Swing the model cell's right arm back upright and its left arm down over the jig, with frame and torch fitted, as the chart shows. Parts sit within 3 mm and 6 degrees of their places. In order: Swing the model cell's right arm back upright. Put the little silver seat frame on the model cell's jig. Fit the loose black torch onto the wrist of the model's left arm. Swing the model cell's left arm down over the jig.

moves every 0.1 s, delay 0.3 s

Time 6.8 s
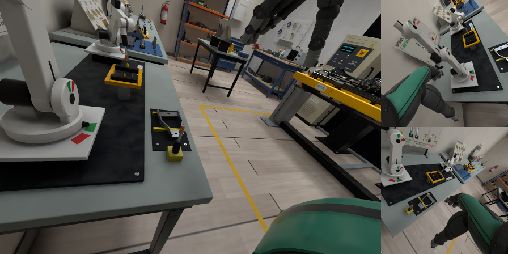C535 R538499316500600500438500579096t515488623i521606624m504606625r487607622l472604602e616501269 L462502271500600500562500421096t515512623i521394624m504394625r487393622l472396602e414493209 E460518

hold
R500498499 L500498499
R501494499e501497503 L501494499e501495499
R502488498e503493505 L502488498e502489497
R502483498501500501500e504486504 L502483498501500501500e503484496
R502480498e505480501 L502480498e503481496
R501477498e505474500 L501476498e504479496
R500473499e504469498 L501472499e505477496
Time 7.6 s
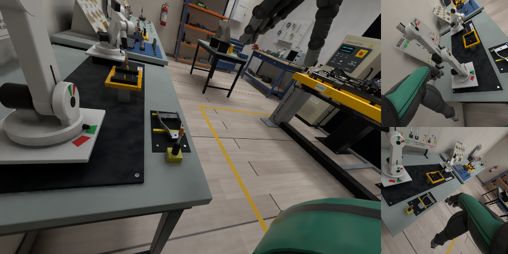C535 R538499316500600500438500579096t515488623i521606624m504606625r487607622l472604602e616502271 L461502271500600500562500421096t515512623i521394624m504394625r487393622l472396602e414493209 E460518

R500471499e503468497 L500471499e506477497
R500473499e502469497 L500473500e505479497
R500475500e503472497 L500476500e504479496
R500479500e504474497 L500479500e503480495
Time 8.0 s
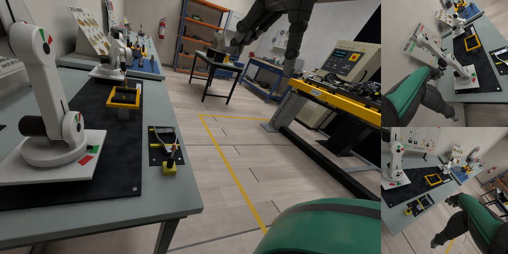C532 R533503322499600501437499578096t515488623i521606624m504606625r487607622l472604602e612503278 L457506276499600501563501422096t515512623i521394624m504394625r487393622l472396602e412497212 E460518

R500479500e504474497 L500479500e503480495
R500480500e504474497 L500480500e503480495
R500478500e504473497 L500478500e504480495
R500477500e503472497 L499477500e504479495
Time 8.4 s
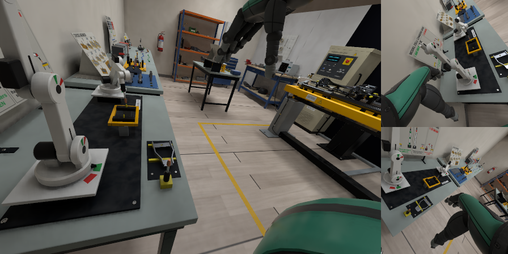C530 R529505326499600501436499577096t515488623i521606624m504606625r487607622l472604602e609506282 L453508280499600501564501423096t515512623i521394624m504394625r487393622l472396602e411502214 E460518

R500477500e503472496 L500477500e504479495
R500479500e503474496 L500479500e504480496
R500480500e503475497 L500480500e504482496
R499480501e503475497 L500480500e503482496
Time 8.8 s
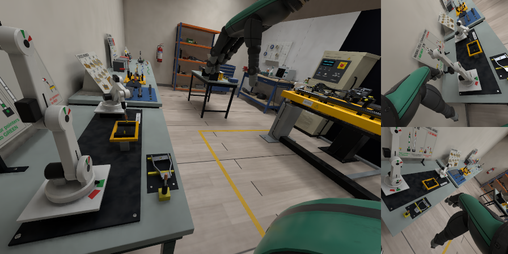C527 R524509332499600501436499576096t515488623i521606624m504606625r487607622l472604602e606505287 L448512285499600501564501423096t515512623i521394624m504394625r487393622l472396602e409505216 E460518

R499478500e502473497 L500479500e504481496
R500478500e502474497 L500479500e504481496
R500479500e502475497 L500479500e504481497
R500479500e502475497 L499479501e504482497
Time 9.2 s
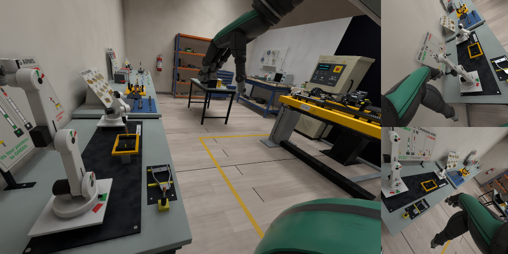C525 R519512336499600501435499576096t515488623i521606624m504606625r487607622l472604602e603506290 L444515289499600501565501424096t515512623i521394624m504394625r487393622l472396602e407509219 E460518

R499480500e502475497 L499480501e504482497
R499479501e501475498 L500480500e504482498
R500480501e501475498 L500479500e504482498
R500478501e501474498 L500478500e504481499
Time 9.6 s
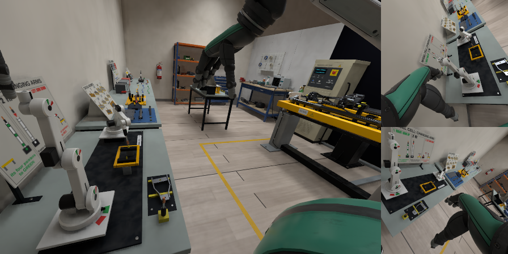C524 R516514340499600501435499576096t515488623i521606624m504606625r487607622l472604602e601507293 L441517292499600501565501424096t515512623i521394624m504394625r487393622l472396602e406512221 E460518

R500478500500500500500e501474498 L499478500e504481499
R499478500e500474498 L499478500e504482499
R499480500e500476499 L499480501e503483500
R499480501e501476499 L499480501e503484500
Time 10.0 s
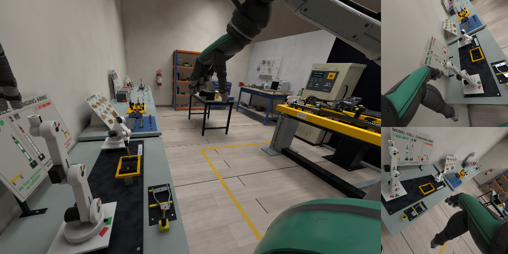C522 R513516343499600501435499576096t515488623i521606624m504606625r487607622l472604602e598507295 L438519295499600501565501424096t515512623i521394624m504394625r487393622l472396602e405515223 E460518

R500480501500500500500e501477500 L499481501500500499500e503484501
R500483500e501479501 L500484500e502486501
R499488500e501484501 L500488500e502490501
R499493500500500500500e500490502 L500493500
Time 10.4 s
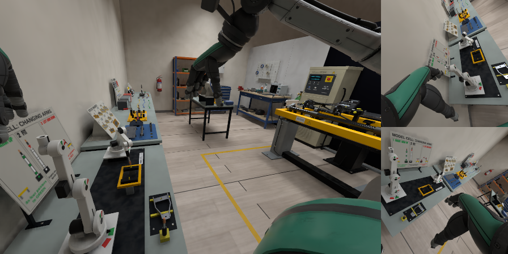C521 R510517347500600500435499576096t515488623i521606624m504606625r487607622l472604602e596506298 L435521299499600501565501424096t515512623i521394624m504394625r487393622l472396602e404518226 E460518

Re500497502
L499499501
R500499501 L500499501499500500500
hold
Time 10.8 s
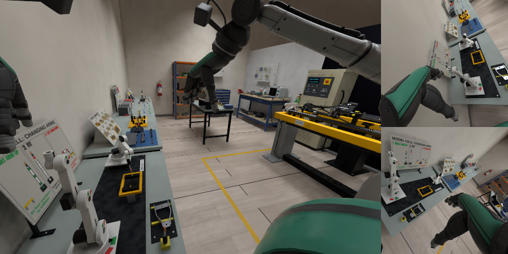C520 R508520348500600500435500576096t515488623i521606624m504606625r487607622l472604602e595508300 L434524300500600500565500424096t515512623i521394624m504394625r487393622l472396602e402522228 E460518

hold
hold
E510505
E535517
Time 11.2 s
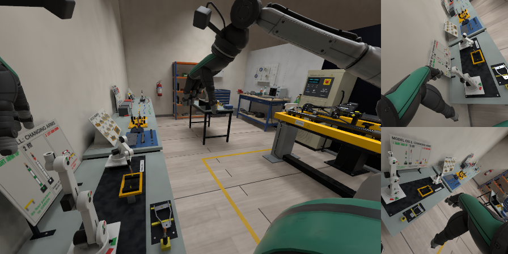C520 R508521349500600500435500576096t515488623i521606624m504606625r487607622l472604602e595509300 L434524301500600500565499424096t515512623i521394624m504394625r487393622l472396602e403522228 E460518

E569533
E602548
E621557
E621558
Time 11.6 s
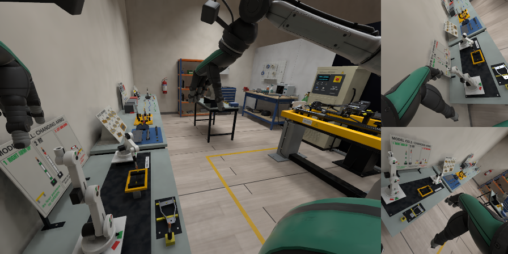C523 R521519348500600500443500582096t515488623i521606624m504606625r487607622l472604602e602508291 L442523307500600500557500418096t515512623i521394624m504394625r487393622l472396602e403521238 E466521

E602549
E567532
hold
hold
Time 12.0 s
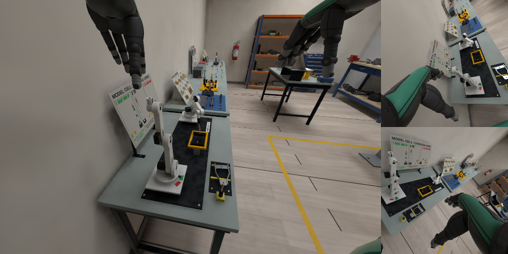C535 R570514330500600500482500598096t515488623i521606624m504606625r487607622l472604602e620502245 L481518326500600500518500402096t515512623i521394624m504394625r487393622l472396602e418515279 E490532

hold
hold
hold
hold
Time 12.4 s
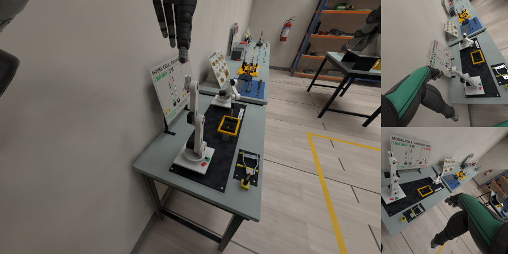C540 R587512317500600500499500600096t515488623i521606624m504606625r487607622l472604602e622500224 L499516329500600500501500400096t515512623i521394624m504394625r487393622l472396602e428513294 E500537

hold
B500497502
B499493505
B499486510
B499480514
B499474518
B498469522
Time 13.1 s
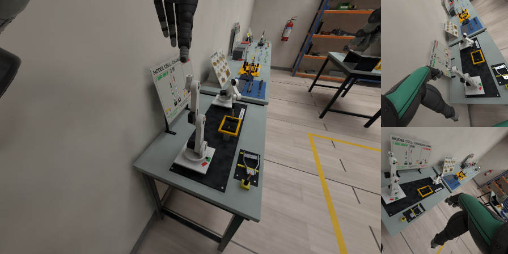C540 R587512317500600500499500600096t515488623i521606624m504606625r487607622l472604602e623500224 L499516329500600500501500400096t515512623i521394624m504394625r487393622l472396602e429513294 E500537

B498463526
B498458529
B498454532
B497451534
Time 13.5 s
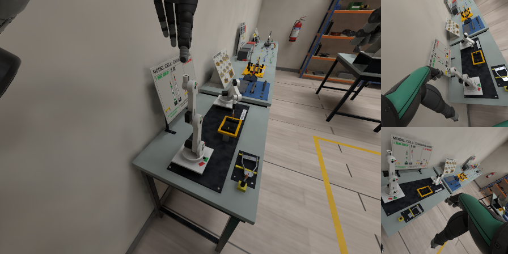C540 R587512317500600500499500600096t515488623i521606624m504606625r487607622l472604602e622500224 L499516329500600500501500400096t515512623i521394624m504394625r487393622l472396602e429513294 E500537

B497448536
B498446538
B498443540
R500500501 L500500501 B498443540
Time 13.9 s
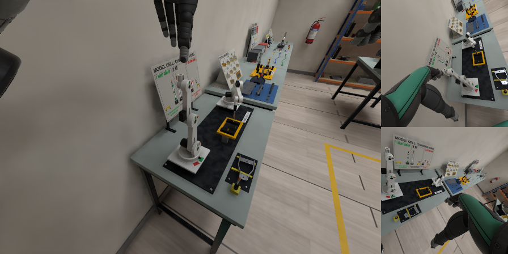C540 R587512317500600500499500600096t515488623i521606624m504606625r487607622l472604602e625500226 L499516329500600500501500400096t515512623i521394624m504394625r487393622l472396602e430513293 E500537

B498443540
B498444539
B497444539
B497447537
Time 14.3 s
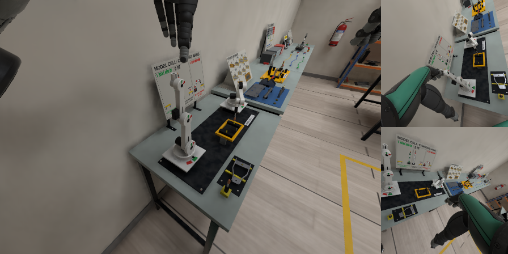C540 R587512317500600500499500600096t515488623i521606624m504606625r487607622l472604602e622500224 L499515329500600500501500400096t515512623i521394624m504394625r487393622l472396602e429513294 E500537

B498450535
B498453532
B498456530
B498461527
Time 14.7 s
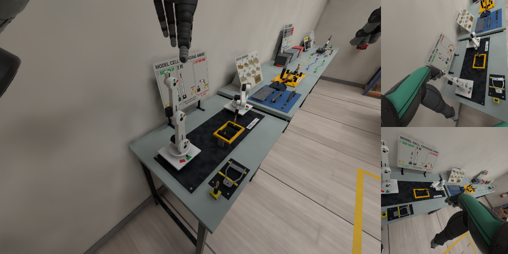C540 R587512317500600500499500600096t515488623i521606624m504606625r487607622l472604602e622500224 L499515329500600500501500400096t515512623i521394624m504394625r487393622l472396602e428513294 E500537

B498467524
B498472520
B499478516
B499484511
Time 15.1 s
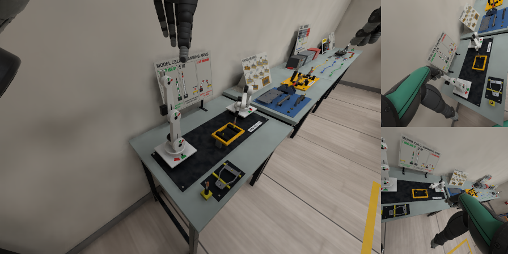C540 R587512317500600500499500600096t515488623i521606624m504606625r487607622l472604602e621500224 L499515329500600500501500400096t515512623i521394624m504394625r487393622l472396602e428513294 E500537

B499491506
B500495503
B501496503
B502491506
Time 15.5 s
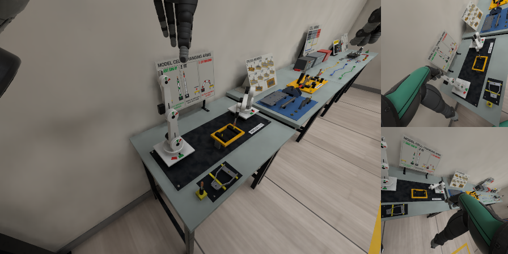C540 R587512317500600500499500600096t515488623i521606624m504606625r487607622l472604602e621500224 L499515329500600500501500400096t515512623i521394624m504394625r487393622l472396602e428513294 E500537

B503485509
B505479513
B506473516
B507467520
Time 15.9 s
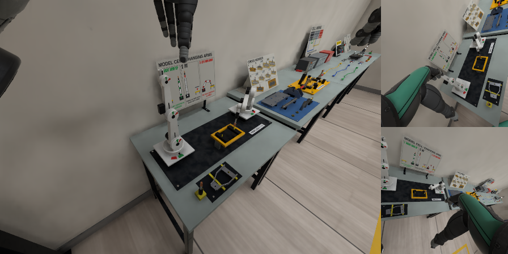C540 R587512317500600500499500600096t515488623i521606624m504606625r487607622l472604602e623500225 L499515329500600500501500400096t515512623i521394624m504394625r487393622l472396602e429513294 E500537

B509462523
B510457527
B511452530
B512448533
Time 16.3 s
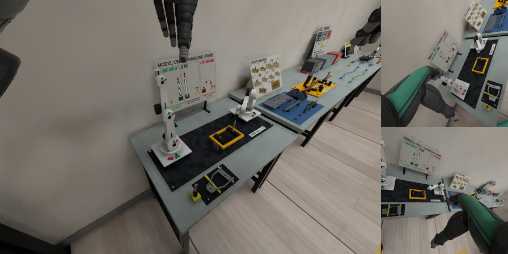C540 R587512317500600500499500600096t515488623i521606624m504606625r487607622l472604602e622500224 L499515329500600500501500400096t515512623i521394624m504394625r487393622l472396602e429513294 E500537

B514444534
B514441537
B515438539
B516436540
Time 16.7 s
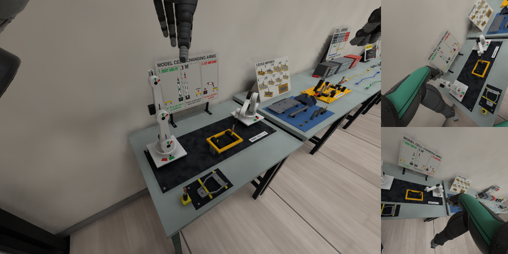C540 R587512317500600500499500600096t515488623i521606624m504606625r487607622l472604602e622500225 L499515329500600500501500400096t515512623i521394624m504394625r487393622l472396602e429513294 E500537

B517433541
B516432542
B517431543
B517431543
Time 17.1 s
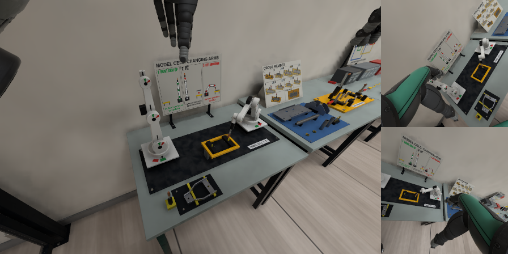C540 R587512317500600500499500600096t515488623i521606624m504606625r487607622l472604602e622500225 L499515329500600500501500400096t515512623i521394624m504394625r487393622l472396602e429513294 E500537

B517432543
B516433542
B516434541
B516435540
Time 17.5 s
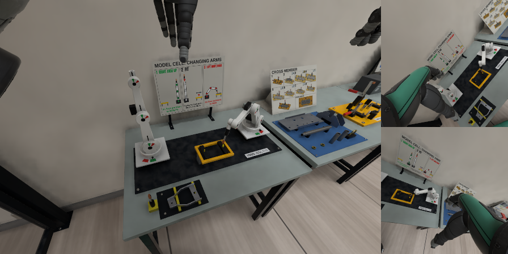C540 R587512317500600500499500600096t515488623i521606624m504606625r487607622l472604602e622500225 L499515329500600500501500400096t515512623i521394624m504394625r487393622l472396602e428513294 E500537

B515438538
B514441536
B513445534
B513449532
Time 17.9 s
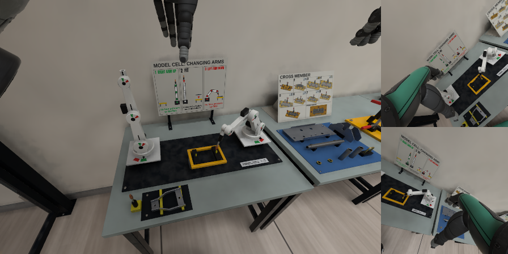C540 R587512317500600500499500600096t515488623i521606624m504606625r487607622l472604602e622500225 L499515329500600500501500400096t515512623i521394624m504394625r487393622l472396602e428513294 E500537

B511453529
B510457526
B508463523
B508468520
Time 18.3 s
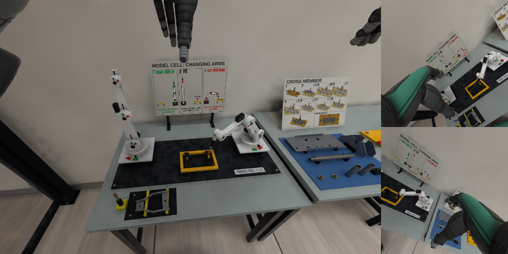C540 R587512317500600500499500600096t515488623i521606624m504606625r487607622l472604602e624500226 L499515329500600500501500400096t515512623i521394624m504394625r487393622l472396602e430513294 E500537

B506474516
B505479513
B503486509
B501492505
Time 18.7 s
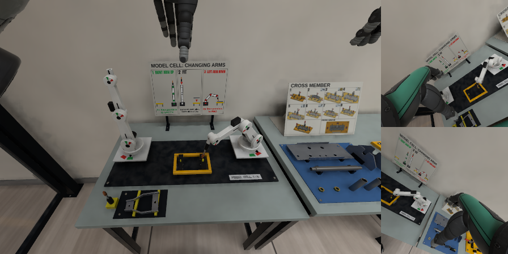C540 R587512317500600500499500600096t515488623i521606624m504606625r487607622l472604602e621500224 L499515329500600500501500400096t515512623i521394624m504394625r487393622l472396602e428513294 E500537

hold
hold
hold
hold
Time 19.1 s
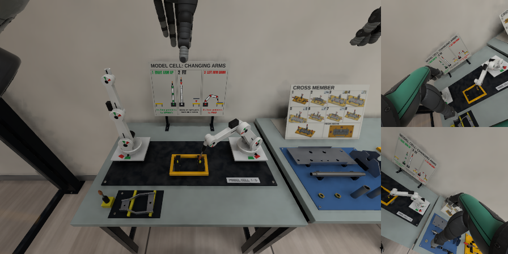C540 R587512317500600500499500600096t515488623i521606624m504606625r487607622l472604602e621500224 L499516329500600499501499400096t515512623i521394624m504394625r487393622l472396602e428513293 E500537

hold
hold
hold
hold
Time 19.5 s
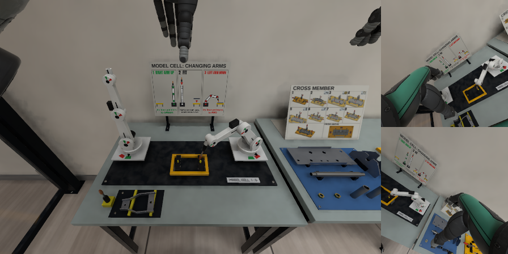C540 R587512317500600500499500600096t515488623i521606624m504606625r487607622l472604602e622500225 L499515329500600500501500400096t515512623i521394624m504394625r487393622l472396602e429513294 E500537

hold
hold
R498505507502500498500t500502501i500498501m500498500r500498500l500499501 L498508500501500501500t500498501i500502501m500502500r500502500l500501501e493500498
R496511516504500496500t500507501i500493501m500492500r500492500l500495503 L495518499502500502500t500496501m500501500r500504500l500503502e485499495
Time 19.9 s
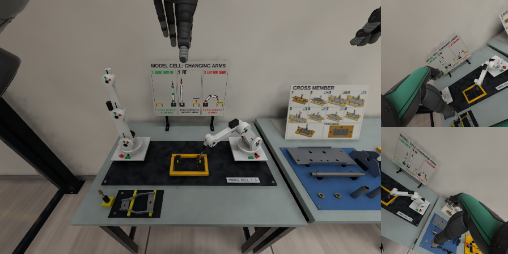C540 R587512317500600500499500600096t515488623i521606624m504606625r487607622l472604602e622500224 L499515329500600500501500400096t515512623i521394624m504394625r487393622l472396602e428513294 E500537

R492520528506499492500t500511501i500489501m500488500r500488500l500492504 L489533498503500503500t500485503i500507502m500504500e473498490
R488527537509498489500t500512500i500488500m500488500r500488500l501492504 L485544497504500504500t500499501i500502501e467497486
R485535542511496486500t500505500i500496500m500495500r500495500l501493503 L481554498505500505500e466498484
R485542542513493484500r500496500l500498501 L480559499506499505500e470506487
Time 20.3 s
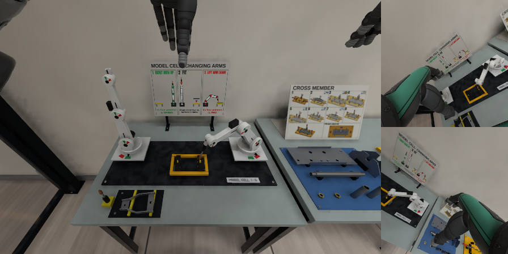C540 R587514320502600503499497600096t515491624i521602625m504603625r488604622l472603603e621500225 L498519329499600501501501400096t515510624i521396625m504395625r488395622l472397603e425513293 E500537

R488550539513488484500t500508501i500496500m500497500r500498500l500498501 L479560499506499505500
R490556533513484484500t500503500i500498500m500498500 L479560498506498504500
R492559522511479486500t500506500i500498500 L478559499506497504500
R493560510510475488500t500498500 L477558500506497503500
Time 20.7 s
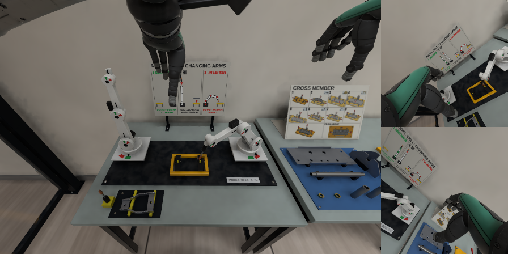C540 R582529338522596519490483598078t515500624i521594626m504593625r488592622l472594607e618494234 L490542328491599509501509400095t515508624i521398625m504398625r488397622l472399604e411516287 E500537

R493559498509473491500e515527500 L477558500505496503500e483523492
R491556489507472494500t500497500e524549489 L477558500504495502500e485523492
R490549482506473497500e521547483 L475557499504494500500e484523491
R488546479506474500500 L473558497502494498500e483528487
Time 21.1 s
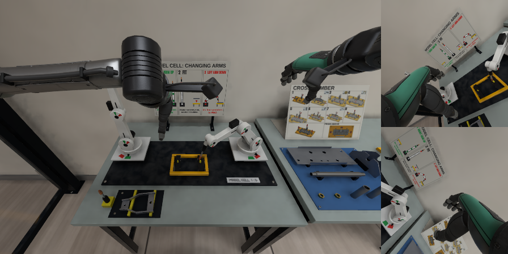C540 R579549347531587537463475589070t515506625i521591626m504591625r488591622l472593608e621500237 L482563328486598516504517401096t515508624i521398625m504398625r488397622l472399604e405524285 E500537

R488541477506474502500 L473556495500494496500e479531482
R486541474506474504500 L473558493497494494500e479531479
R485539474507476506500 L476557488494496491500e479524475
R483538475508478508500 L480555484493499490500e479516473
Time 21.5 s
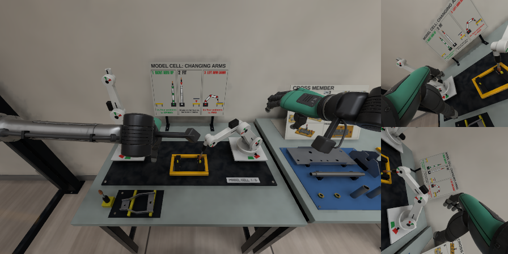C540 R575570342518581555432470567073t515503625i521591626m504591625r488591622l472593608e628515232 L472586328485597520511522403096t515508624i521398625m504398625r488397622l472399604e398534281 E500537

R479539478510479511500 L484554479492501489500
R473540481512480513500 L487554477492503489500
R465541486515482516500 L487552477492505490500
R460541492518485517500 L487547480494505492500
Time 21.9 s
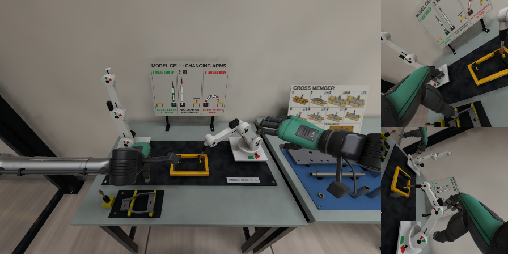C540 R568585332492575566416459536073t515503625i521591626m504591625r488591622l472593608e630523227 L463609324495599512518513403096t515508624i521398625m504398625r487397622l472399604e390544271 E500537

R456539498521490518500 L490536485496504495500
R453534504523494517500 L495524490497503497500
R452527508523498516500 L498511496499502498500
R452521512522501513500
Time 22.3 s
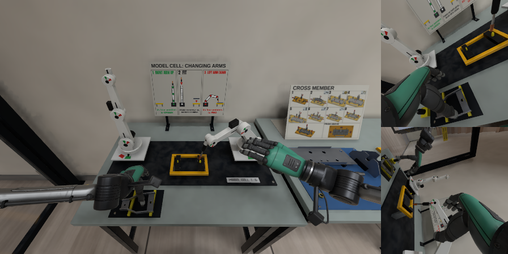C540 R551602327457551574424435500073t515503625i521591626m504591625r488591622l472593608e630548238 L458632313509600501513500401096t515508624i521398625m504398625r487397622l472399604e383550259 E500537

R455515518519503511500 L500500500
R459512522515503508500
R465509525510503505500
R471507527506502503500
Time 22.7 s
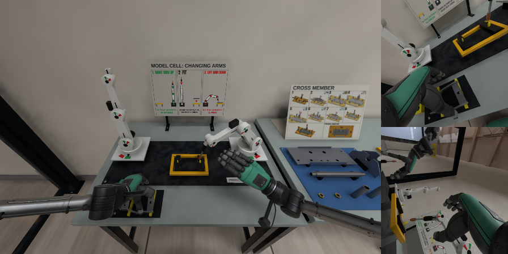C540 R534610330448519583438425478073t515503625i521591626m504591625r488591622l472593608e621569246 L457637312511599499510498401096t515508624i521398625m504398625r487397622l472399604e382551258 E500537

R477502529
R480499528
R479496518499500502500
R476494506497500505500
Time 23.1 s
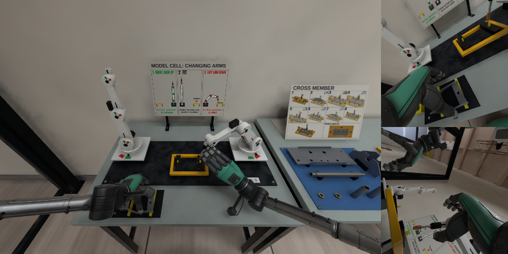C540 R519614340450501586444424468073t515503625i521591626m504591625r488591622l472593608e605585255 L457637312511599500510498401096t515508624i521398625m504398625r487397622l472399604e383551258 E500537

R476489495493500510500
R478484490491500515500
R481480489490500518500
R483478490490500519500
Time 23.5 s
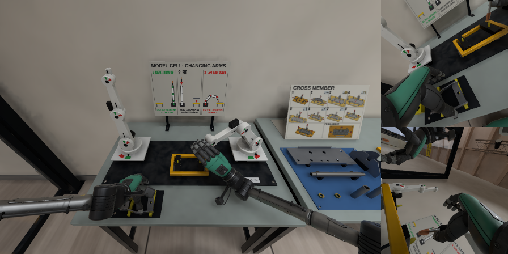C540 R510613347450500586447421469074t515502624i521591626m504591625r488591622l472593608e597589261 L457637312511599499510498401096t515508624i521398625m504398625r487397622l472399604e383551258 E500537

R487476491490500517500t501502500
R490477493491500515500
R494481496493501512500
R497487497496501508500
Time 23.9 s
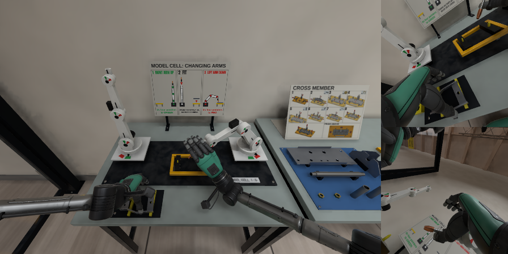C540 R502605344449500586466408480074t514502624i521591626m504591625r488591622l472593608e593593257 L457637312511599500510498401096t515508624i521398625m504398625r487397622l472399604e383551258 E500537

R500492499498500505500
R502496500t501502500e502498502
R505499503499500501500e503497503
R509503504t501502500e504496502
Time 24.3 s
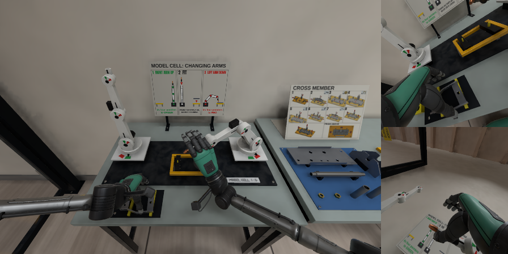C540 R500598342450500587482402490074t514502624i521591626m504591625r488591622l472593608e592596254 L457637312511599500510498401096t515508624i521398625m504398625r487397622l472399604e383551258 E500537

R520507507e508495501
R531511510t499500500e512492501
R541509513t499499500e517489501
R547504514500500501500e519486500
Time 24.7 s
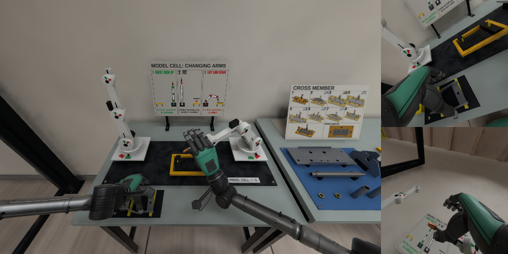C540 R501597343450500586485402492072t516504624i521591626m504591625r488591622l472593608e593595255 L457637312511599500510498401096t515508624i521398625m504398625r487397622l472399604e383551258 E500537

R549500515t500499500e521484500
R547497514 Le501497503
R537498512
R524499508
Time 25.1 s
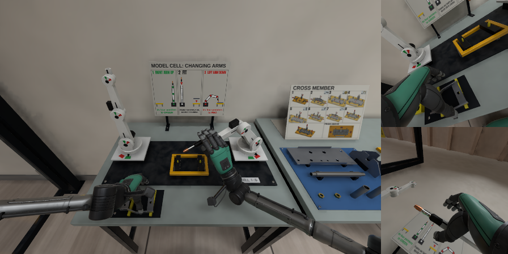C540 R516601347450500586485402492073t515503624i521591626m504591625r488591622l472593608e599590255 L457637312511599500510498401096t515508624i521398625m504398625r487397622l472399604e383551258 E500537

R511500505
hold
R500499500
hold
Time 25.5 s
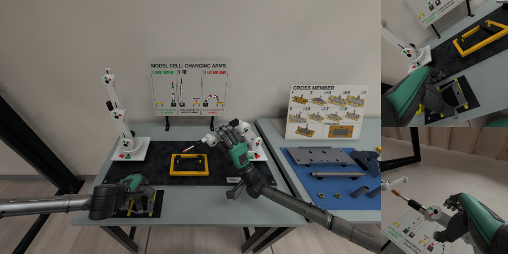C540 R531600352450500586485401491073t515503624i521591626m504591625r488591622l472593608e605585255 L457637312511599500510498401096t515508624i521398625m504398625r487397622l472399604e383550259 E500537

hold
R500501500t500506500i500495500m500494500r500495500l500495501 L500507499
R500501501500500499500t500512500i500490500m500489500r500489500l500489501 L500514498
Rt500512500i500489500m500488500r500488500l500489501 L499521498500500501500
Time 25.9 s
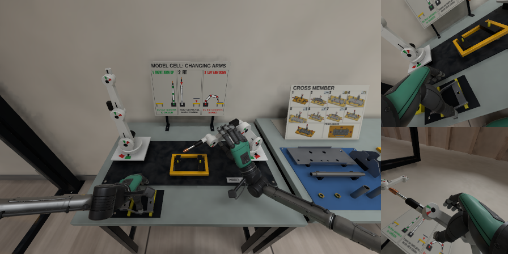C540 R532600353450500586485401491073t515503624i521591626m504591625r488591622l472593608e605585255 L457637312511599500510498401096t515508624i521398625m504398625r487397622l472399604e383550259 E500537

R500499502t500511500i500489500m500488500r500488500l500488500 L499522498
Rt500510500i500488500m500488500r500488500l500488500 L500521498
Rt500509500i500488500m500488500r500488500l500488500 L500516499
R499500500t500509500i500487500m500488500r500488500l500488500 L500509499
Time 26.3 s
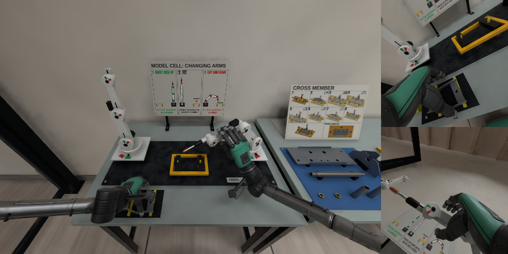C540 R532600353450500586484402491054t515513624i521582626m504581625r488582622l473583609e605585255 L457641311511599500510498401096t515508624i521398625m504398625r487397622l472399604e384552260 E500537

R499499501500500501500t500510500i500489500m500489500l500495500
R500496505499502503500t500510500i500494500m500500499r500500499l500495500
R501492510497505505500t500506499i500497499m500498499r500498499l500499500
R503483517495508509500t502519494i499491497m500495498r500497499l500499500
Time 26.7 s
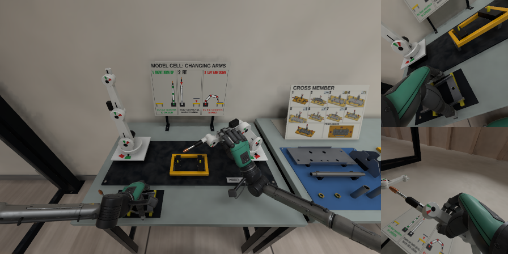C540 R532600353450500586484402491028t515524624i521567626m504567626r488567622l472568609e605585256 L457648311510599499510498401096t515508624i521398625m504398625r487397622l472399604e386555261 E500537

R506475522495511512500t502532487i499486494m500491497l500498500
R508474524495512514500t502536485i499485494r500497499
R509476522495512515500t502537485i500483494m501489496r500496499l499497499
R511477520495512516500
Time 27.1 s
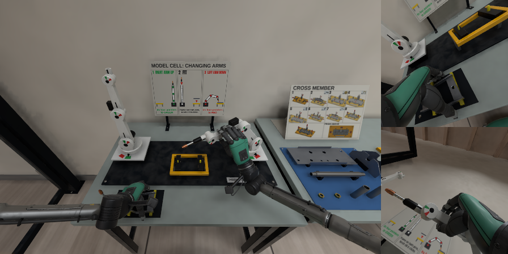C540 R533597357455501589490401496024t516524625i521562626m504564625r487565621l473566609e603587255 L457648310511599500510498401096t515508624i521398625m504398625r487397622l472399604e386555261 E500537

R513477518495511517500t501535486r501496499
R515478517495510518500l500498500
R516479516496510518500e486507504
R517481514497509518500
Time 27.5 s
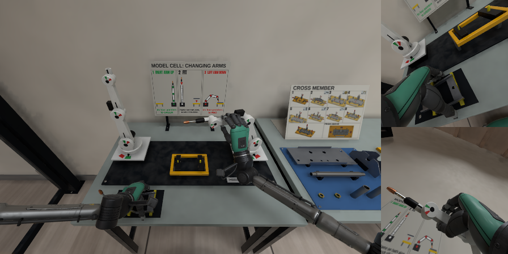C540 R537586367472500596513401504022t517525625i522562625m505563625r487564621l472565609e597592255 L457648311511599500510499401096t515508624i521398625m504398625r487397622l472399604e386555261 E500537

R518482513497509518500
R520483511498508518500
R521483509498508519500
R521484507499507519500
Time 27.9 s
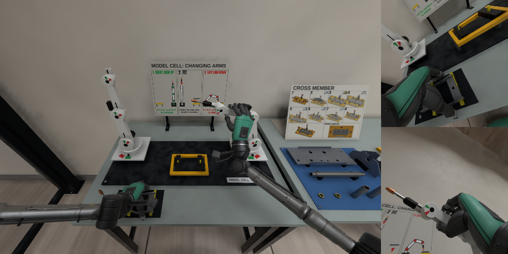C540 R544579373484500599537407506022t517525625i522561625m505563625r488564621l473565609e591595257 L457648311511599500510499401096t515508624i521398625m504398625r487397622l472399604e386555261 E500537

R520486506499507519500
R519487504499506519500
R519488503500506520500
R518489502500504520500
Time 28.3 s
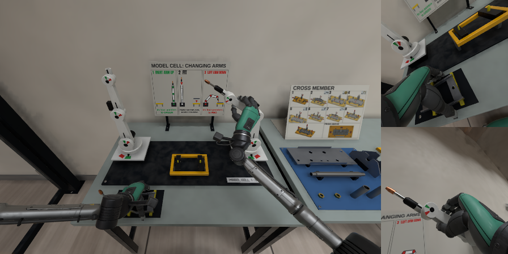C540 R551573376493500600558418504022t517525625i522561625m505563625r488564621l473565609e587597257 L457648311511599500510499401096t515508624i521398625m504398625r487397622l472399604e386555261 E500537

R517490501500503520500t500536486l501497499
R516491501500502520500e491502503
R515492501501502521500e491501504
R516492501501501521500i498484494l500498500
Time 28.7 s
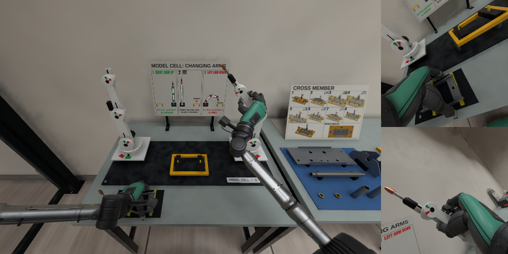C540 R559568377500500600577437500022t517525625i522561625m505563625r488565622l472565609e581599258 L457648311511599500510499401096t515508624i521398625m504398625r487397622l472399604e386555261 E500537

R517493500501500521500
R518494500500501520500
R517495500500501520500
R517497500500501520500
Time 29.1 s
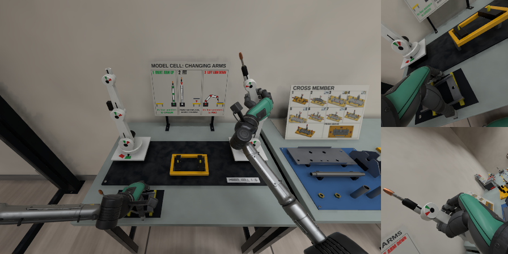C540 R565565378501500600592460499022t516525625i522561625m505563626r488566622l473566609e578600259 L457648311511599500510499401096t515509624i521398625m504398625r487397622l472399604e386555261 E500537

R517498500501500519500
R514499500501501516500
R510499500501501512500
R506499499
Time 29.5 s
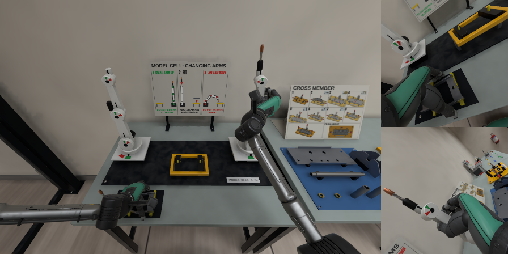C540 R572563378501501600600490499022t515525625i521561625m505563626r488566622l473566609e574601259 L457648311511599500510499401096t515508624i521398625m504398625r487397622l472399604e386555261 E500537

R503500499500500502500
hold
hold
Rt500527491i499487496m500491497r500497499 L500500500t500496500i500502500m500503500r500503500l500502501
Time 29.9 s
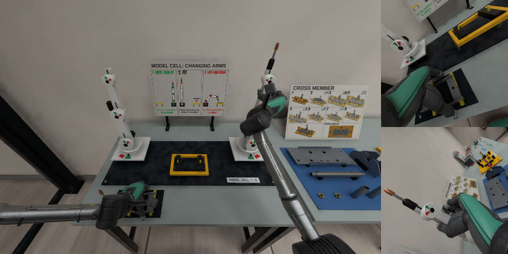C540 R576562378501500600600503499022t515525625i521562626m505563626r488566622l473566609e572601259 L457648311511599500510498401096t515508624i521398625m504398625r487397622l472399604e386555261 E500537

Rt500510498i500496499m500497499r500499500l500499500 L501501501t500490500i500508500m500508500r500508500l500506503
R500500497t500499500i500501500m500501500r500501500l500501500 L501502501t500487500i500511500m500512500r500512500l501509504
R500500496t500499500i500501500m500501500r500501500l500502500 L500502500t500488500i500510500m500512500r500512500l501509504
R500499492t500499500i500502500m500502500r500502500l500503500 L500500500t500487500i500511500m500512500r500512500l500510503
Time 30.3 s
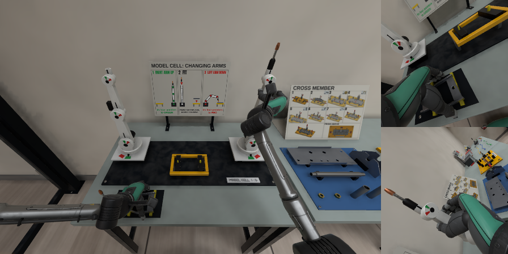C540 R576562378501500600600503499023t516525625i521562626m505564626r488566622l473566609e573601259 L457649311511599500510498401087t515504624i521402626m504401625r488401622l472401605e386556261 E500537

R500499487t500499500i500502500m500502500r500503500l500503500 L500497499t500497500i500499500m499500500r500505500l500506501
R500498476t500496499i500507499m500505499r500506500l500505500 L500490499t500483500i500505501m500502500r500501500l500501500
R500499467500500499500t500492499i500512499m500510499r500510500l500510500 L501482500t500469497i500511500m500504499r500502500
R499504458501496494500t499489500i500515500m500514500r500514500l500514500e521508459 L504472503t501461494i500518500m501509499r500504500e496488499
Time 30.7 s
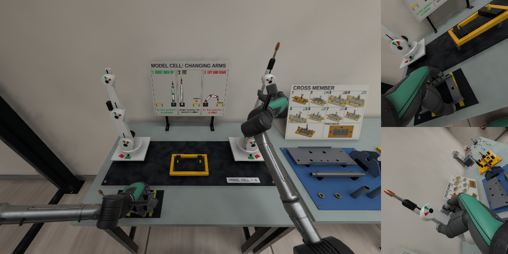C540 R576562376501500600600504499028t516522625i522564626m505566626r488567622l473568609e573601258 L457649311510599499510498401071t516497624i521411626m504411625r487412622l473413610e386556261 E500537

R498510455502492488500t499486500i500517500m500516500r500516500l499516500e535504446 L510465506501501501500i499519499m501511499e498486503
R498515461503487481500t500487500i499515500m500515500r500514500l500514499e546495442 L519461513t500464494i499520499m501512499r501505500l499497499e504488512
R499517471503484477500t500492500r500508499e549485446 L528461519500502500500e511491521
R499519481503482474500l500504499e548478454 L534465525500502500500e518492530
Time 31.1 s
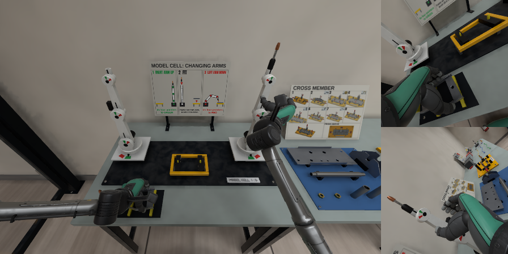C540 R575563362498500600600498502050t515513625i522578625m505578626r488580622l473581610e577604248 L458641312511599500510499401069t516493624i521409626m504409625r487410622l474415610e385553260 E500537

R499520485504481474500 L537470528500503500500
R499520487504481474500 L539478530
R500519486503482474500 L540484532500502500500
R499519486503482474500e537463486 L543489533500503500500
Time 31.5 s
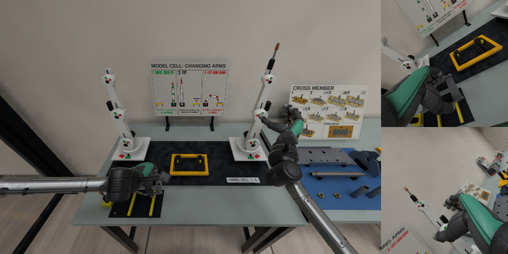C540 R574570351476500597592467522072t515503625i521590625m505590625r488591621l473593608e595600227 L469626320510600500508500400069t516493625i521409626m504410625r487410622l473416611e388549268 E500537

R499520487503482475500e539457496 L546492533501503500500
R499519488503482475500e539452506 L546494532501502500500
R498518489503482475500e536449514 L543497530501502500500
R497517489503482474500 L539501528500502500500
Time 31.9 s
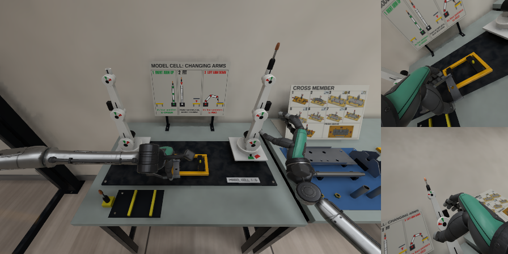C540 R572580344452510587561433542072t515503625i521590625m505590625r488591621l473592608e614583217 L488620334510600500504499400069t516493625i521409626m504410625r488410622l473416611e405549285 E500537

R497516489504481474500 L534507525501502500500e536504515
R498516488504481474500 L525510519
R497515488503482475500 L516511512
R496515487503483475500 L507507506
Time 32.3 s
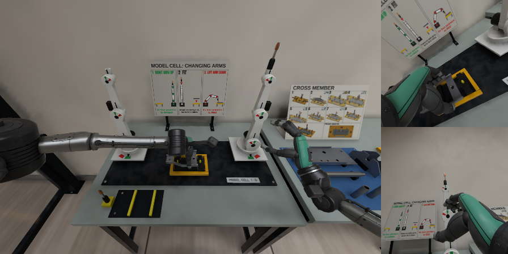C540 R571588339438526574522416549072t515503625i521590625m505590625r488591621l473592608e626563223 L504621345509600499501499400069t516493625i521409626m504410625r488410622l473416611e421550294 E500537

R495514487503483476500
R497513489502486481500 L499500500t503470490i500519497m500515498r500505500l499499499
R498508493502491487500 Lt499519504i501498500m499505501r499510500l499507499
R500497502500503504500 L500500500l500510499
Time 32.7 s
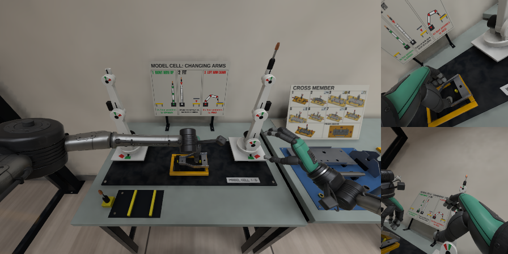C540 R570595333434546560480413545072t515503625i521590625m505590625r488591621l473592608e630549230 L509624349509600500501500400024t516462620i520427625m505420624r488414622l473416611e426552295 E500537

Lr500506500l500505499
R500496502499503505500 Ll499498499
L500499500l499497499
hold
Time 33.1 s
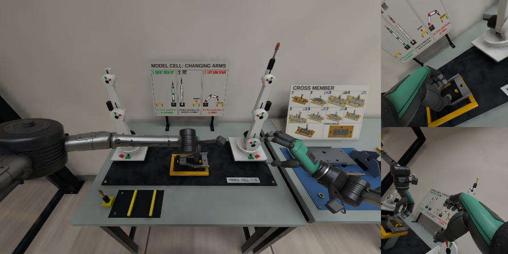C540 R569596333434548558476414544072t515503625i521590625m505590625r488591621l473592608e630548231 L509624349510600500501500400036t515476624i521426625m504425625r487423622l473425610e426552295 E500537

L501500500t500504500i500496500m500496500r500497500l500496500
L503500501500499500500t500510500i500491500m500491500r500491500l501494500
L506501502t500515500i500486500m500486500r500486500l501489500
L508502503500498500500t500517500i500483500m500483500r500483500l500487498
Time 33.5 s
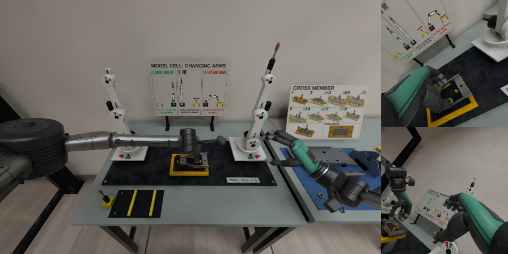C540 R569595333434548558476414544072t515503625i521590625m505590625r488591621l473592608e630548231 L509624349510600500501500400043t515482624i521424625m504424625r488424622l472421609e427552295 E500537

L508503503500498500500t500517500i500483500m500482500r500485500l500487496
L507505503500498500500t500513500i500487500r500489500l500490496
L505508503r500492500l499492496
L504511502
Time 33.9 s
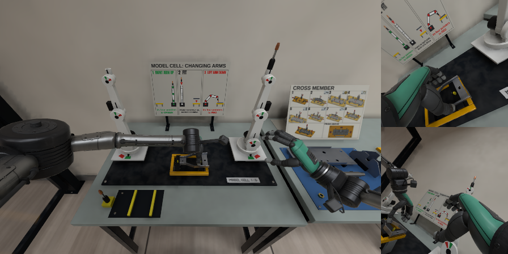C540 R569595333434548558476414544072t515503625i521590625m505590625r488591621l473592608e630548231 L512624350510600500503500400082t515501624i521405625m504405626r488405622l473406607e430553296 E500537

L503512501
L502512500
L501511500
Ll500501500
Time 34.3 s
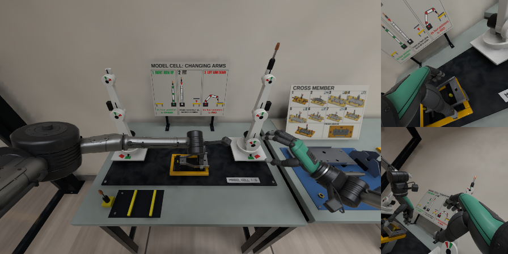C540 R569595333434548558476414544072t515503625i521590625m505590625r488591621l473592608e630548231 L513628351509600500504500400095t515508624i521397625m504399625r488397622l472398604e432555296 E500537

hold
hold
Ll500499500
hold
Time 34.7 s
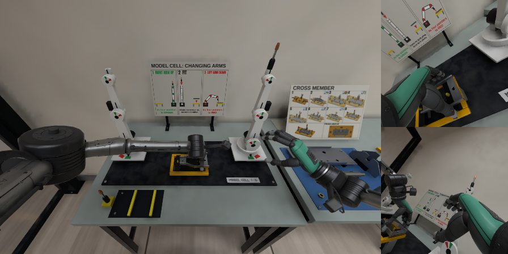C540 R569595333434548558476414544072t515503625i521590625m505590625r488591621l473592608e630548231 L514631351509600500504500400095t515508624i521398625m504399625r488397622l472399604e434557296 E500537

hold
L501501499500500499500t500496500i500505500m500503500r500503500
L501503499t500490500i500510500m500509500r500508500l501504502
L501503499t500488500i500512500m500512500r500511500l501507503
Lt500489500i500512500m500512500r500511500l501507503
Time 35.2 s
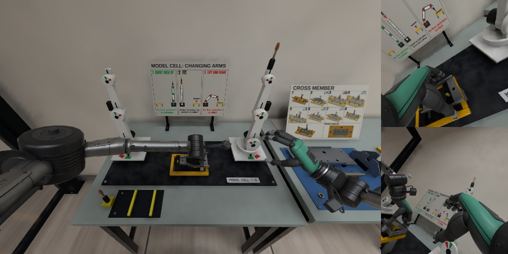C540 R569595333434548558476414544072t515503625i521590625m505590625r488591621l473592608e630548231 L514631351509600500504500400095t515508624i521398625m504399625r488397622l472398604e434557296 E500537

L501499500t500488500i500512500m500512500r500511500l500506503
L501497500t500498500i500501500m501500500l500507503
L501491500t501484500i500505500m501501499r500501500l500508502
L500484500t501469498i500511500m500504499r500501500e497490502
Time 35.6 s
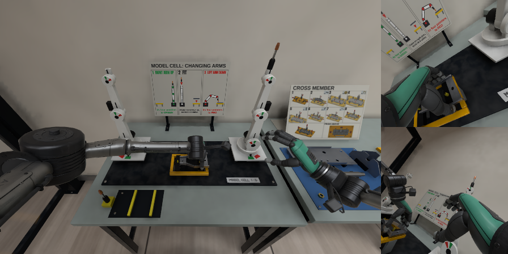C540 R569595333434548558476414544072t515503625i521590625m505590625r488591621l473592608e630548231 L514632351510599500504500400072t515497624i521411625m504411626r488410622l473405607e434558295 E500537

L495480499500501500500t502460495i499518500m500508499r500503500e492487502
L491481497500502500500t501463494i499519499m500510499e487486501
L487488495500502500500i500521499m500511499l500501500e483492498
L486494495500502500500
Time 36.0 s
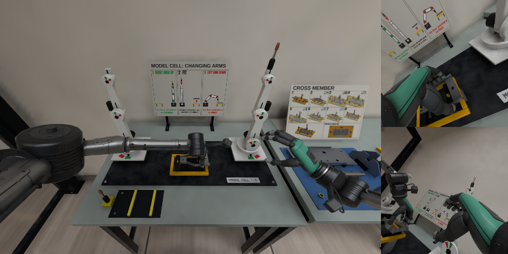C540 R569595333434548558476414544072t515503625i521590625m505590625r488591621l473592608e630548231 L514627351510599501503500400069t516494625i521410625m504410625r487411622l473414609e432555296 E500537

L490498497t500465494
hold
L500499499
R501500500
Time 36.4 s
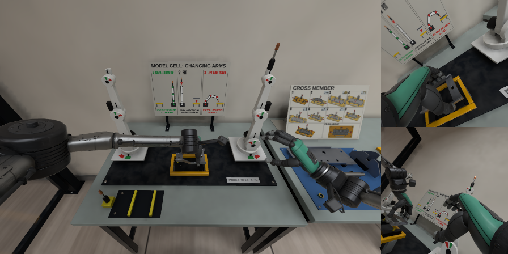C540 R569595333434548558476414544072t515503625i521590625m505590625r488591621l473592608e630548231 L509624349510599500501500400069t516494625i521410625m504410625r487411622l473415609e427553295 E500537

hold
hold
hold
L500504500500501502500
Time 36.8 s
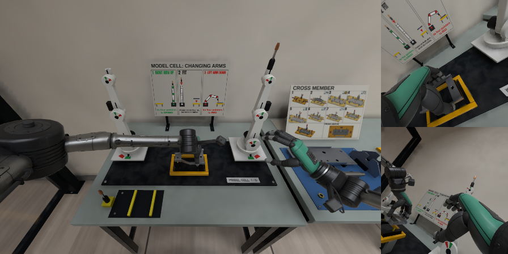C540 R569595333434548558476414544072t515503625i521590625m505590625r488591621l473592608e630548231 L509624349510599500501500400069t516494625i521410625m504410625r487410622l473415609e426552295 E500537

L500507500499502503500
L500509499499502504500
L499509499500501504500
L499508498
L499507498t499465494r501505500
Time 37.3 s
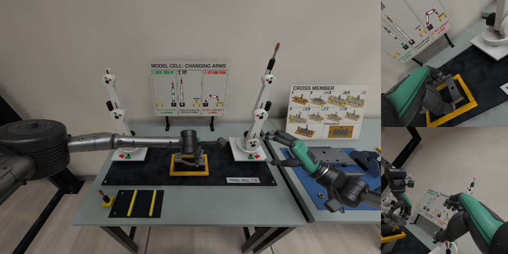C540 R569595333434548558476414544072t515503625i521590625m505590625r488591621l473592608e630548231 L509626349507600499499499400069t516494625i521410625m504410625r487410622l473415609e428553295 E500537

L500506499
L500507499
L500507500
L499507499500500499500
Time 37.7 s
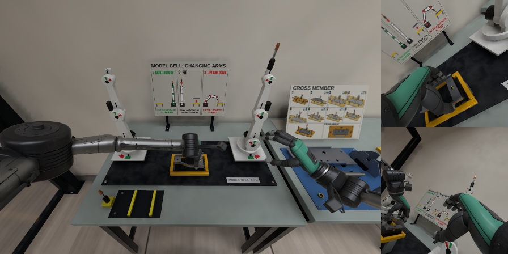C540 R569595333434548558476414544072t515503625i521590625m505590625r488591621l473592608e630548231 L508629348505600499499500400069t515494625i521410625m504410625r487410622l473415609e429554295 E500537

L499506499
L499504499500500498500
hold
hold
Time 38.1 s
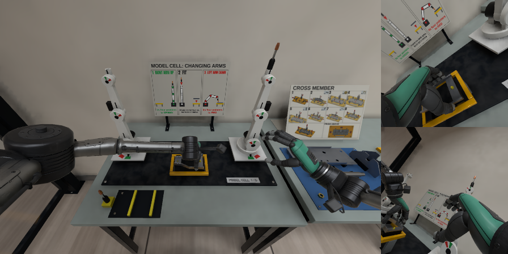C540 R569596333434548558476414544072t515503625i521590625m505590625r488591621l473592608e630548231 L508632348506600500499500400069t515494624i521410625m504410625r488410622l473415609e429556295 E500537

Lt500473497i499516499m500509499r501504500
L499499499t500491500i500505500m500503500r500501500
L499498499t500501500i500499500m500499500r500499500
L499495500t500502500i500499500m500499500r500499500l500498500
L499490500t499502500i500499500m500499500r500498500l500497500
L499484500t500502500i500498500m500498500r500498500l501499500e496489502
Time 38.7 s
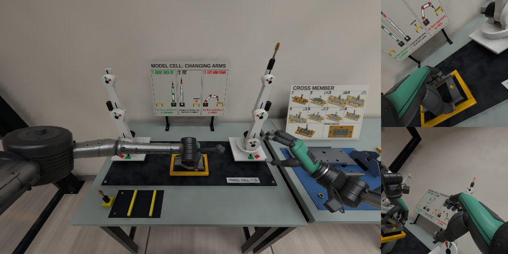C540 R569596333434548558476414544072t515503625i521590625m505590625r488591621l473592608e630548231 L508632348507600500499500400071t515495624i521409625m504409625r488409622l473415609e428556294 E500537

L496477499500501500500t500506500i500495500m500495500r500494500l501497500
L491473497t500511500i500493501m500490500r500489500l500490497
L476477491500503501500t500513499i500489499m500488500l500488495
L460486484500505501500i500493499m500492500r500492500l499489495
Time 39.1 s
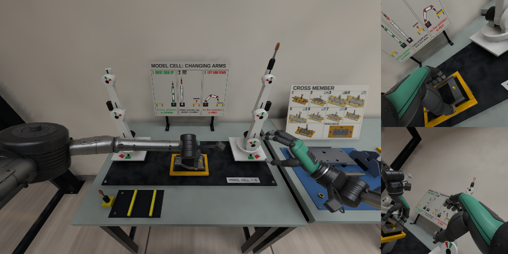C540 R569595333434548558476414544072t515503625i521590625m505590625r488591621l473592608e630548231 L508626348507600500498500400078t515499624i521406625m504406625r488406622l473412609e427553295 E500537

L448493478500507501500t500503499m500497500r500497499l499493496e449487477
L443496475500508501500l499497499e446486470
L441498473499508502500l500499499e446488463
L440500472499507502500l500499500e448491456
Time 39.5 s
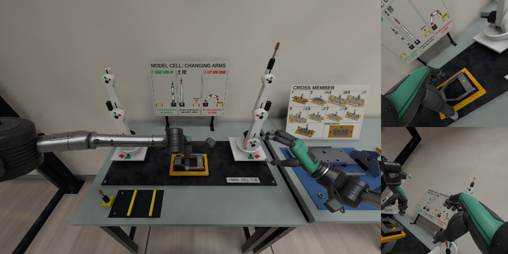C540 R569595333434548558476414544072t515503625i521590625m505590625r488591621l473592608e630548231 L497620344506600500494500400096t515511623i521395625m504395625r488395622l473399604e416549292 E500537

L440501473500507501500e452490450
L440501473500508501500l500500501
L440501473499508502500l500501500
L441501473499507502500
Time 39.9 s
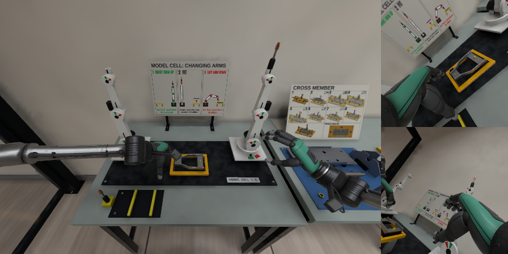C540 R569595333434548558476414544072t515503625i521590625m505590625r488591621l473592608e630548231 L473619333504600500483500401096t515511623i521395624m504395625r488395621l472397603e395545278 E500537

L445503476500507501500l500498499
L449505478500506501500
L449507482500506501500
L449509484500505501500
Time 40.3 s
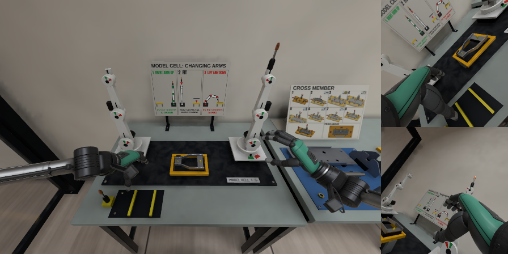C540 R569595333434548558476414544072t515503625i521590625m505590625r488591621l473592608e630548231 L450620322502600500473500404096t515511623i521395624m504395625r488395621l473400605e379541254 E500537

L452510486500505501500
L458510487500504501500
L468508491500503501500
L478506495499502501500
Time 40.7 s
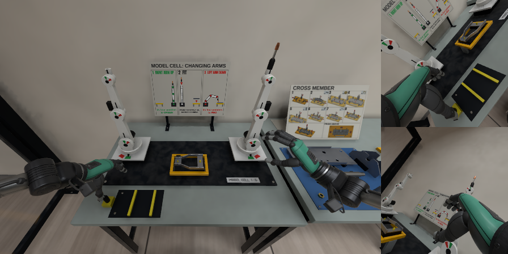C540 R569595333434548558476414544072t515503625i521590625m505590625r488591621l473592608e630548231 L429623315501600500466501406096t515511623i521395624m504395625r488395621l472396603e374540232 E500537

L489502498
L496500500500501500500
L500500500
hold
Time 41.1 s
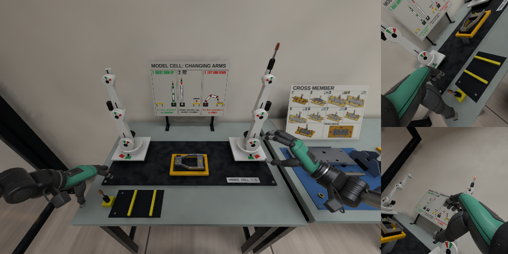C540 R569595333434548558476414544072t515503625i521590625m505590625r488591621l473592608e630548231 L417626312500600500462500408096t515511623i521395624m504395625r488395621l472396603e374539223 E500537

hold
L501509500t500491501i500509501m500505500r500507500l500504502
L501519500t500485501i500514501m500511500r500512500l500508504
L501531500t500486501i500513501m500512500r500513500l500508504
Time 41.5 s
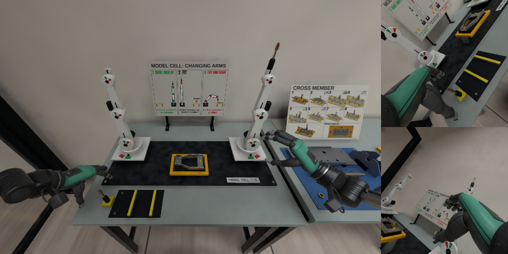C540 R569595333434548558476414544072t515503625i521590625m505590625r488591621l473592608e630548231 L417626312500600500461500408096t515511623i521395624m504395625r488395621l472396603e374538222 E500537

L501536500t500489500i500511500m500512500r500513500l500506503
L501533499t500488500i500511500m500512500r500513500l500507503
L500525498t500488500i500510500m500512500r500513500l500510502
L499514499t500488500i500511500m500512500r500512500l500511501
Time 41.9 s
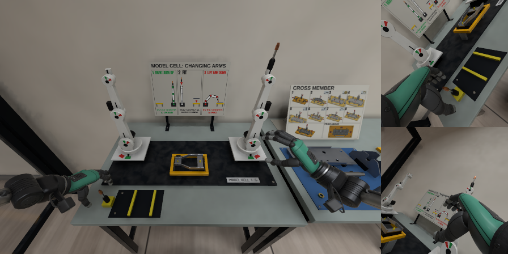C540 R569595333434548558476414544072t515503625i521590625m505590625r488591621l473592608e630548231 L418634312500600500461500408074t515496625i521409626m504406625r488408621l472404607e374539226 E500537

Lt500490500i500512500m500512500r500512500l500512500
L500501501t500491500i500513500m500512500r500512500l500512500
Lt500491500i500514500m500513500r500511500l500513500
L501501501t500490500i500514500m500513500r500511500l500512500
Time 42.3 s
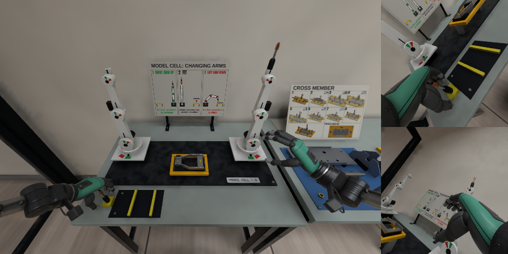C540 R569595333434548558476414544072t515503625i521590625m505590625r488591621l473592608e630548231 L418643311500600500461500408045t515482625i521423626m504421626r488424621l473417609e374542233 E500537

Lt500489500i500508500m500512500r500507500l500512500
L500500501i500503499m500506499r500505500
L499498501t500499499i500505498m500501499r500505500l500506500
L500490501t501495498i499509498m500500499r500507500l500508500
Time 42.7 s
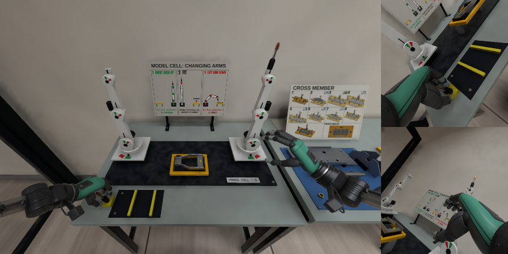C540 R569595333434548558476414544072t515503625i521590625m505590625r488591621l473592608e630548231 L418644312500600500461500408018t515471625i521439626m504438626r488438621l472432609e375542233 E500537

L501481501t501491496i499511497m500502499
L500473500i499508498
L500468500t502489497i499509497m500503499r500502500l500503500
L501460504500498500500
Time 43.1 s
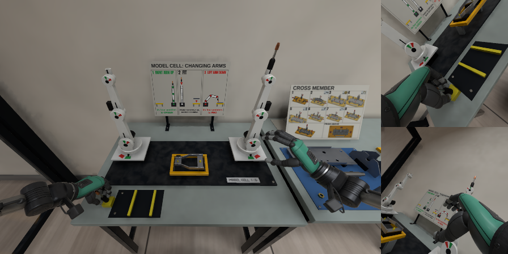C540 R569595333434548558476414544072t515503625i521590625m505590625r488591621l473592608e630548231 L418641312500600500461500408014t514470625i521441626m504441625r488445622l472443609e375542233 E500537

L503453509500497500500i499510497e501497484
L503446515499496500500t503488497e501499489
L503441520499495500500t503486496i500511496e501500495
L503437523500494500500e500499503
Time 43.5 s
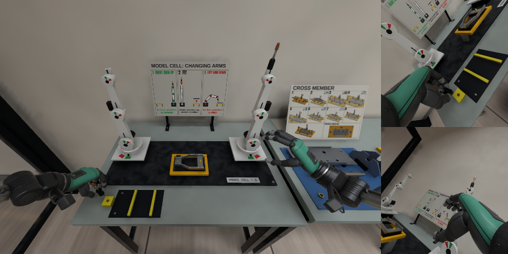C540 R569595333434548558476414544072t515503625i521590625m505590625r488591621l473592608e630548231 L418627313500600500463500407012t514469624i521441626m504442624r488448622l472447609e374539226 E500537

L502436524500494500500i499512496
L501435525500494500500
L501434526500494500500
L501435525500494500500
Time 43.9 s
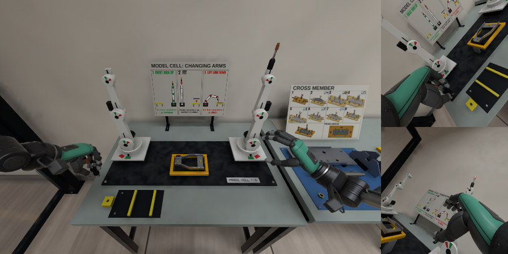C540 R569595333434548558476414544072t515503625i521590625m505590625r488591621l473592608e630548231 L419604321500600500470500405011t515468624i522442626m504442625r488448621l472447609e374539223 E500537

L501436524500494500500
L501437524500494500500
L503438525500494500500
L504440528500494501500e510481538
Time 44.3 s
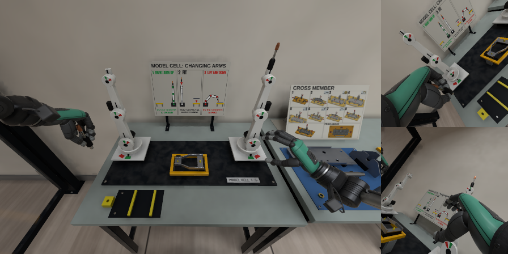C540 R569595333434548558476414544072t515503625i521590625m505590625r488591621l473592608e630548231 L419578331500600500478500403011t515468624i521441626m504442625r488448621l472447609e374536231 E500537

L504442531500494501500e513476539
L505446534500494500500
L506452537500494500500
L506459542500494500500
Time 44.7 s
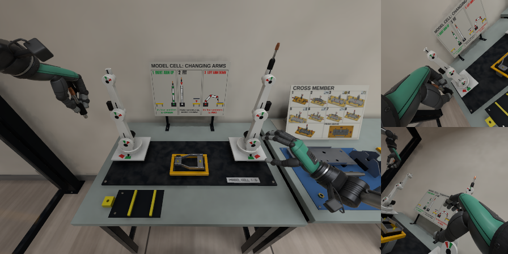C540 R569595333434548558476414544072t515503625i521590625m505590625r488591621l473592608e630548231 L420550343500600500487500401011t515468624i521441626m504442625r488448621l472447609e378528249 E500537

L506466546500495501500
L507475550501495501500
L507482552501495501500e538481538
L505492550501496500500
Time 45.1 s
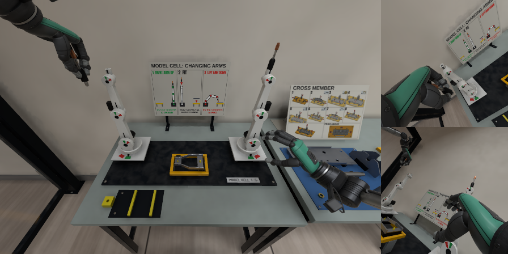C540 R569595333434548558476414544072t515503625i521590625m505590625r488591621l473592608e630548231 L422534357501600499494499400011t515468624i521442626m504442625r488448621l472447609e385521261 E500537

L503499544
L501506534501499501500
L500506524
L499505513
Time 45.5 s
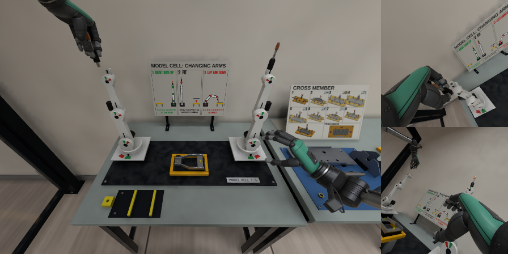C540 R569595333434548558476414544072t515503625i521590625m505590625r488591621l473592608e630548231 L425528379501600498500498400011t515468624i521442626m504442625r488448621l472447609e403513280 E500537

hold
hold
hold
hold
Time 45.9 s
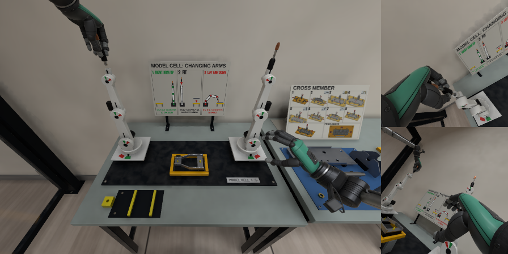C540 R569595333434548558476414544072t515503625i521590625m505590625r488591621l473592608e630548231 L425530385500600499500499400011t515468624i521442626m504442625r488448621l472447609e409513285 E500537

hold
L500501499501500499500
L500503498502500498500
L500504497502500497500
L501504497502500497500
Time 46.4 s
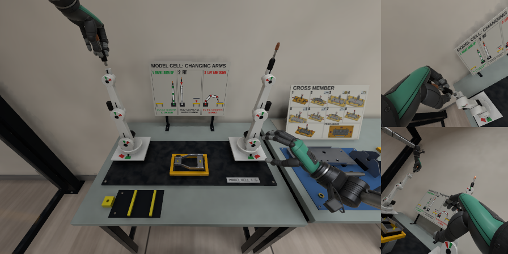C540 R569595333434548558476414544072t515503625i521590625m505590625r488591621l473592608e630548231 L425530385500600499500499400011t515468624i521442626m504442625r488448622l472447609e409513285 E500537

L501504498t502487497m501503499
L501505499
L500505500
L501506500
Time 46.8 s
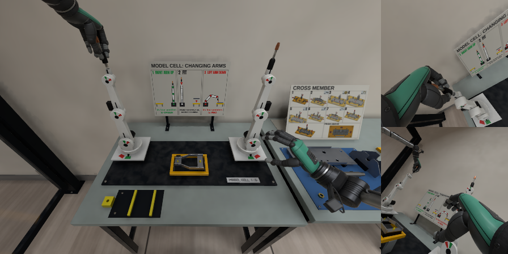C540 R569595333434548558476414544072t515503625i521590625m505590625r488591621l473592608e630548231 L425531385503600502500502400011t515468624i521442626m504442625r488448621l472447609e405515283 E500537

L501506500
L500506500
L500505500
L500505500
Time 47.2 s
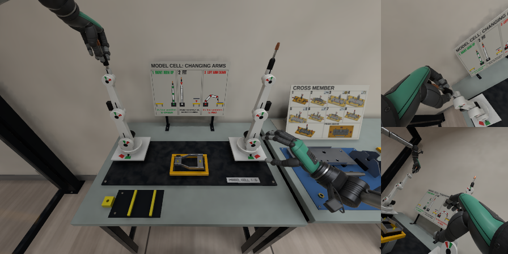C540 R569595333434548558476414544072t515503625i521590625m505590625r488591621l473592608e630548231 L426534384503600502500502400011t515468624i521442626m504442625r488448621l472447609e404516282 E500537

L500505500
L500504500
L499504500
L499502500
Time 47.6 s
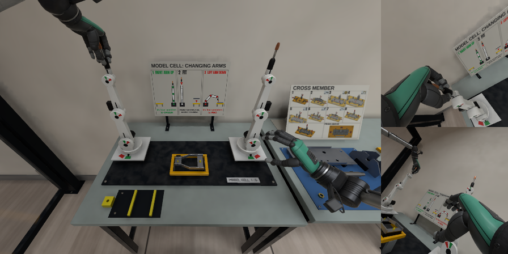C540 R569595333434548558476414544072t515503625i521590625m505590625r488591621l473592608e630548231 L426536384503600502500502400011t515468624i521442626m504442625r488448621l472447609e403517282 E500537

L499500500
L499499500
L499498500
hold
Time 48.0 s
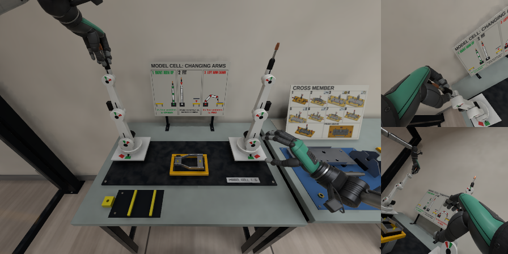C540 R569595333434548558476414544072t515503625i521590625m505590625r488591621l473592608e630548231 L426536384503600503500503400011t515468624i521442626m504442625r488448621l472447609e403517282 E500537

hold
hold
L502500500501500504500
L505502500501500508500
L509503500500500513500e508491504
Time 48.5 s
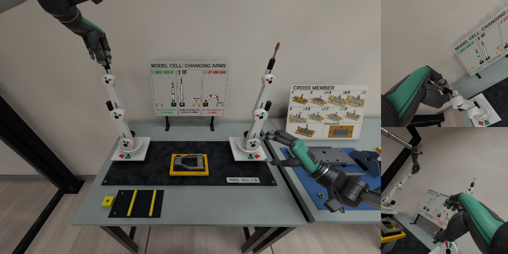C540 R569595333434548558476414544072t515503625i521590625m505590625r488591621l473592608e630548231 L426536384503600502500502400011t515468624i521442626m504442625r488448621l472447609e403517282 E500537

L513504501500500517500
L514504501500500520500
L514505500500500521500
L513506500499500521500
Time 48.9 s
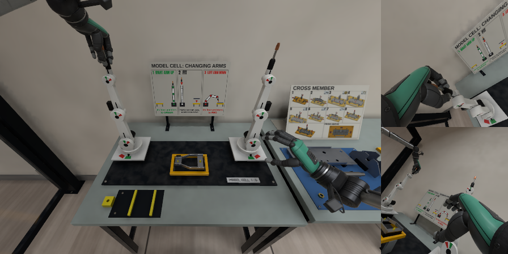C540 R570595333434548558476414544072t515503625i521590625m505590625r488591621l473592608e630548231 L427537385491600503500503400011t514468624i521442626m504442625r488448622l472447609e404516283 E500537

L513507500500500520500
L512508500500500520500
L512509499500500521500
L511511500499500521500e519495508
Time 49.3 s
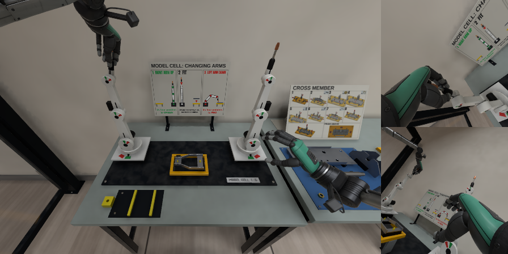C540 R569595333434548558476414544072t515503625i521590625m505590625r488591621l473592608e630548231 L431538384463593503499502400011t514468624i521442626m504442625r488448621l472447609e410512285 E500537

L510512500500500521500
L509512499500500520500m500504498
L508513499500500520500
L506513500499500520500
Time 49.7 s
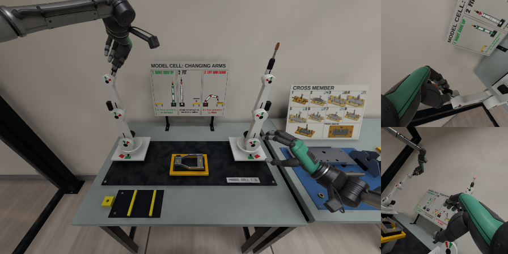C540 R569595333434548558476414544072t515503625i521590625m505590625r488591621l473592608e630548231 L436540384436577503498502400011t514468624i521442626m504442625r488448621l472447609e418510289 E500537

L505513500500500519500
L503511500500499516500
L501510500500500512500
hold
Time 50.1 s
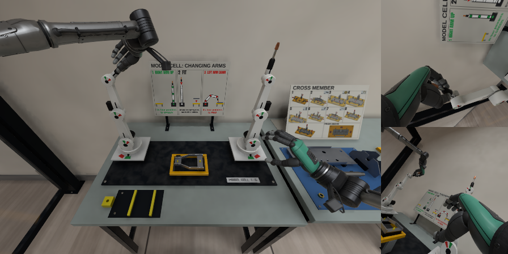C540 R569595333434548558476414544072t515503625i521590625m505590625r488591621l473592608e630548231 L438543384420559503498502400011t514468624i521442626m504442625r488448621l472447609e423511291 E500537

hold
hold
Lt502491497i500508497m500503499
L499501499499499500500t501497499i500503499m500501499
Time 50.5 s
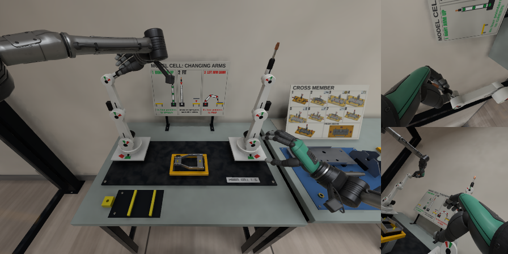C540 R569595333434548558476414544072t515503625i521590625m505590625r488591621l473592608e630548231 L439545384412548503497502400011t514468624i521442626m504442625r488448621l472447609e427512293 E500537

L500501499t500501500i500499500m500499500r500499500l500499500
L501501500t500501500i499499500m500499500r500498500l500498500
L502499500t500502500i499499500m500498500r500497500l500497500
L504496499t500502500i500498500m500498500r500497500l500497500
L506488499500500497500t500505500i500493499m500494500r500493500l500494500e503493498
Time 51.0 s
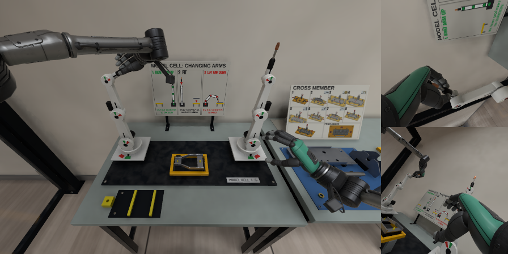C540 R569595333434548558476414544072t515503625i521590625m505590625r488591621l473592608e630548231 L439546384412547502498501400014t514469624i521440627m504441625r488448621l472446609e428512293 E500537

L506481499500500493500t500509500i500488498m500489500r500483500l500484500e501489496
L494476499500499484500t501513500i500482498m500486500r500479500l500480500
L481479498499499475500t501516500i500483500m500482501l501482501
L472483498499499470500t501517500i500484500m500483501r500485501l500480499
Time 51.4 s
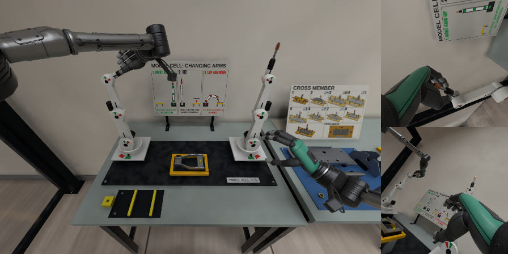C540 R569595333434548558476414544072t515503625i521590625m505590625r488591621l473592608e630548231 L441543384413550502498501400022t514473624i521436626m504436625r488442621l472441609e429511293 E500537

L473490498499499469500t500518500i500485500m500481500r500484501l500482497
L476499498499499469500t500517500i500485500m500483500r500481500l500484495
L480507498500500469500t500510500m500489500r500485499
L481511497500500469500l500495498e468513486
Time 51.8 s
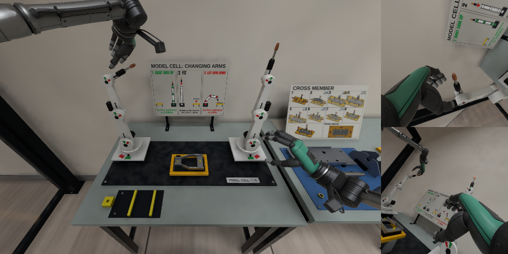C540 R570596333434548558476414544072t515503625i521590625m505590625r488591621l473592608e630549231 L434536383439579500500500400068t515495625i521412625m504412626r488416623l472411609e418509288 E500537

L481511497500500469500
L479511497500500469500
L479512498500500469500l500499500
L479513498500500469500l501500500
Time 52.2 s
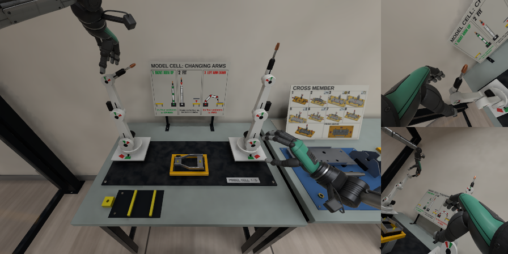C540 R569595333434548558476414544072t515503625i521590625m505590625r488591621l473592608e630548231 L428540382472596500500500400088t515505625i521402625m504402626r488401622l472402605e408513284 E500537

L481513497500499469500l501500500
L484515496500499469500
L487518496500500469500
L491522495500500469500l499500500e486524489
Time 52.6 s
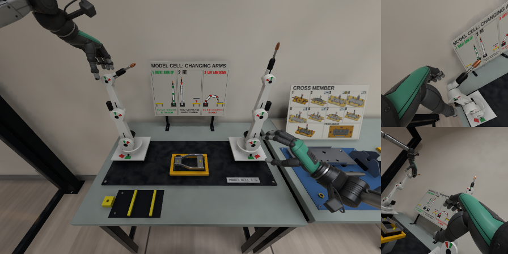C540 R569595333434548558476414544072t515503625i521590625m505590625r488591621l473592608e630548231 L422545382515599500500500400088t515505625i521402625m504402626r488401622l472401605e398521279 E500537

L495524494500500469500e487524487
L500525494500500471500
L504526495500500476500
L509522497500500485500
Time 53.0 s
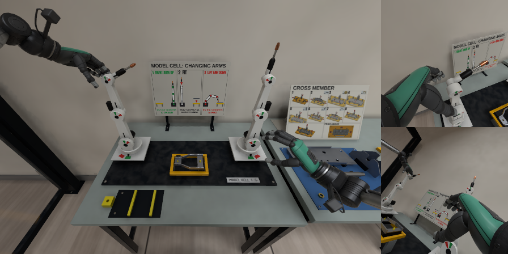C540 R569595333434548558476414544072t515503625i521590625m505590625r488591621l473592608e630548231 L419552380554584500500500400088t515505625i521402625m504402626r488401622l472401605e392531274 E500537

L511516498500500493500
L508508499
L504503499
hold
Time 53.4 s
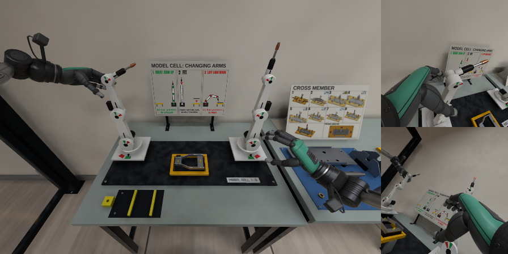C540 R570595333434548558476414544072t515503625i521590625m505590625r488591621l473592608e630548231 L422561378576565501500501400088t515505625i521402625m504402626r488401622l472401605e389540270 E500537

hold
hold
L494494500
L489488501500500501500
L488480502500500509500
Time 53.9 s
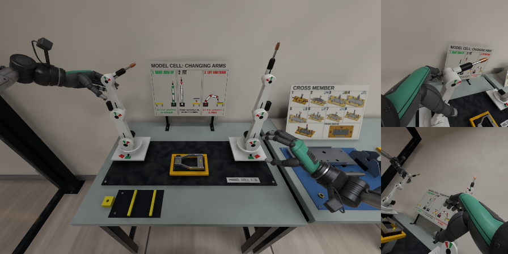C540 R569595333434548558476414544072t515503625i521590625m505590625r488591621l473592608e630548231 L423562378576565501500500400088t515505625i521402625m504402626r488401622l472401605e388541270 E500537

L493476502500500518500
L498474503500500525500
L502476504500500528500
L506477504500500529500e510473510
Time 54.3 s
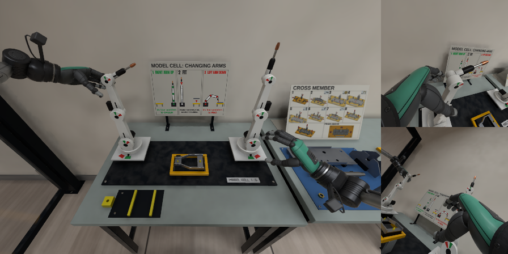C540 R570595333434548558476414544072t515503625i521590625m505590625r488591621l473592608e630548231 L419557378571570500500500400088t515505625i521402625m504402626r488401622l472401605e389537271 E500537

L509479504500500529500e513472511
L513482503500500530500
L515485503500500530500
L518486503500501529500
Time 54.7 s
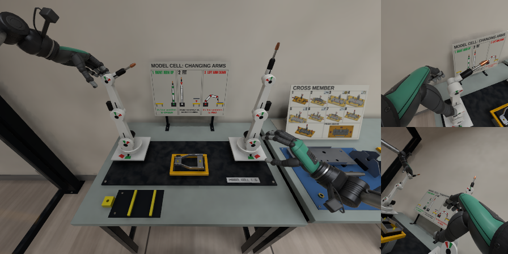C540 R569595333434548558476414544072t515503625i521590625m505590625r488591621l473592608e630548231 L419550380545589500500500400088t515505625i521402625m504402626r488401622l472401605e392529274 E500537

L519488503500501529500
L520489502500500529500
L520489501500500530500e525481513
L520489501500500529500e528479513
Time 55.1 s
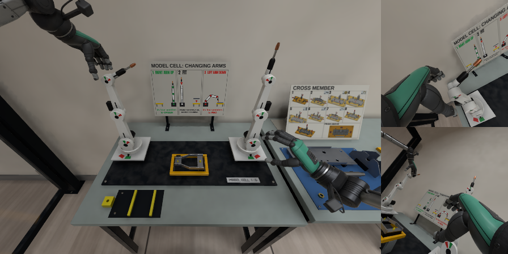C540 R569595333434548558476414544072t515503625i521590625m505590625r488591621l473592608e630548231 L423543381506600500500500400088t515505625i521402625m504402626r488401622l472401605e398520279 E500537

L520489502500500529500
L520492503500500529500
L520496503500500529500
L521504503500500529500
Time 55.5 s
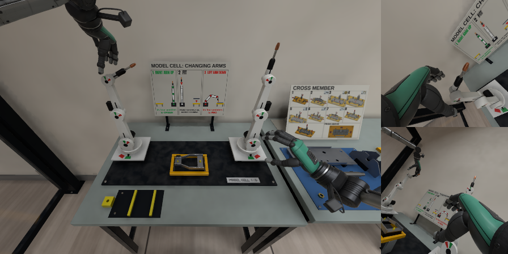C540 R569595333434548558476414544072t515503625i521590625m505590625r488591621l473592608e630548231 L429539382466594500500500400088t515505625i521402625m504402626r488401622l472401605e408513284 E500537

L522510504500500529500
L523516503500500528500
L520519502500500525500e531506511
L509519500500501517500e517505507
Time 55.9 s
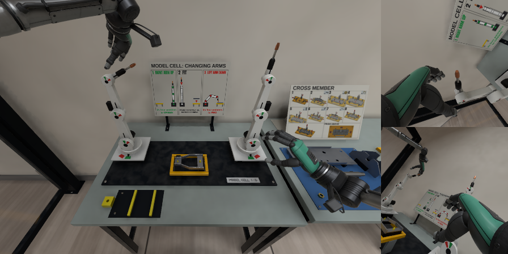C540 R569595333434548558476414544072t515503625i521590625m505590625r488591621l473592608e630548231 L435536383432573500501500400088t515505625i521402625m504402626r488401622l472401605e420509289 E500537

L498517500500500509500
L493510499500500503500
hold
hold
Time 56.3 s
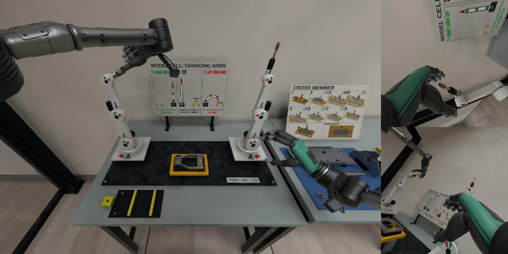C540 R569595333434548558476414544072t515503625i521590625m505590625r488591621l473592608e630548231 L442543384411545500500500400088t515505625i521402625m504402626r488401622l472401605e431511294 E500537

hold
hold
hold
L498500500t500498500i500503500m500502500r500503500l500499499
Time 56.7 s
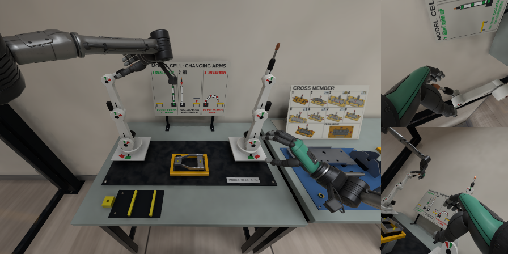C540 R570595333434548558476414544072t515503625i521590625m505590625r488591621l473592608e630548231 L441545384410544500500500400088t515505625i521402625m504402626r488401622l472401605e432512294 E500537

Lt500492500i500509500m500508500r500508500l501503501
L498500500t500489500i500512500m500511500r500512500l501505502
L499500500t500490500i500512500m500511500r500512500l501509504
L499500500t500490500i500512500m500512500r500512500l500513503
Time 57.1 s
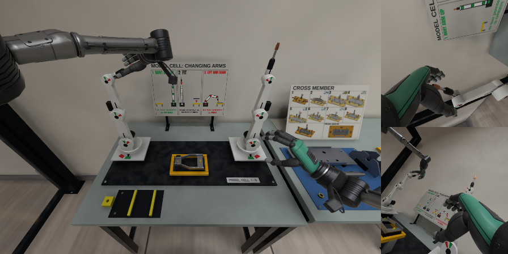C540 R569595333434548558476414544072t515503625i521590625m505590625r488591621l473592608e630548231 L440545384410544500500500400087t515504625i521402625m504402626r488402622l472401605e431512294 E500537

L498500500t500490500i500512500m500512500r500512500l500516502
Lt500491500i500512500m500512500r500512500l500514500
L498501500t500491500i500512500m500513500r500512500l500512500
Lt500491500i500512500m500513500r500512500l500512500
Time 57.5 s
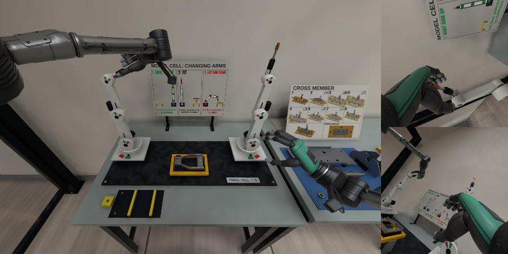C540 R569595333434548558476414544072t515503625i521590625m505590625r488591621l473592608e630549231 L440545384410544500500500400061t515492625i521417625m504415626r488416622l473411609e431512294 E500537

L498500500t500490500i500512500m500513500r500512500l500512500
L498500499t500489500i500506500m500511500r500511500l500512500
Lt500488500i500506500r500505500l500505500
L499500500t500496499i500503499m500501499r500506500l500506500
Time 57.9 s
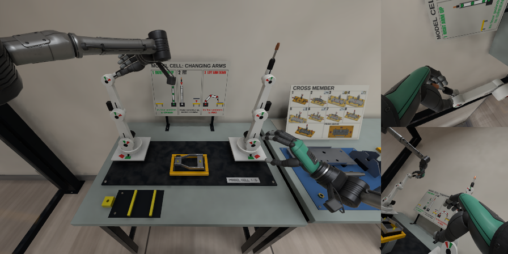C540 R569595333434548558476414544072t515503625i521590625m505590625r488591621l473592608e630549231 L439545384410544500500500400030t515479625i521435626m504434626r488434622l473431609e430512294 E500537

L498500500t501491496i500509497m500502498l500505500
L497499499500500497500t502481492i499513495m501505497
L497496499500500494500t503473488i499517493m501507496
L496494499500500492500t503474489i499517493
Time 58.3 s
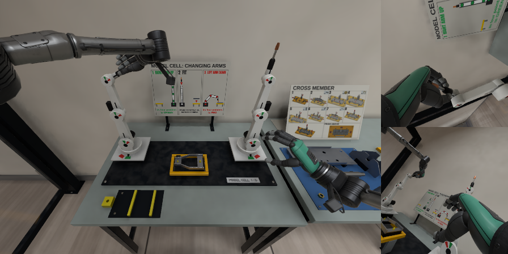C540 R569595333434548558476414544072t515503625i521590625m505590625r488591621l473592608e630548231 L439545384410544500500500400014t515470625i521439626m504441625r488443622l472440609e430512294 E500537

L496494499500500492500t503472488i499520492m500508497r500503500l500502500
L497496499
hold
Li498521492
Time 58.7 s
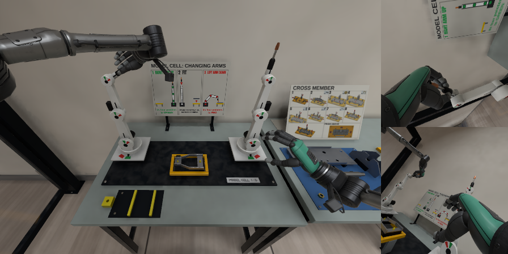C540 R569595333434548558476414544072t515503625i521590625m505590625r488591621l473592608e630548231 L438545384413550500500500400010t516467623i521440625m504443624r488445622l472444609e428512293 E500537

hold
Lt502474489i498520492
Lt501486495i499510496m500504498
Lt500499500i501500500m501500500
L500499499t500501500i501499500m500499500r500499500l500499500
L501499499t500501500i500499500m500498500r500498500l500498500
L503499500t500502500i500499500m500498500r500497500l500497500
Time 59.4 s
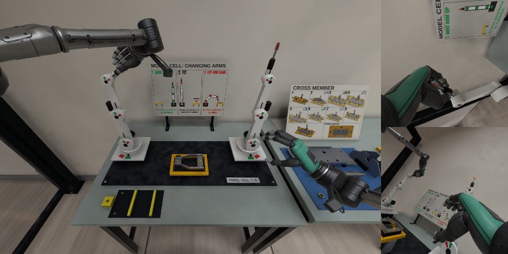C540 R569595333434548558476414544072t515503625i521590625m505590625r488591621l473592608e630548231 L437544384416554500500500400010t516467623i521440626m503443625r488448622l472445609e426511292 E500537

L504498500t500502500i500498500m500498500r500496500l500496500
L506492499500500498500t500508500i500492499m500490500r500489500l500489500
L507484499500500495500t500513500i499487499m500487500r500484500l499484501
L499480499500500489500t499517500i499484499m500481500r500482500l500482501
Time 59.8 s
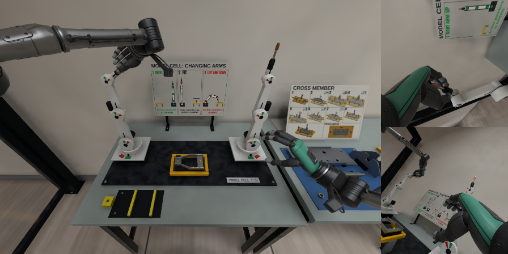C540 R569595333434548558476414544072t515503625i521590625m505590625r488591621l473592608e630548231 L438544384416554500500500400015t516469623i522437626m504441625r488446622l472444609e427511292 E500537

L485481499500500480500t499518501i499483500m500482500r500480500l500478500e480492490
L475486498500500473500t500518500i500483500m500483500r500478500l500483499
L475492497500500470500t500517501i500483500m500482500r500483500l501485496
L478501497500500470500t500512500i500488500m500486500r500485499l501489496
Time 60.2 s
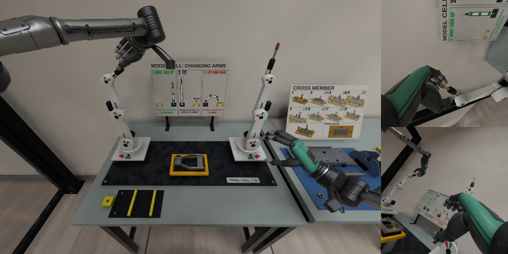C540 R569595333434548558476414544072t515503625i521590625m505590625r488591621l473592608e630548231 L440539384420559500500500400040t515481624i521425625m504427625r488430622l472427610e427510292 E500537

L480507497500500470500t500507500r500491499
L481511498499500470500r500494500l499493497
L480512497499500470500
L479513497500500470500e472516485
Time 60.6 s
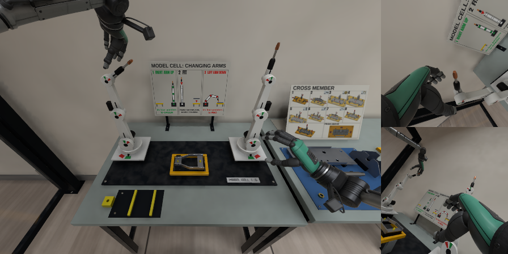C540 R570595333434548558476414544072t515503625i521590625m505590625r488591621l473592608e630548231 L432536383448586500500500400083t515503625i521404625m504405625r488407622l473408608e415510287 E500537

L479513496500499470500
L480513496500499469500
L481514496500500469500
L483515496500500470500
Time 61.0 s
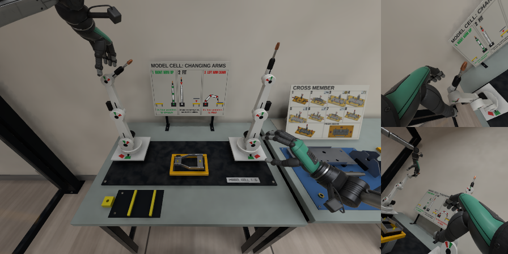C540 R569595333434548558476414544072t515503625i521590625m505590625r488591621l473592608e630548231 L425542382492600500500500400088t515505624i521402625m504402625r487401622l472402605e400518280 E500537

L486517496500500470500
L490519496500500470500
L493521496500500470500
L498522496500500471500
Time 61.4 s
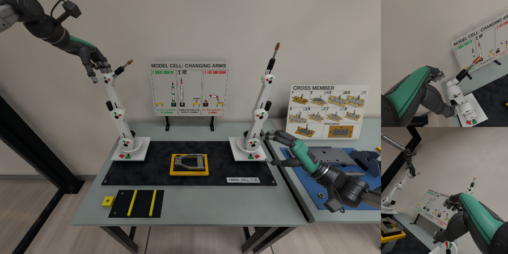C540 R569595333434548558476414544072t515503625i521590625m505590625r488591621l473592608e630548231 L420547380529596500500500400088t515505624i521402625m504402625r487401622l472401605e394525276 E500537

L502523497500499474500e493520493
L507521498500500481500e496516494
L511517499500500490500
L512511500500500496500
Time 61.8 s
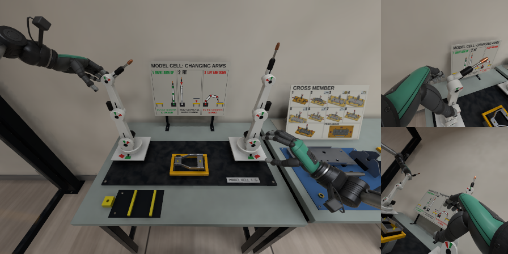C540 R569595333434548558476414544072t515503625i521590625m505590625r488591621l473592608e630548231 L419556379568573500500500400088t515505624i521402625m504402625r487401622l472401605e389538271 E500537

hold
hold
hold
hold
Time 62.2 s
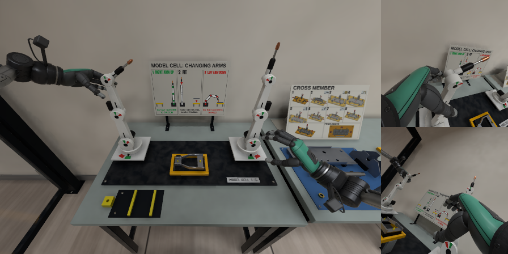C540 R569595333434548558476414544072t515503625i521590625m505590625r488591621l473592608e630548231 L423561378577563500500500400088t515505624i521402625m504402625r487401622l472401605e389541270 E500537

L500501500t500494500i500506500m500506500r500505500l500505502
L500501500500500499500t500489500i500511500m500512500r500510500l500510504
L501501500t500488500i500512500m500512500r500511500l500512503
L501501499t500489500i500511500m500512500r500511500l500512501
L502501500t500489500i500512500m500512500r500511500l500508499
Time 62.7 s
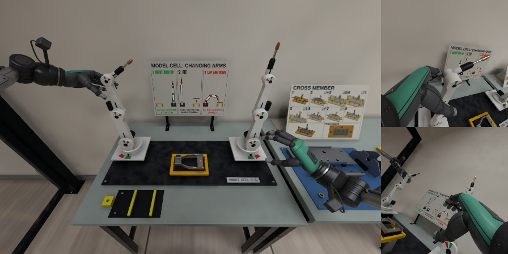C540 R569595333434548558476414544072t515503625i521590625m505590625r488591621l473592608e630548231 L423562378577563500500500400082t515502625i521405626m504405625r488404622l472405607e389541270 E500537

Lt500489500i500512500m500512500r500512500l500505498
Lt500490500i500512500m500512500r500512500l500507499
L501501500t500490500i500512500m500512500r500512500l500511500
Lt500490500i500513500m500512500r500513500l500512500
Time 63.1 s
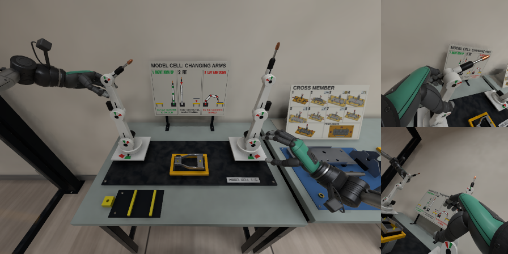C540 R569595333434548558476414544072t515503625i521590625m505590625r488591621l473592608e630548231 L423562378578563500500500400051t515487625i521421626m504421625r488418622l473421609e388541270 E500537

L502501500500500501500t500490500i500506500m500507500r500512500l500511500
L504500499500500504500t500489500i500506500m500505500r500506500l500505500
L509499499500500509500t500498499i500503499m500501499r500506500l500506500
L514499499500500514500t501490496i500509497m501504498r500503499
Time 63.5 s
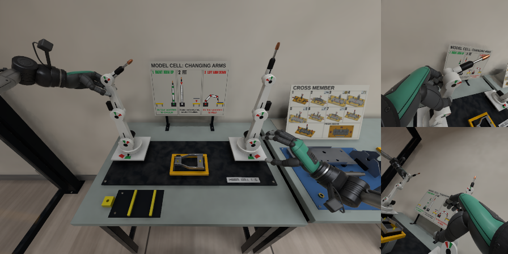C540 R569595333434548558476414544072t515503625i521590625m505590625r488591621l473592608e630548231 L424562379578563500500500400024t515475625i521436626m504436625r488434622l473433609e389541270 E500537

L520500499500501518500t503478491i499515494m501507496r500505498
L523500499500501521500t504471487i499518493m501509496r501506498
L523502499500500522500t503472489r501504499
L522504499500500522500t503471488i500519493m500510497l500502500
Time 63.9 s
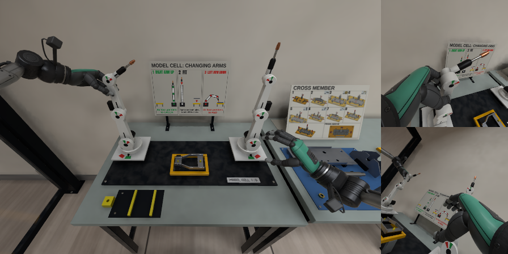C540 R570595333434548558476414544072t515503625i521590625m505590625r488591621l473592608e631548231 L427563379569573501500500400018t515471624i521438625m504437625r487440622l473440609e389539270 E500537

L522507498499500522500
L523509497499502522500i499519493
L525511495500504522500e511487512
L527513494500505522500
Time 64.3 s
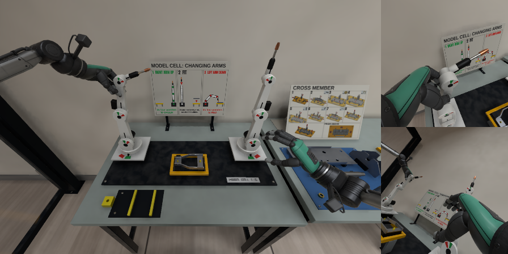C540 R569595333434548558476414544072t515503625i521590625m505590625r488591621l473592608e630548231 L434564379545589501500501400017t516469623i522438625m504438625r488441622l472441609e390534272 E500537

L528515493500506521500
L528517492500507520500
L527517490501508520500
L527519487501508519500
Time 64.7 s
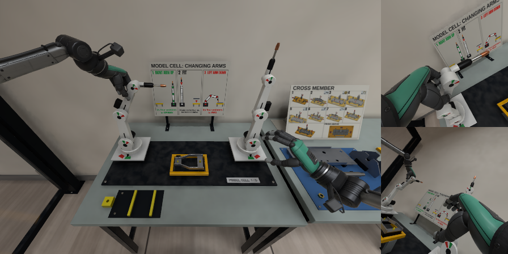C540 R569595333434548558476414544072t515503625i521590625m505590625r488591621l473592608e630549231 L442567378516599500495501400017t516469623i521438625m504438625r488441621l473442609e394529277 E500537

L527520485502508519500t503472489r500503499
L526522484502508519500e513496510
L524524483503508519500t503473489i499518493r500502499e513496510
L522524482503508518500t503474490i499517494
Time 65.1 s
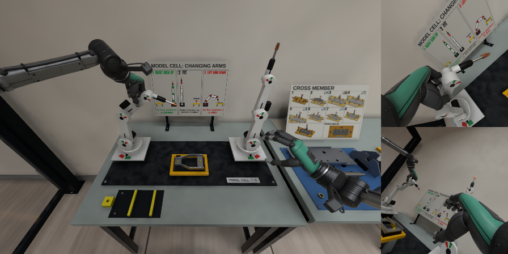C540 R569595333434548558476414544072t515503625i521590625m505590625r488591621l473592608e630549231 L452573374489599503484501401017t516470623i521438625m504438625r488441621l473442609e399527281 E500537

L520525481504509518500
L518525480504509518500m500509497r501501500
L516527479505508518500t503475491
L514528480506508517500t502476491i499516494
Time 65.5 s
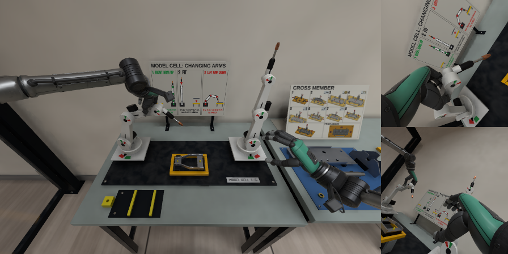C540 R569595333434548558476414544072t515503625i521590625m505590625r488591621l473592608e630548231 L460581369463592511472501404017t515470624i522439625m504438625r487440620l473442609e404526285 E500537

L511527481506508516500
L508522485504506512500t502477492m501508497r500500501e511504507
L505516489503504508500e509501505
L502509494501502504500
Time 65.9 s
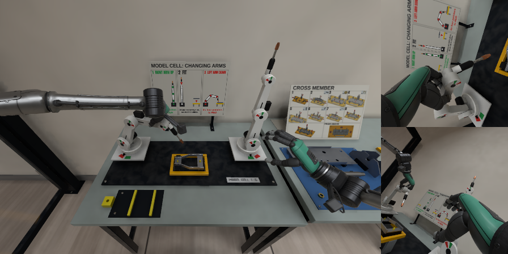C540 R569595333434548558476414544072t515503625i521590625m505590625r488591621l473592608e630548231 L466590362444579525461501408017t515470624i522439626m503438625r488441620l473442609e409527289 E500537

hold
hold
Lt502475491
hold
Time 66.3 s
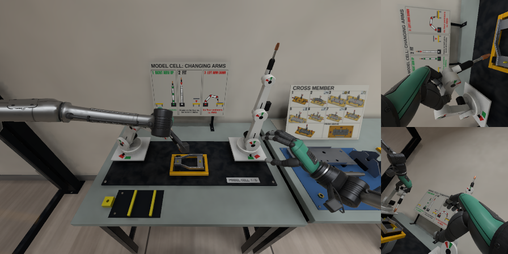C540 R569595333434548558476414544072t515503625i521590625m505590625r488591621l473592608e630549231 L467594359438571531456501410017t515470624i522439626m504438625r488441621l473442609e413528291 E500537

hold
L499505497500501502500
L499509495501502504500
L500513492502503505500
L500515491502503506500
L500514492502503506500
L500511493501502504500
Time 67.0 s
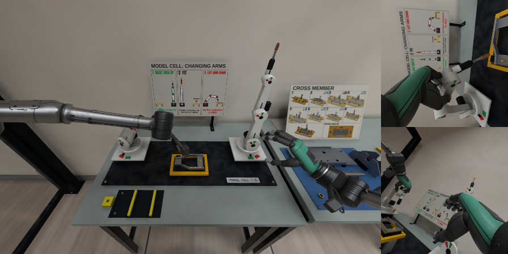C540 R569596333434548558476414544072t515503625i521590625m505590625r488591621l473592608e630549231 L468596358436569534454501411017t515470624i522439626m504438625r488441621l473442609e413529291 E500537

L499507496501501502500
hold
hold
hold
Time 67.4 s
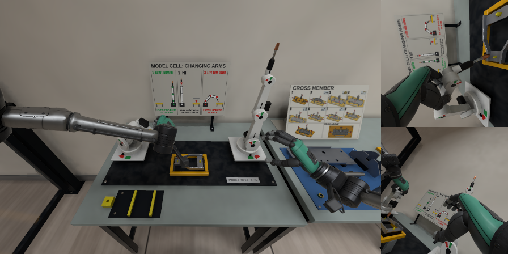C540 R569596333434548558476414544072t515503625i521590625m505590625r488591621l473592608e630549231 L468599355432563539450500413017t515470624i522439626m504438625r488441621l473442609e415531292 E500537

hold
L498500500497499498500
L498497501496498496500t503476491i498517493m500509496
L498494502496498494500
L499491503496498492500
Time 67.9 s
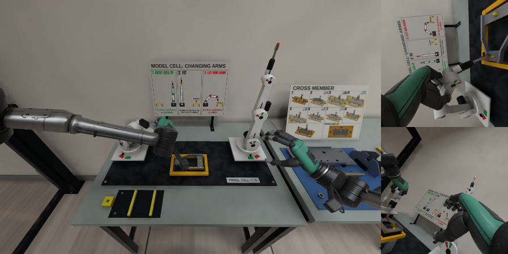C540 R569595333434548558476414544072t515503625i521590625m505590625r488591621l473592608e630549231 L468600355432562540450501413017t515470624i522439626m504438625r487441621l473442609e415531293 E500537

L499490503497498493500t502473490
L499492503497498495500t502472489i500517493
L499497502499499498500
L499501501501500501500
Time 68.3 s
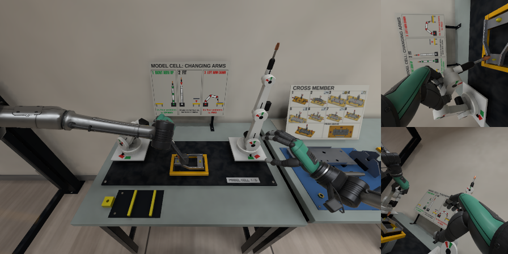C540 R569595333434548558476414544072t515503625i521590625m505590625r488591621l473592608e630549231 L468598355437569535451500413017t516471624i520439625m504439625r488441620l473442609e413530291 E500537

L499505498503500504500
L499508497503500505500
L499509497502501505500
L498508498501501504500
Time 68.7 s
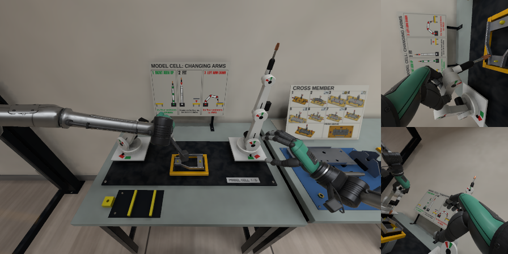C540 R569595333434548558476414544072t515503625i521590625m505590625r488591621l473592608e630549231 L469597355436568536452501413017t516471624i521439625m504439625r488441621l473442609e413530291 E500537

L498506498
Le502498501
hold
hold
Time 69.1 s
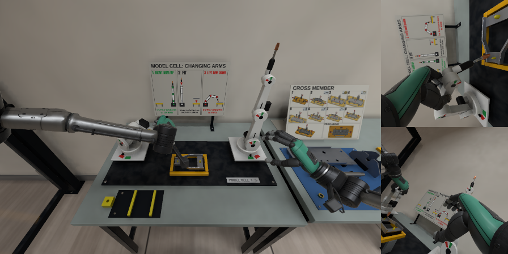C540 R569596333434548558476414544072t515503625i521590625m505590625r488591621l473592608e630549231 L468599355433564538450500413017t516471624i521439625m504439625r488441621l473442609e414531292 E500537

hold
hold
L499499501499499498500
L499497502498498497500
L498494504497498495500
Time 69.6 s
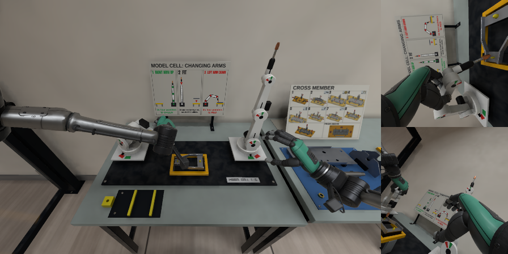C540 R569595333434548558476414544072t515503625i521590625m505590625r488591621l473592608e630548231 L468599354433563539450500413017t516471624i521439625m504439625r488441621l473442609e415530292 E500537

L497491505496498494500
L497490504496498494500
L498492503497498495500t502473490r500499501
L499497501500499498500
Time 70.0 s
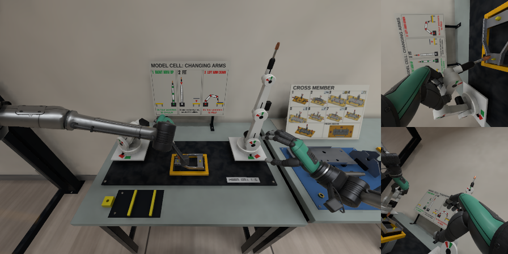C540 R569595333434548558476414544072t515503625i521590625m505590625r488591621l473592608e630548231 L468598355436568535452500412017t516471624i522439625m504439624r488441621l473442609e413530291 E500537

L500501500501500501500
L500505498502501504500
L500507497503501505500
L500509497503501505500
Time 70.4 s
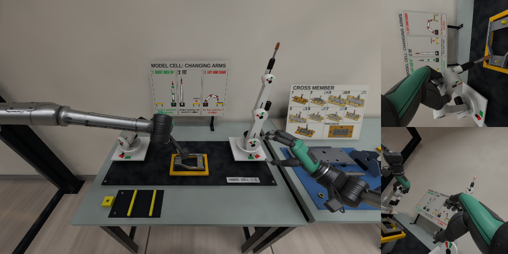C540 R569595333434548558476414544072t515503625i521590625m505590625r488591621l473592608e630548231 L468596356438571534453500412017t516471624i522439625m504439624r488441621l473442609e412529291 E500537

L500508498502500504500
hold
L499502499500500501500
hold
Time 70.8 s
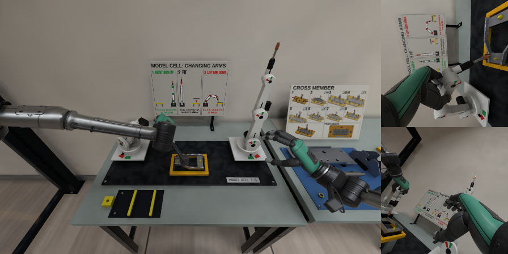C540 R569595333434548558476414544072t515503625i521590625m505590625r488591621l473592608e630548231 L468598355434565537451501413017t515471624i521439625m504439625r488441621l473442609e414530292 E500537

hold
hold
L500502499
hold
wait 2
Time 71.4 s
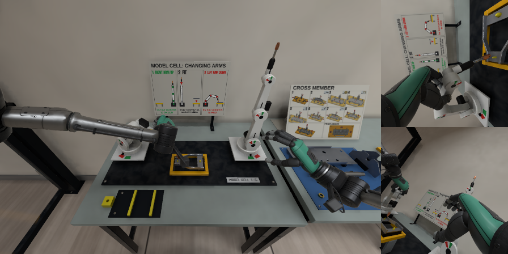C540 R569595333434548558476414544072t515503625i521590625m505590625r488591621l473592608e630548231 L468599355432563538451500413017t515471624i521439625m504439625r488441621l473442609e415531292 E500537

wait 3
Lt501486496i499509497m500504499
L499501500t500499500i500501500m500501500
L499501501t500501500i500499500m500499500r500499500l500499500
L499500501t500501500i500498500m500498500r500498500l500498500
L500498501t500501500i500498500m500498500r500497500l500497500
L502494500500500500500t500502500i500497500m500497500r500496500l500496500
L506487498t500507500i500491500m500492500r500489500l500488500
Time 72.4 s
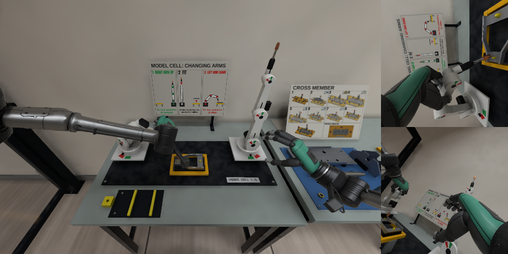C540 R569595333434548558476414544072t515503625i521590625m505590625r488591621l473592608e630548231 L468599355432563538451500413020t515473624i521438626m504438625r488441621l473442609e415531292 E500537

L510480494t500514499i500486500m500486500r500489501l499486501e505489501
L510472489t500516500i500483500m500483500r500486501l500480500e502484499
L507465484t500516500i500483500m500483500r500483501l499480499e498482497
L500461479t500511500i500486500m500487500r500486500l501484498e489481491
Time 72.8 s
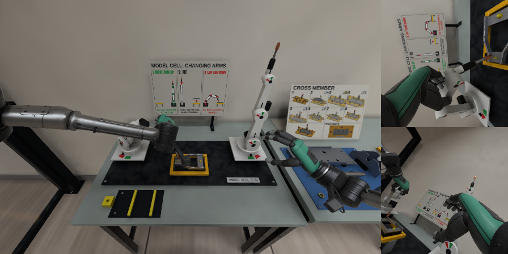C540 R569595333434548558476414544072t515503625i521590625m505590625r488591621l473592608e630548231 L469597355432563538452500413027t515476624i521434625m504433625r487435621l472436609e415530292 E500537

L493462475r500488499e485481488
L488465473
L487468474r500496500l500499500
L488476479l500499500
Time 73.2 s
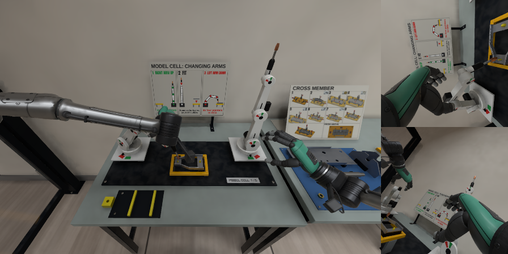C540 R569596333434548558476414544072t515503625i521590625m505590625r488591621l473592608e630549231 L472584349433563538451500413067t515494624i521413626m504413625r487415622l472411609e414523291 E500537

L490484486l500499500
L494493493
hold
hold
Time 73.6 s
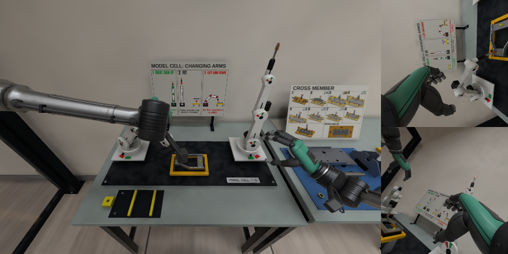C540 R569595333434548558476414544072t515503625i521590625m505590625r488591621l473592608e630549231 L467571339433563538451501413072t515497624i521409626m504410625r487409622l472408608e407518285 E500537

hold
hold
hold
hold
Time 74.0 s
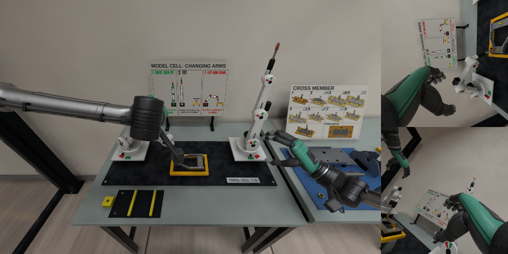C540 R569595333434548558476414544072t515503625i521590625m505590625r488591621l473592608e630549231 L466570337432563538451500413072t515497624i521409626m504410625r487409622l472407608e405517283 E500537

hold
hold
hold
hold
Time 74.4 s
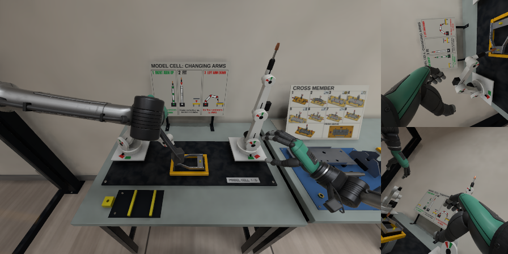C540 R569595333434548558476414544072t515503625i521590625m505590625r488591621l473592608e630549231 L466570337432563538451500413072t515497624i521409626m504410625r487409622l472407608e405517284 E500537

hold
hold
hold
hold
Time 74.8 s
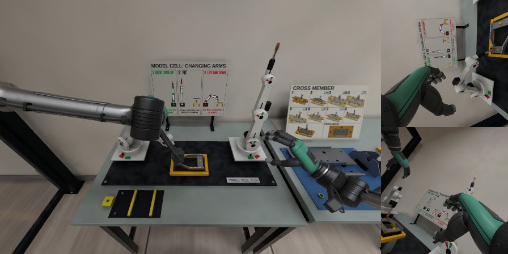C540 R569595333434548558476414544072t515503625i521590625m505590625r488591621l473592608e630549231 L466570337432563538451500413072t515497624i521409626m504410625r487409622l472407608e405517284 E500537

done
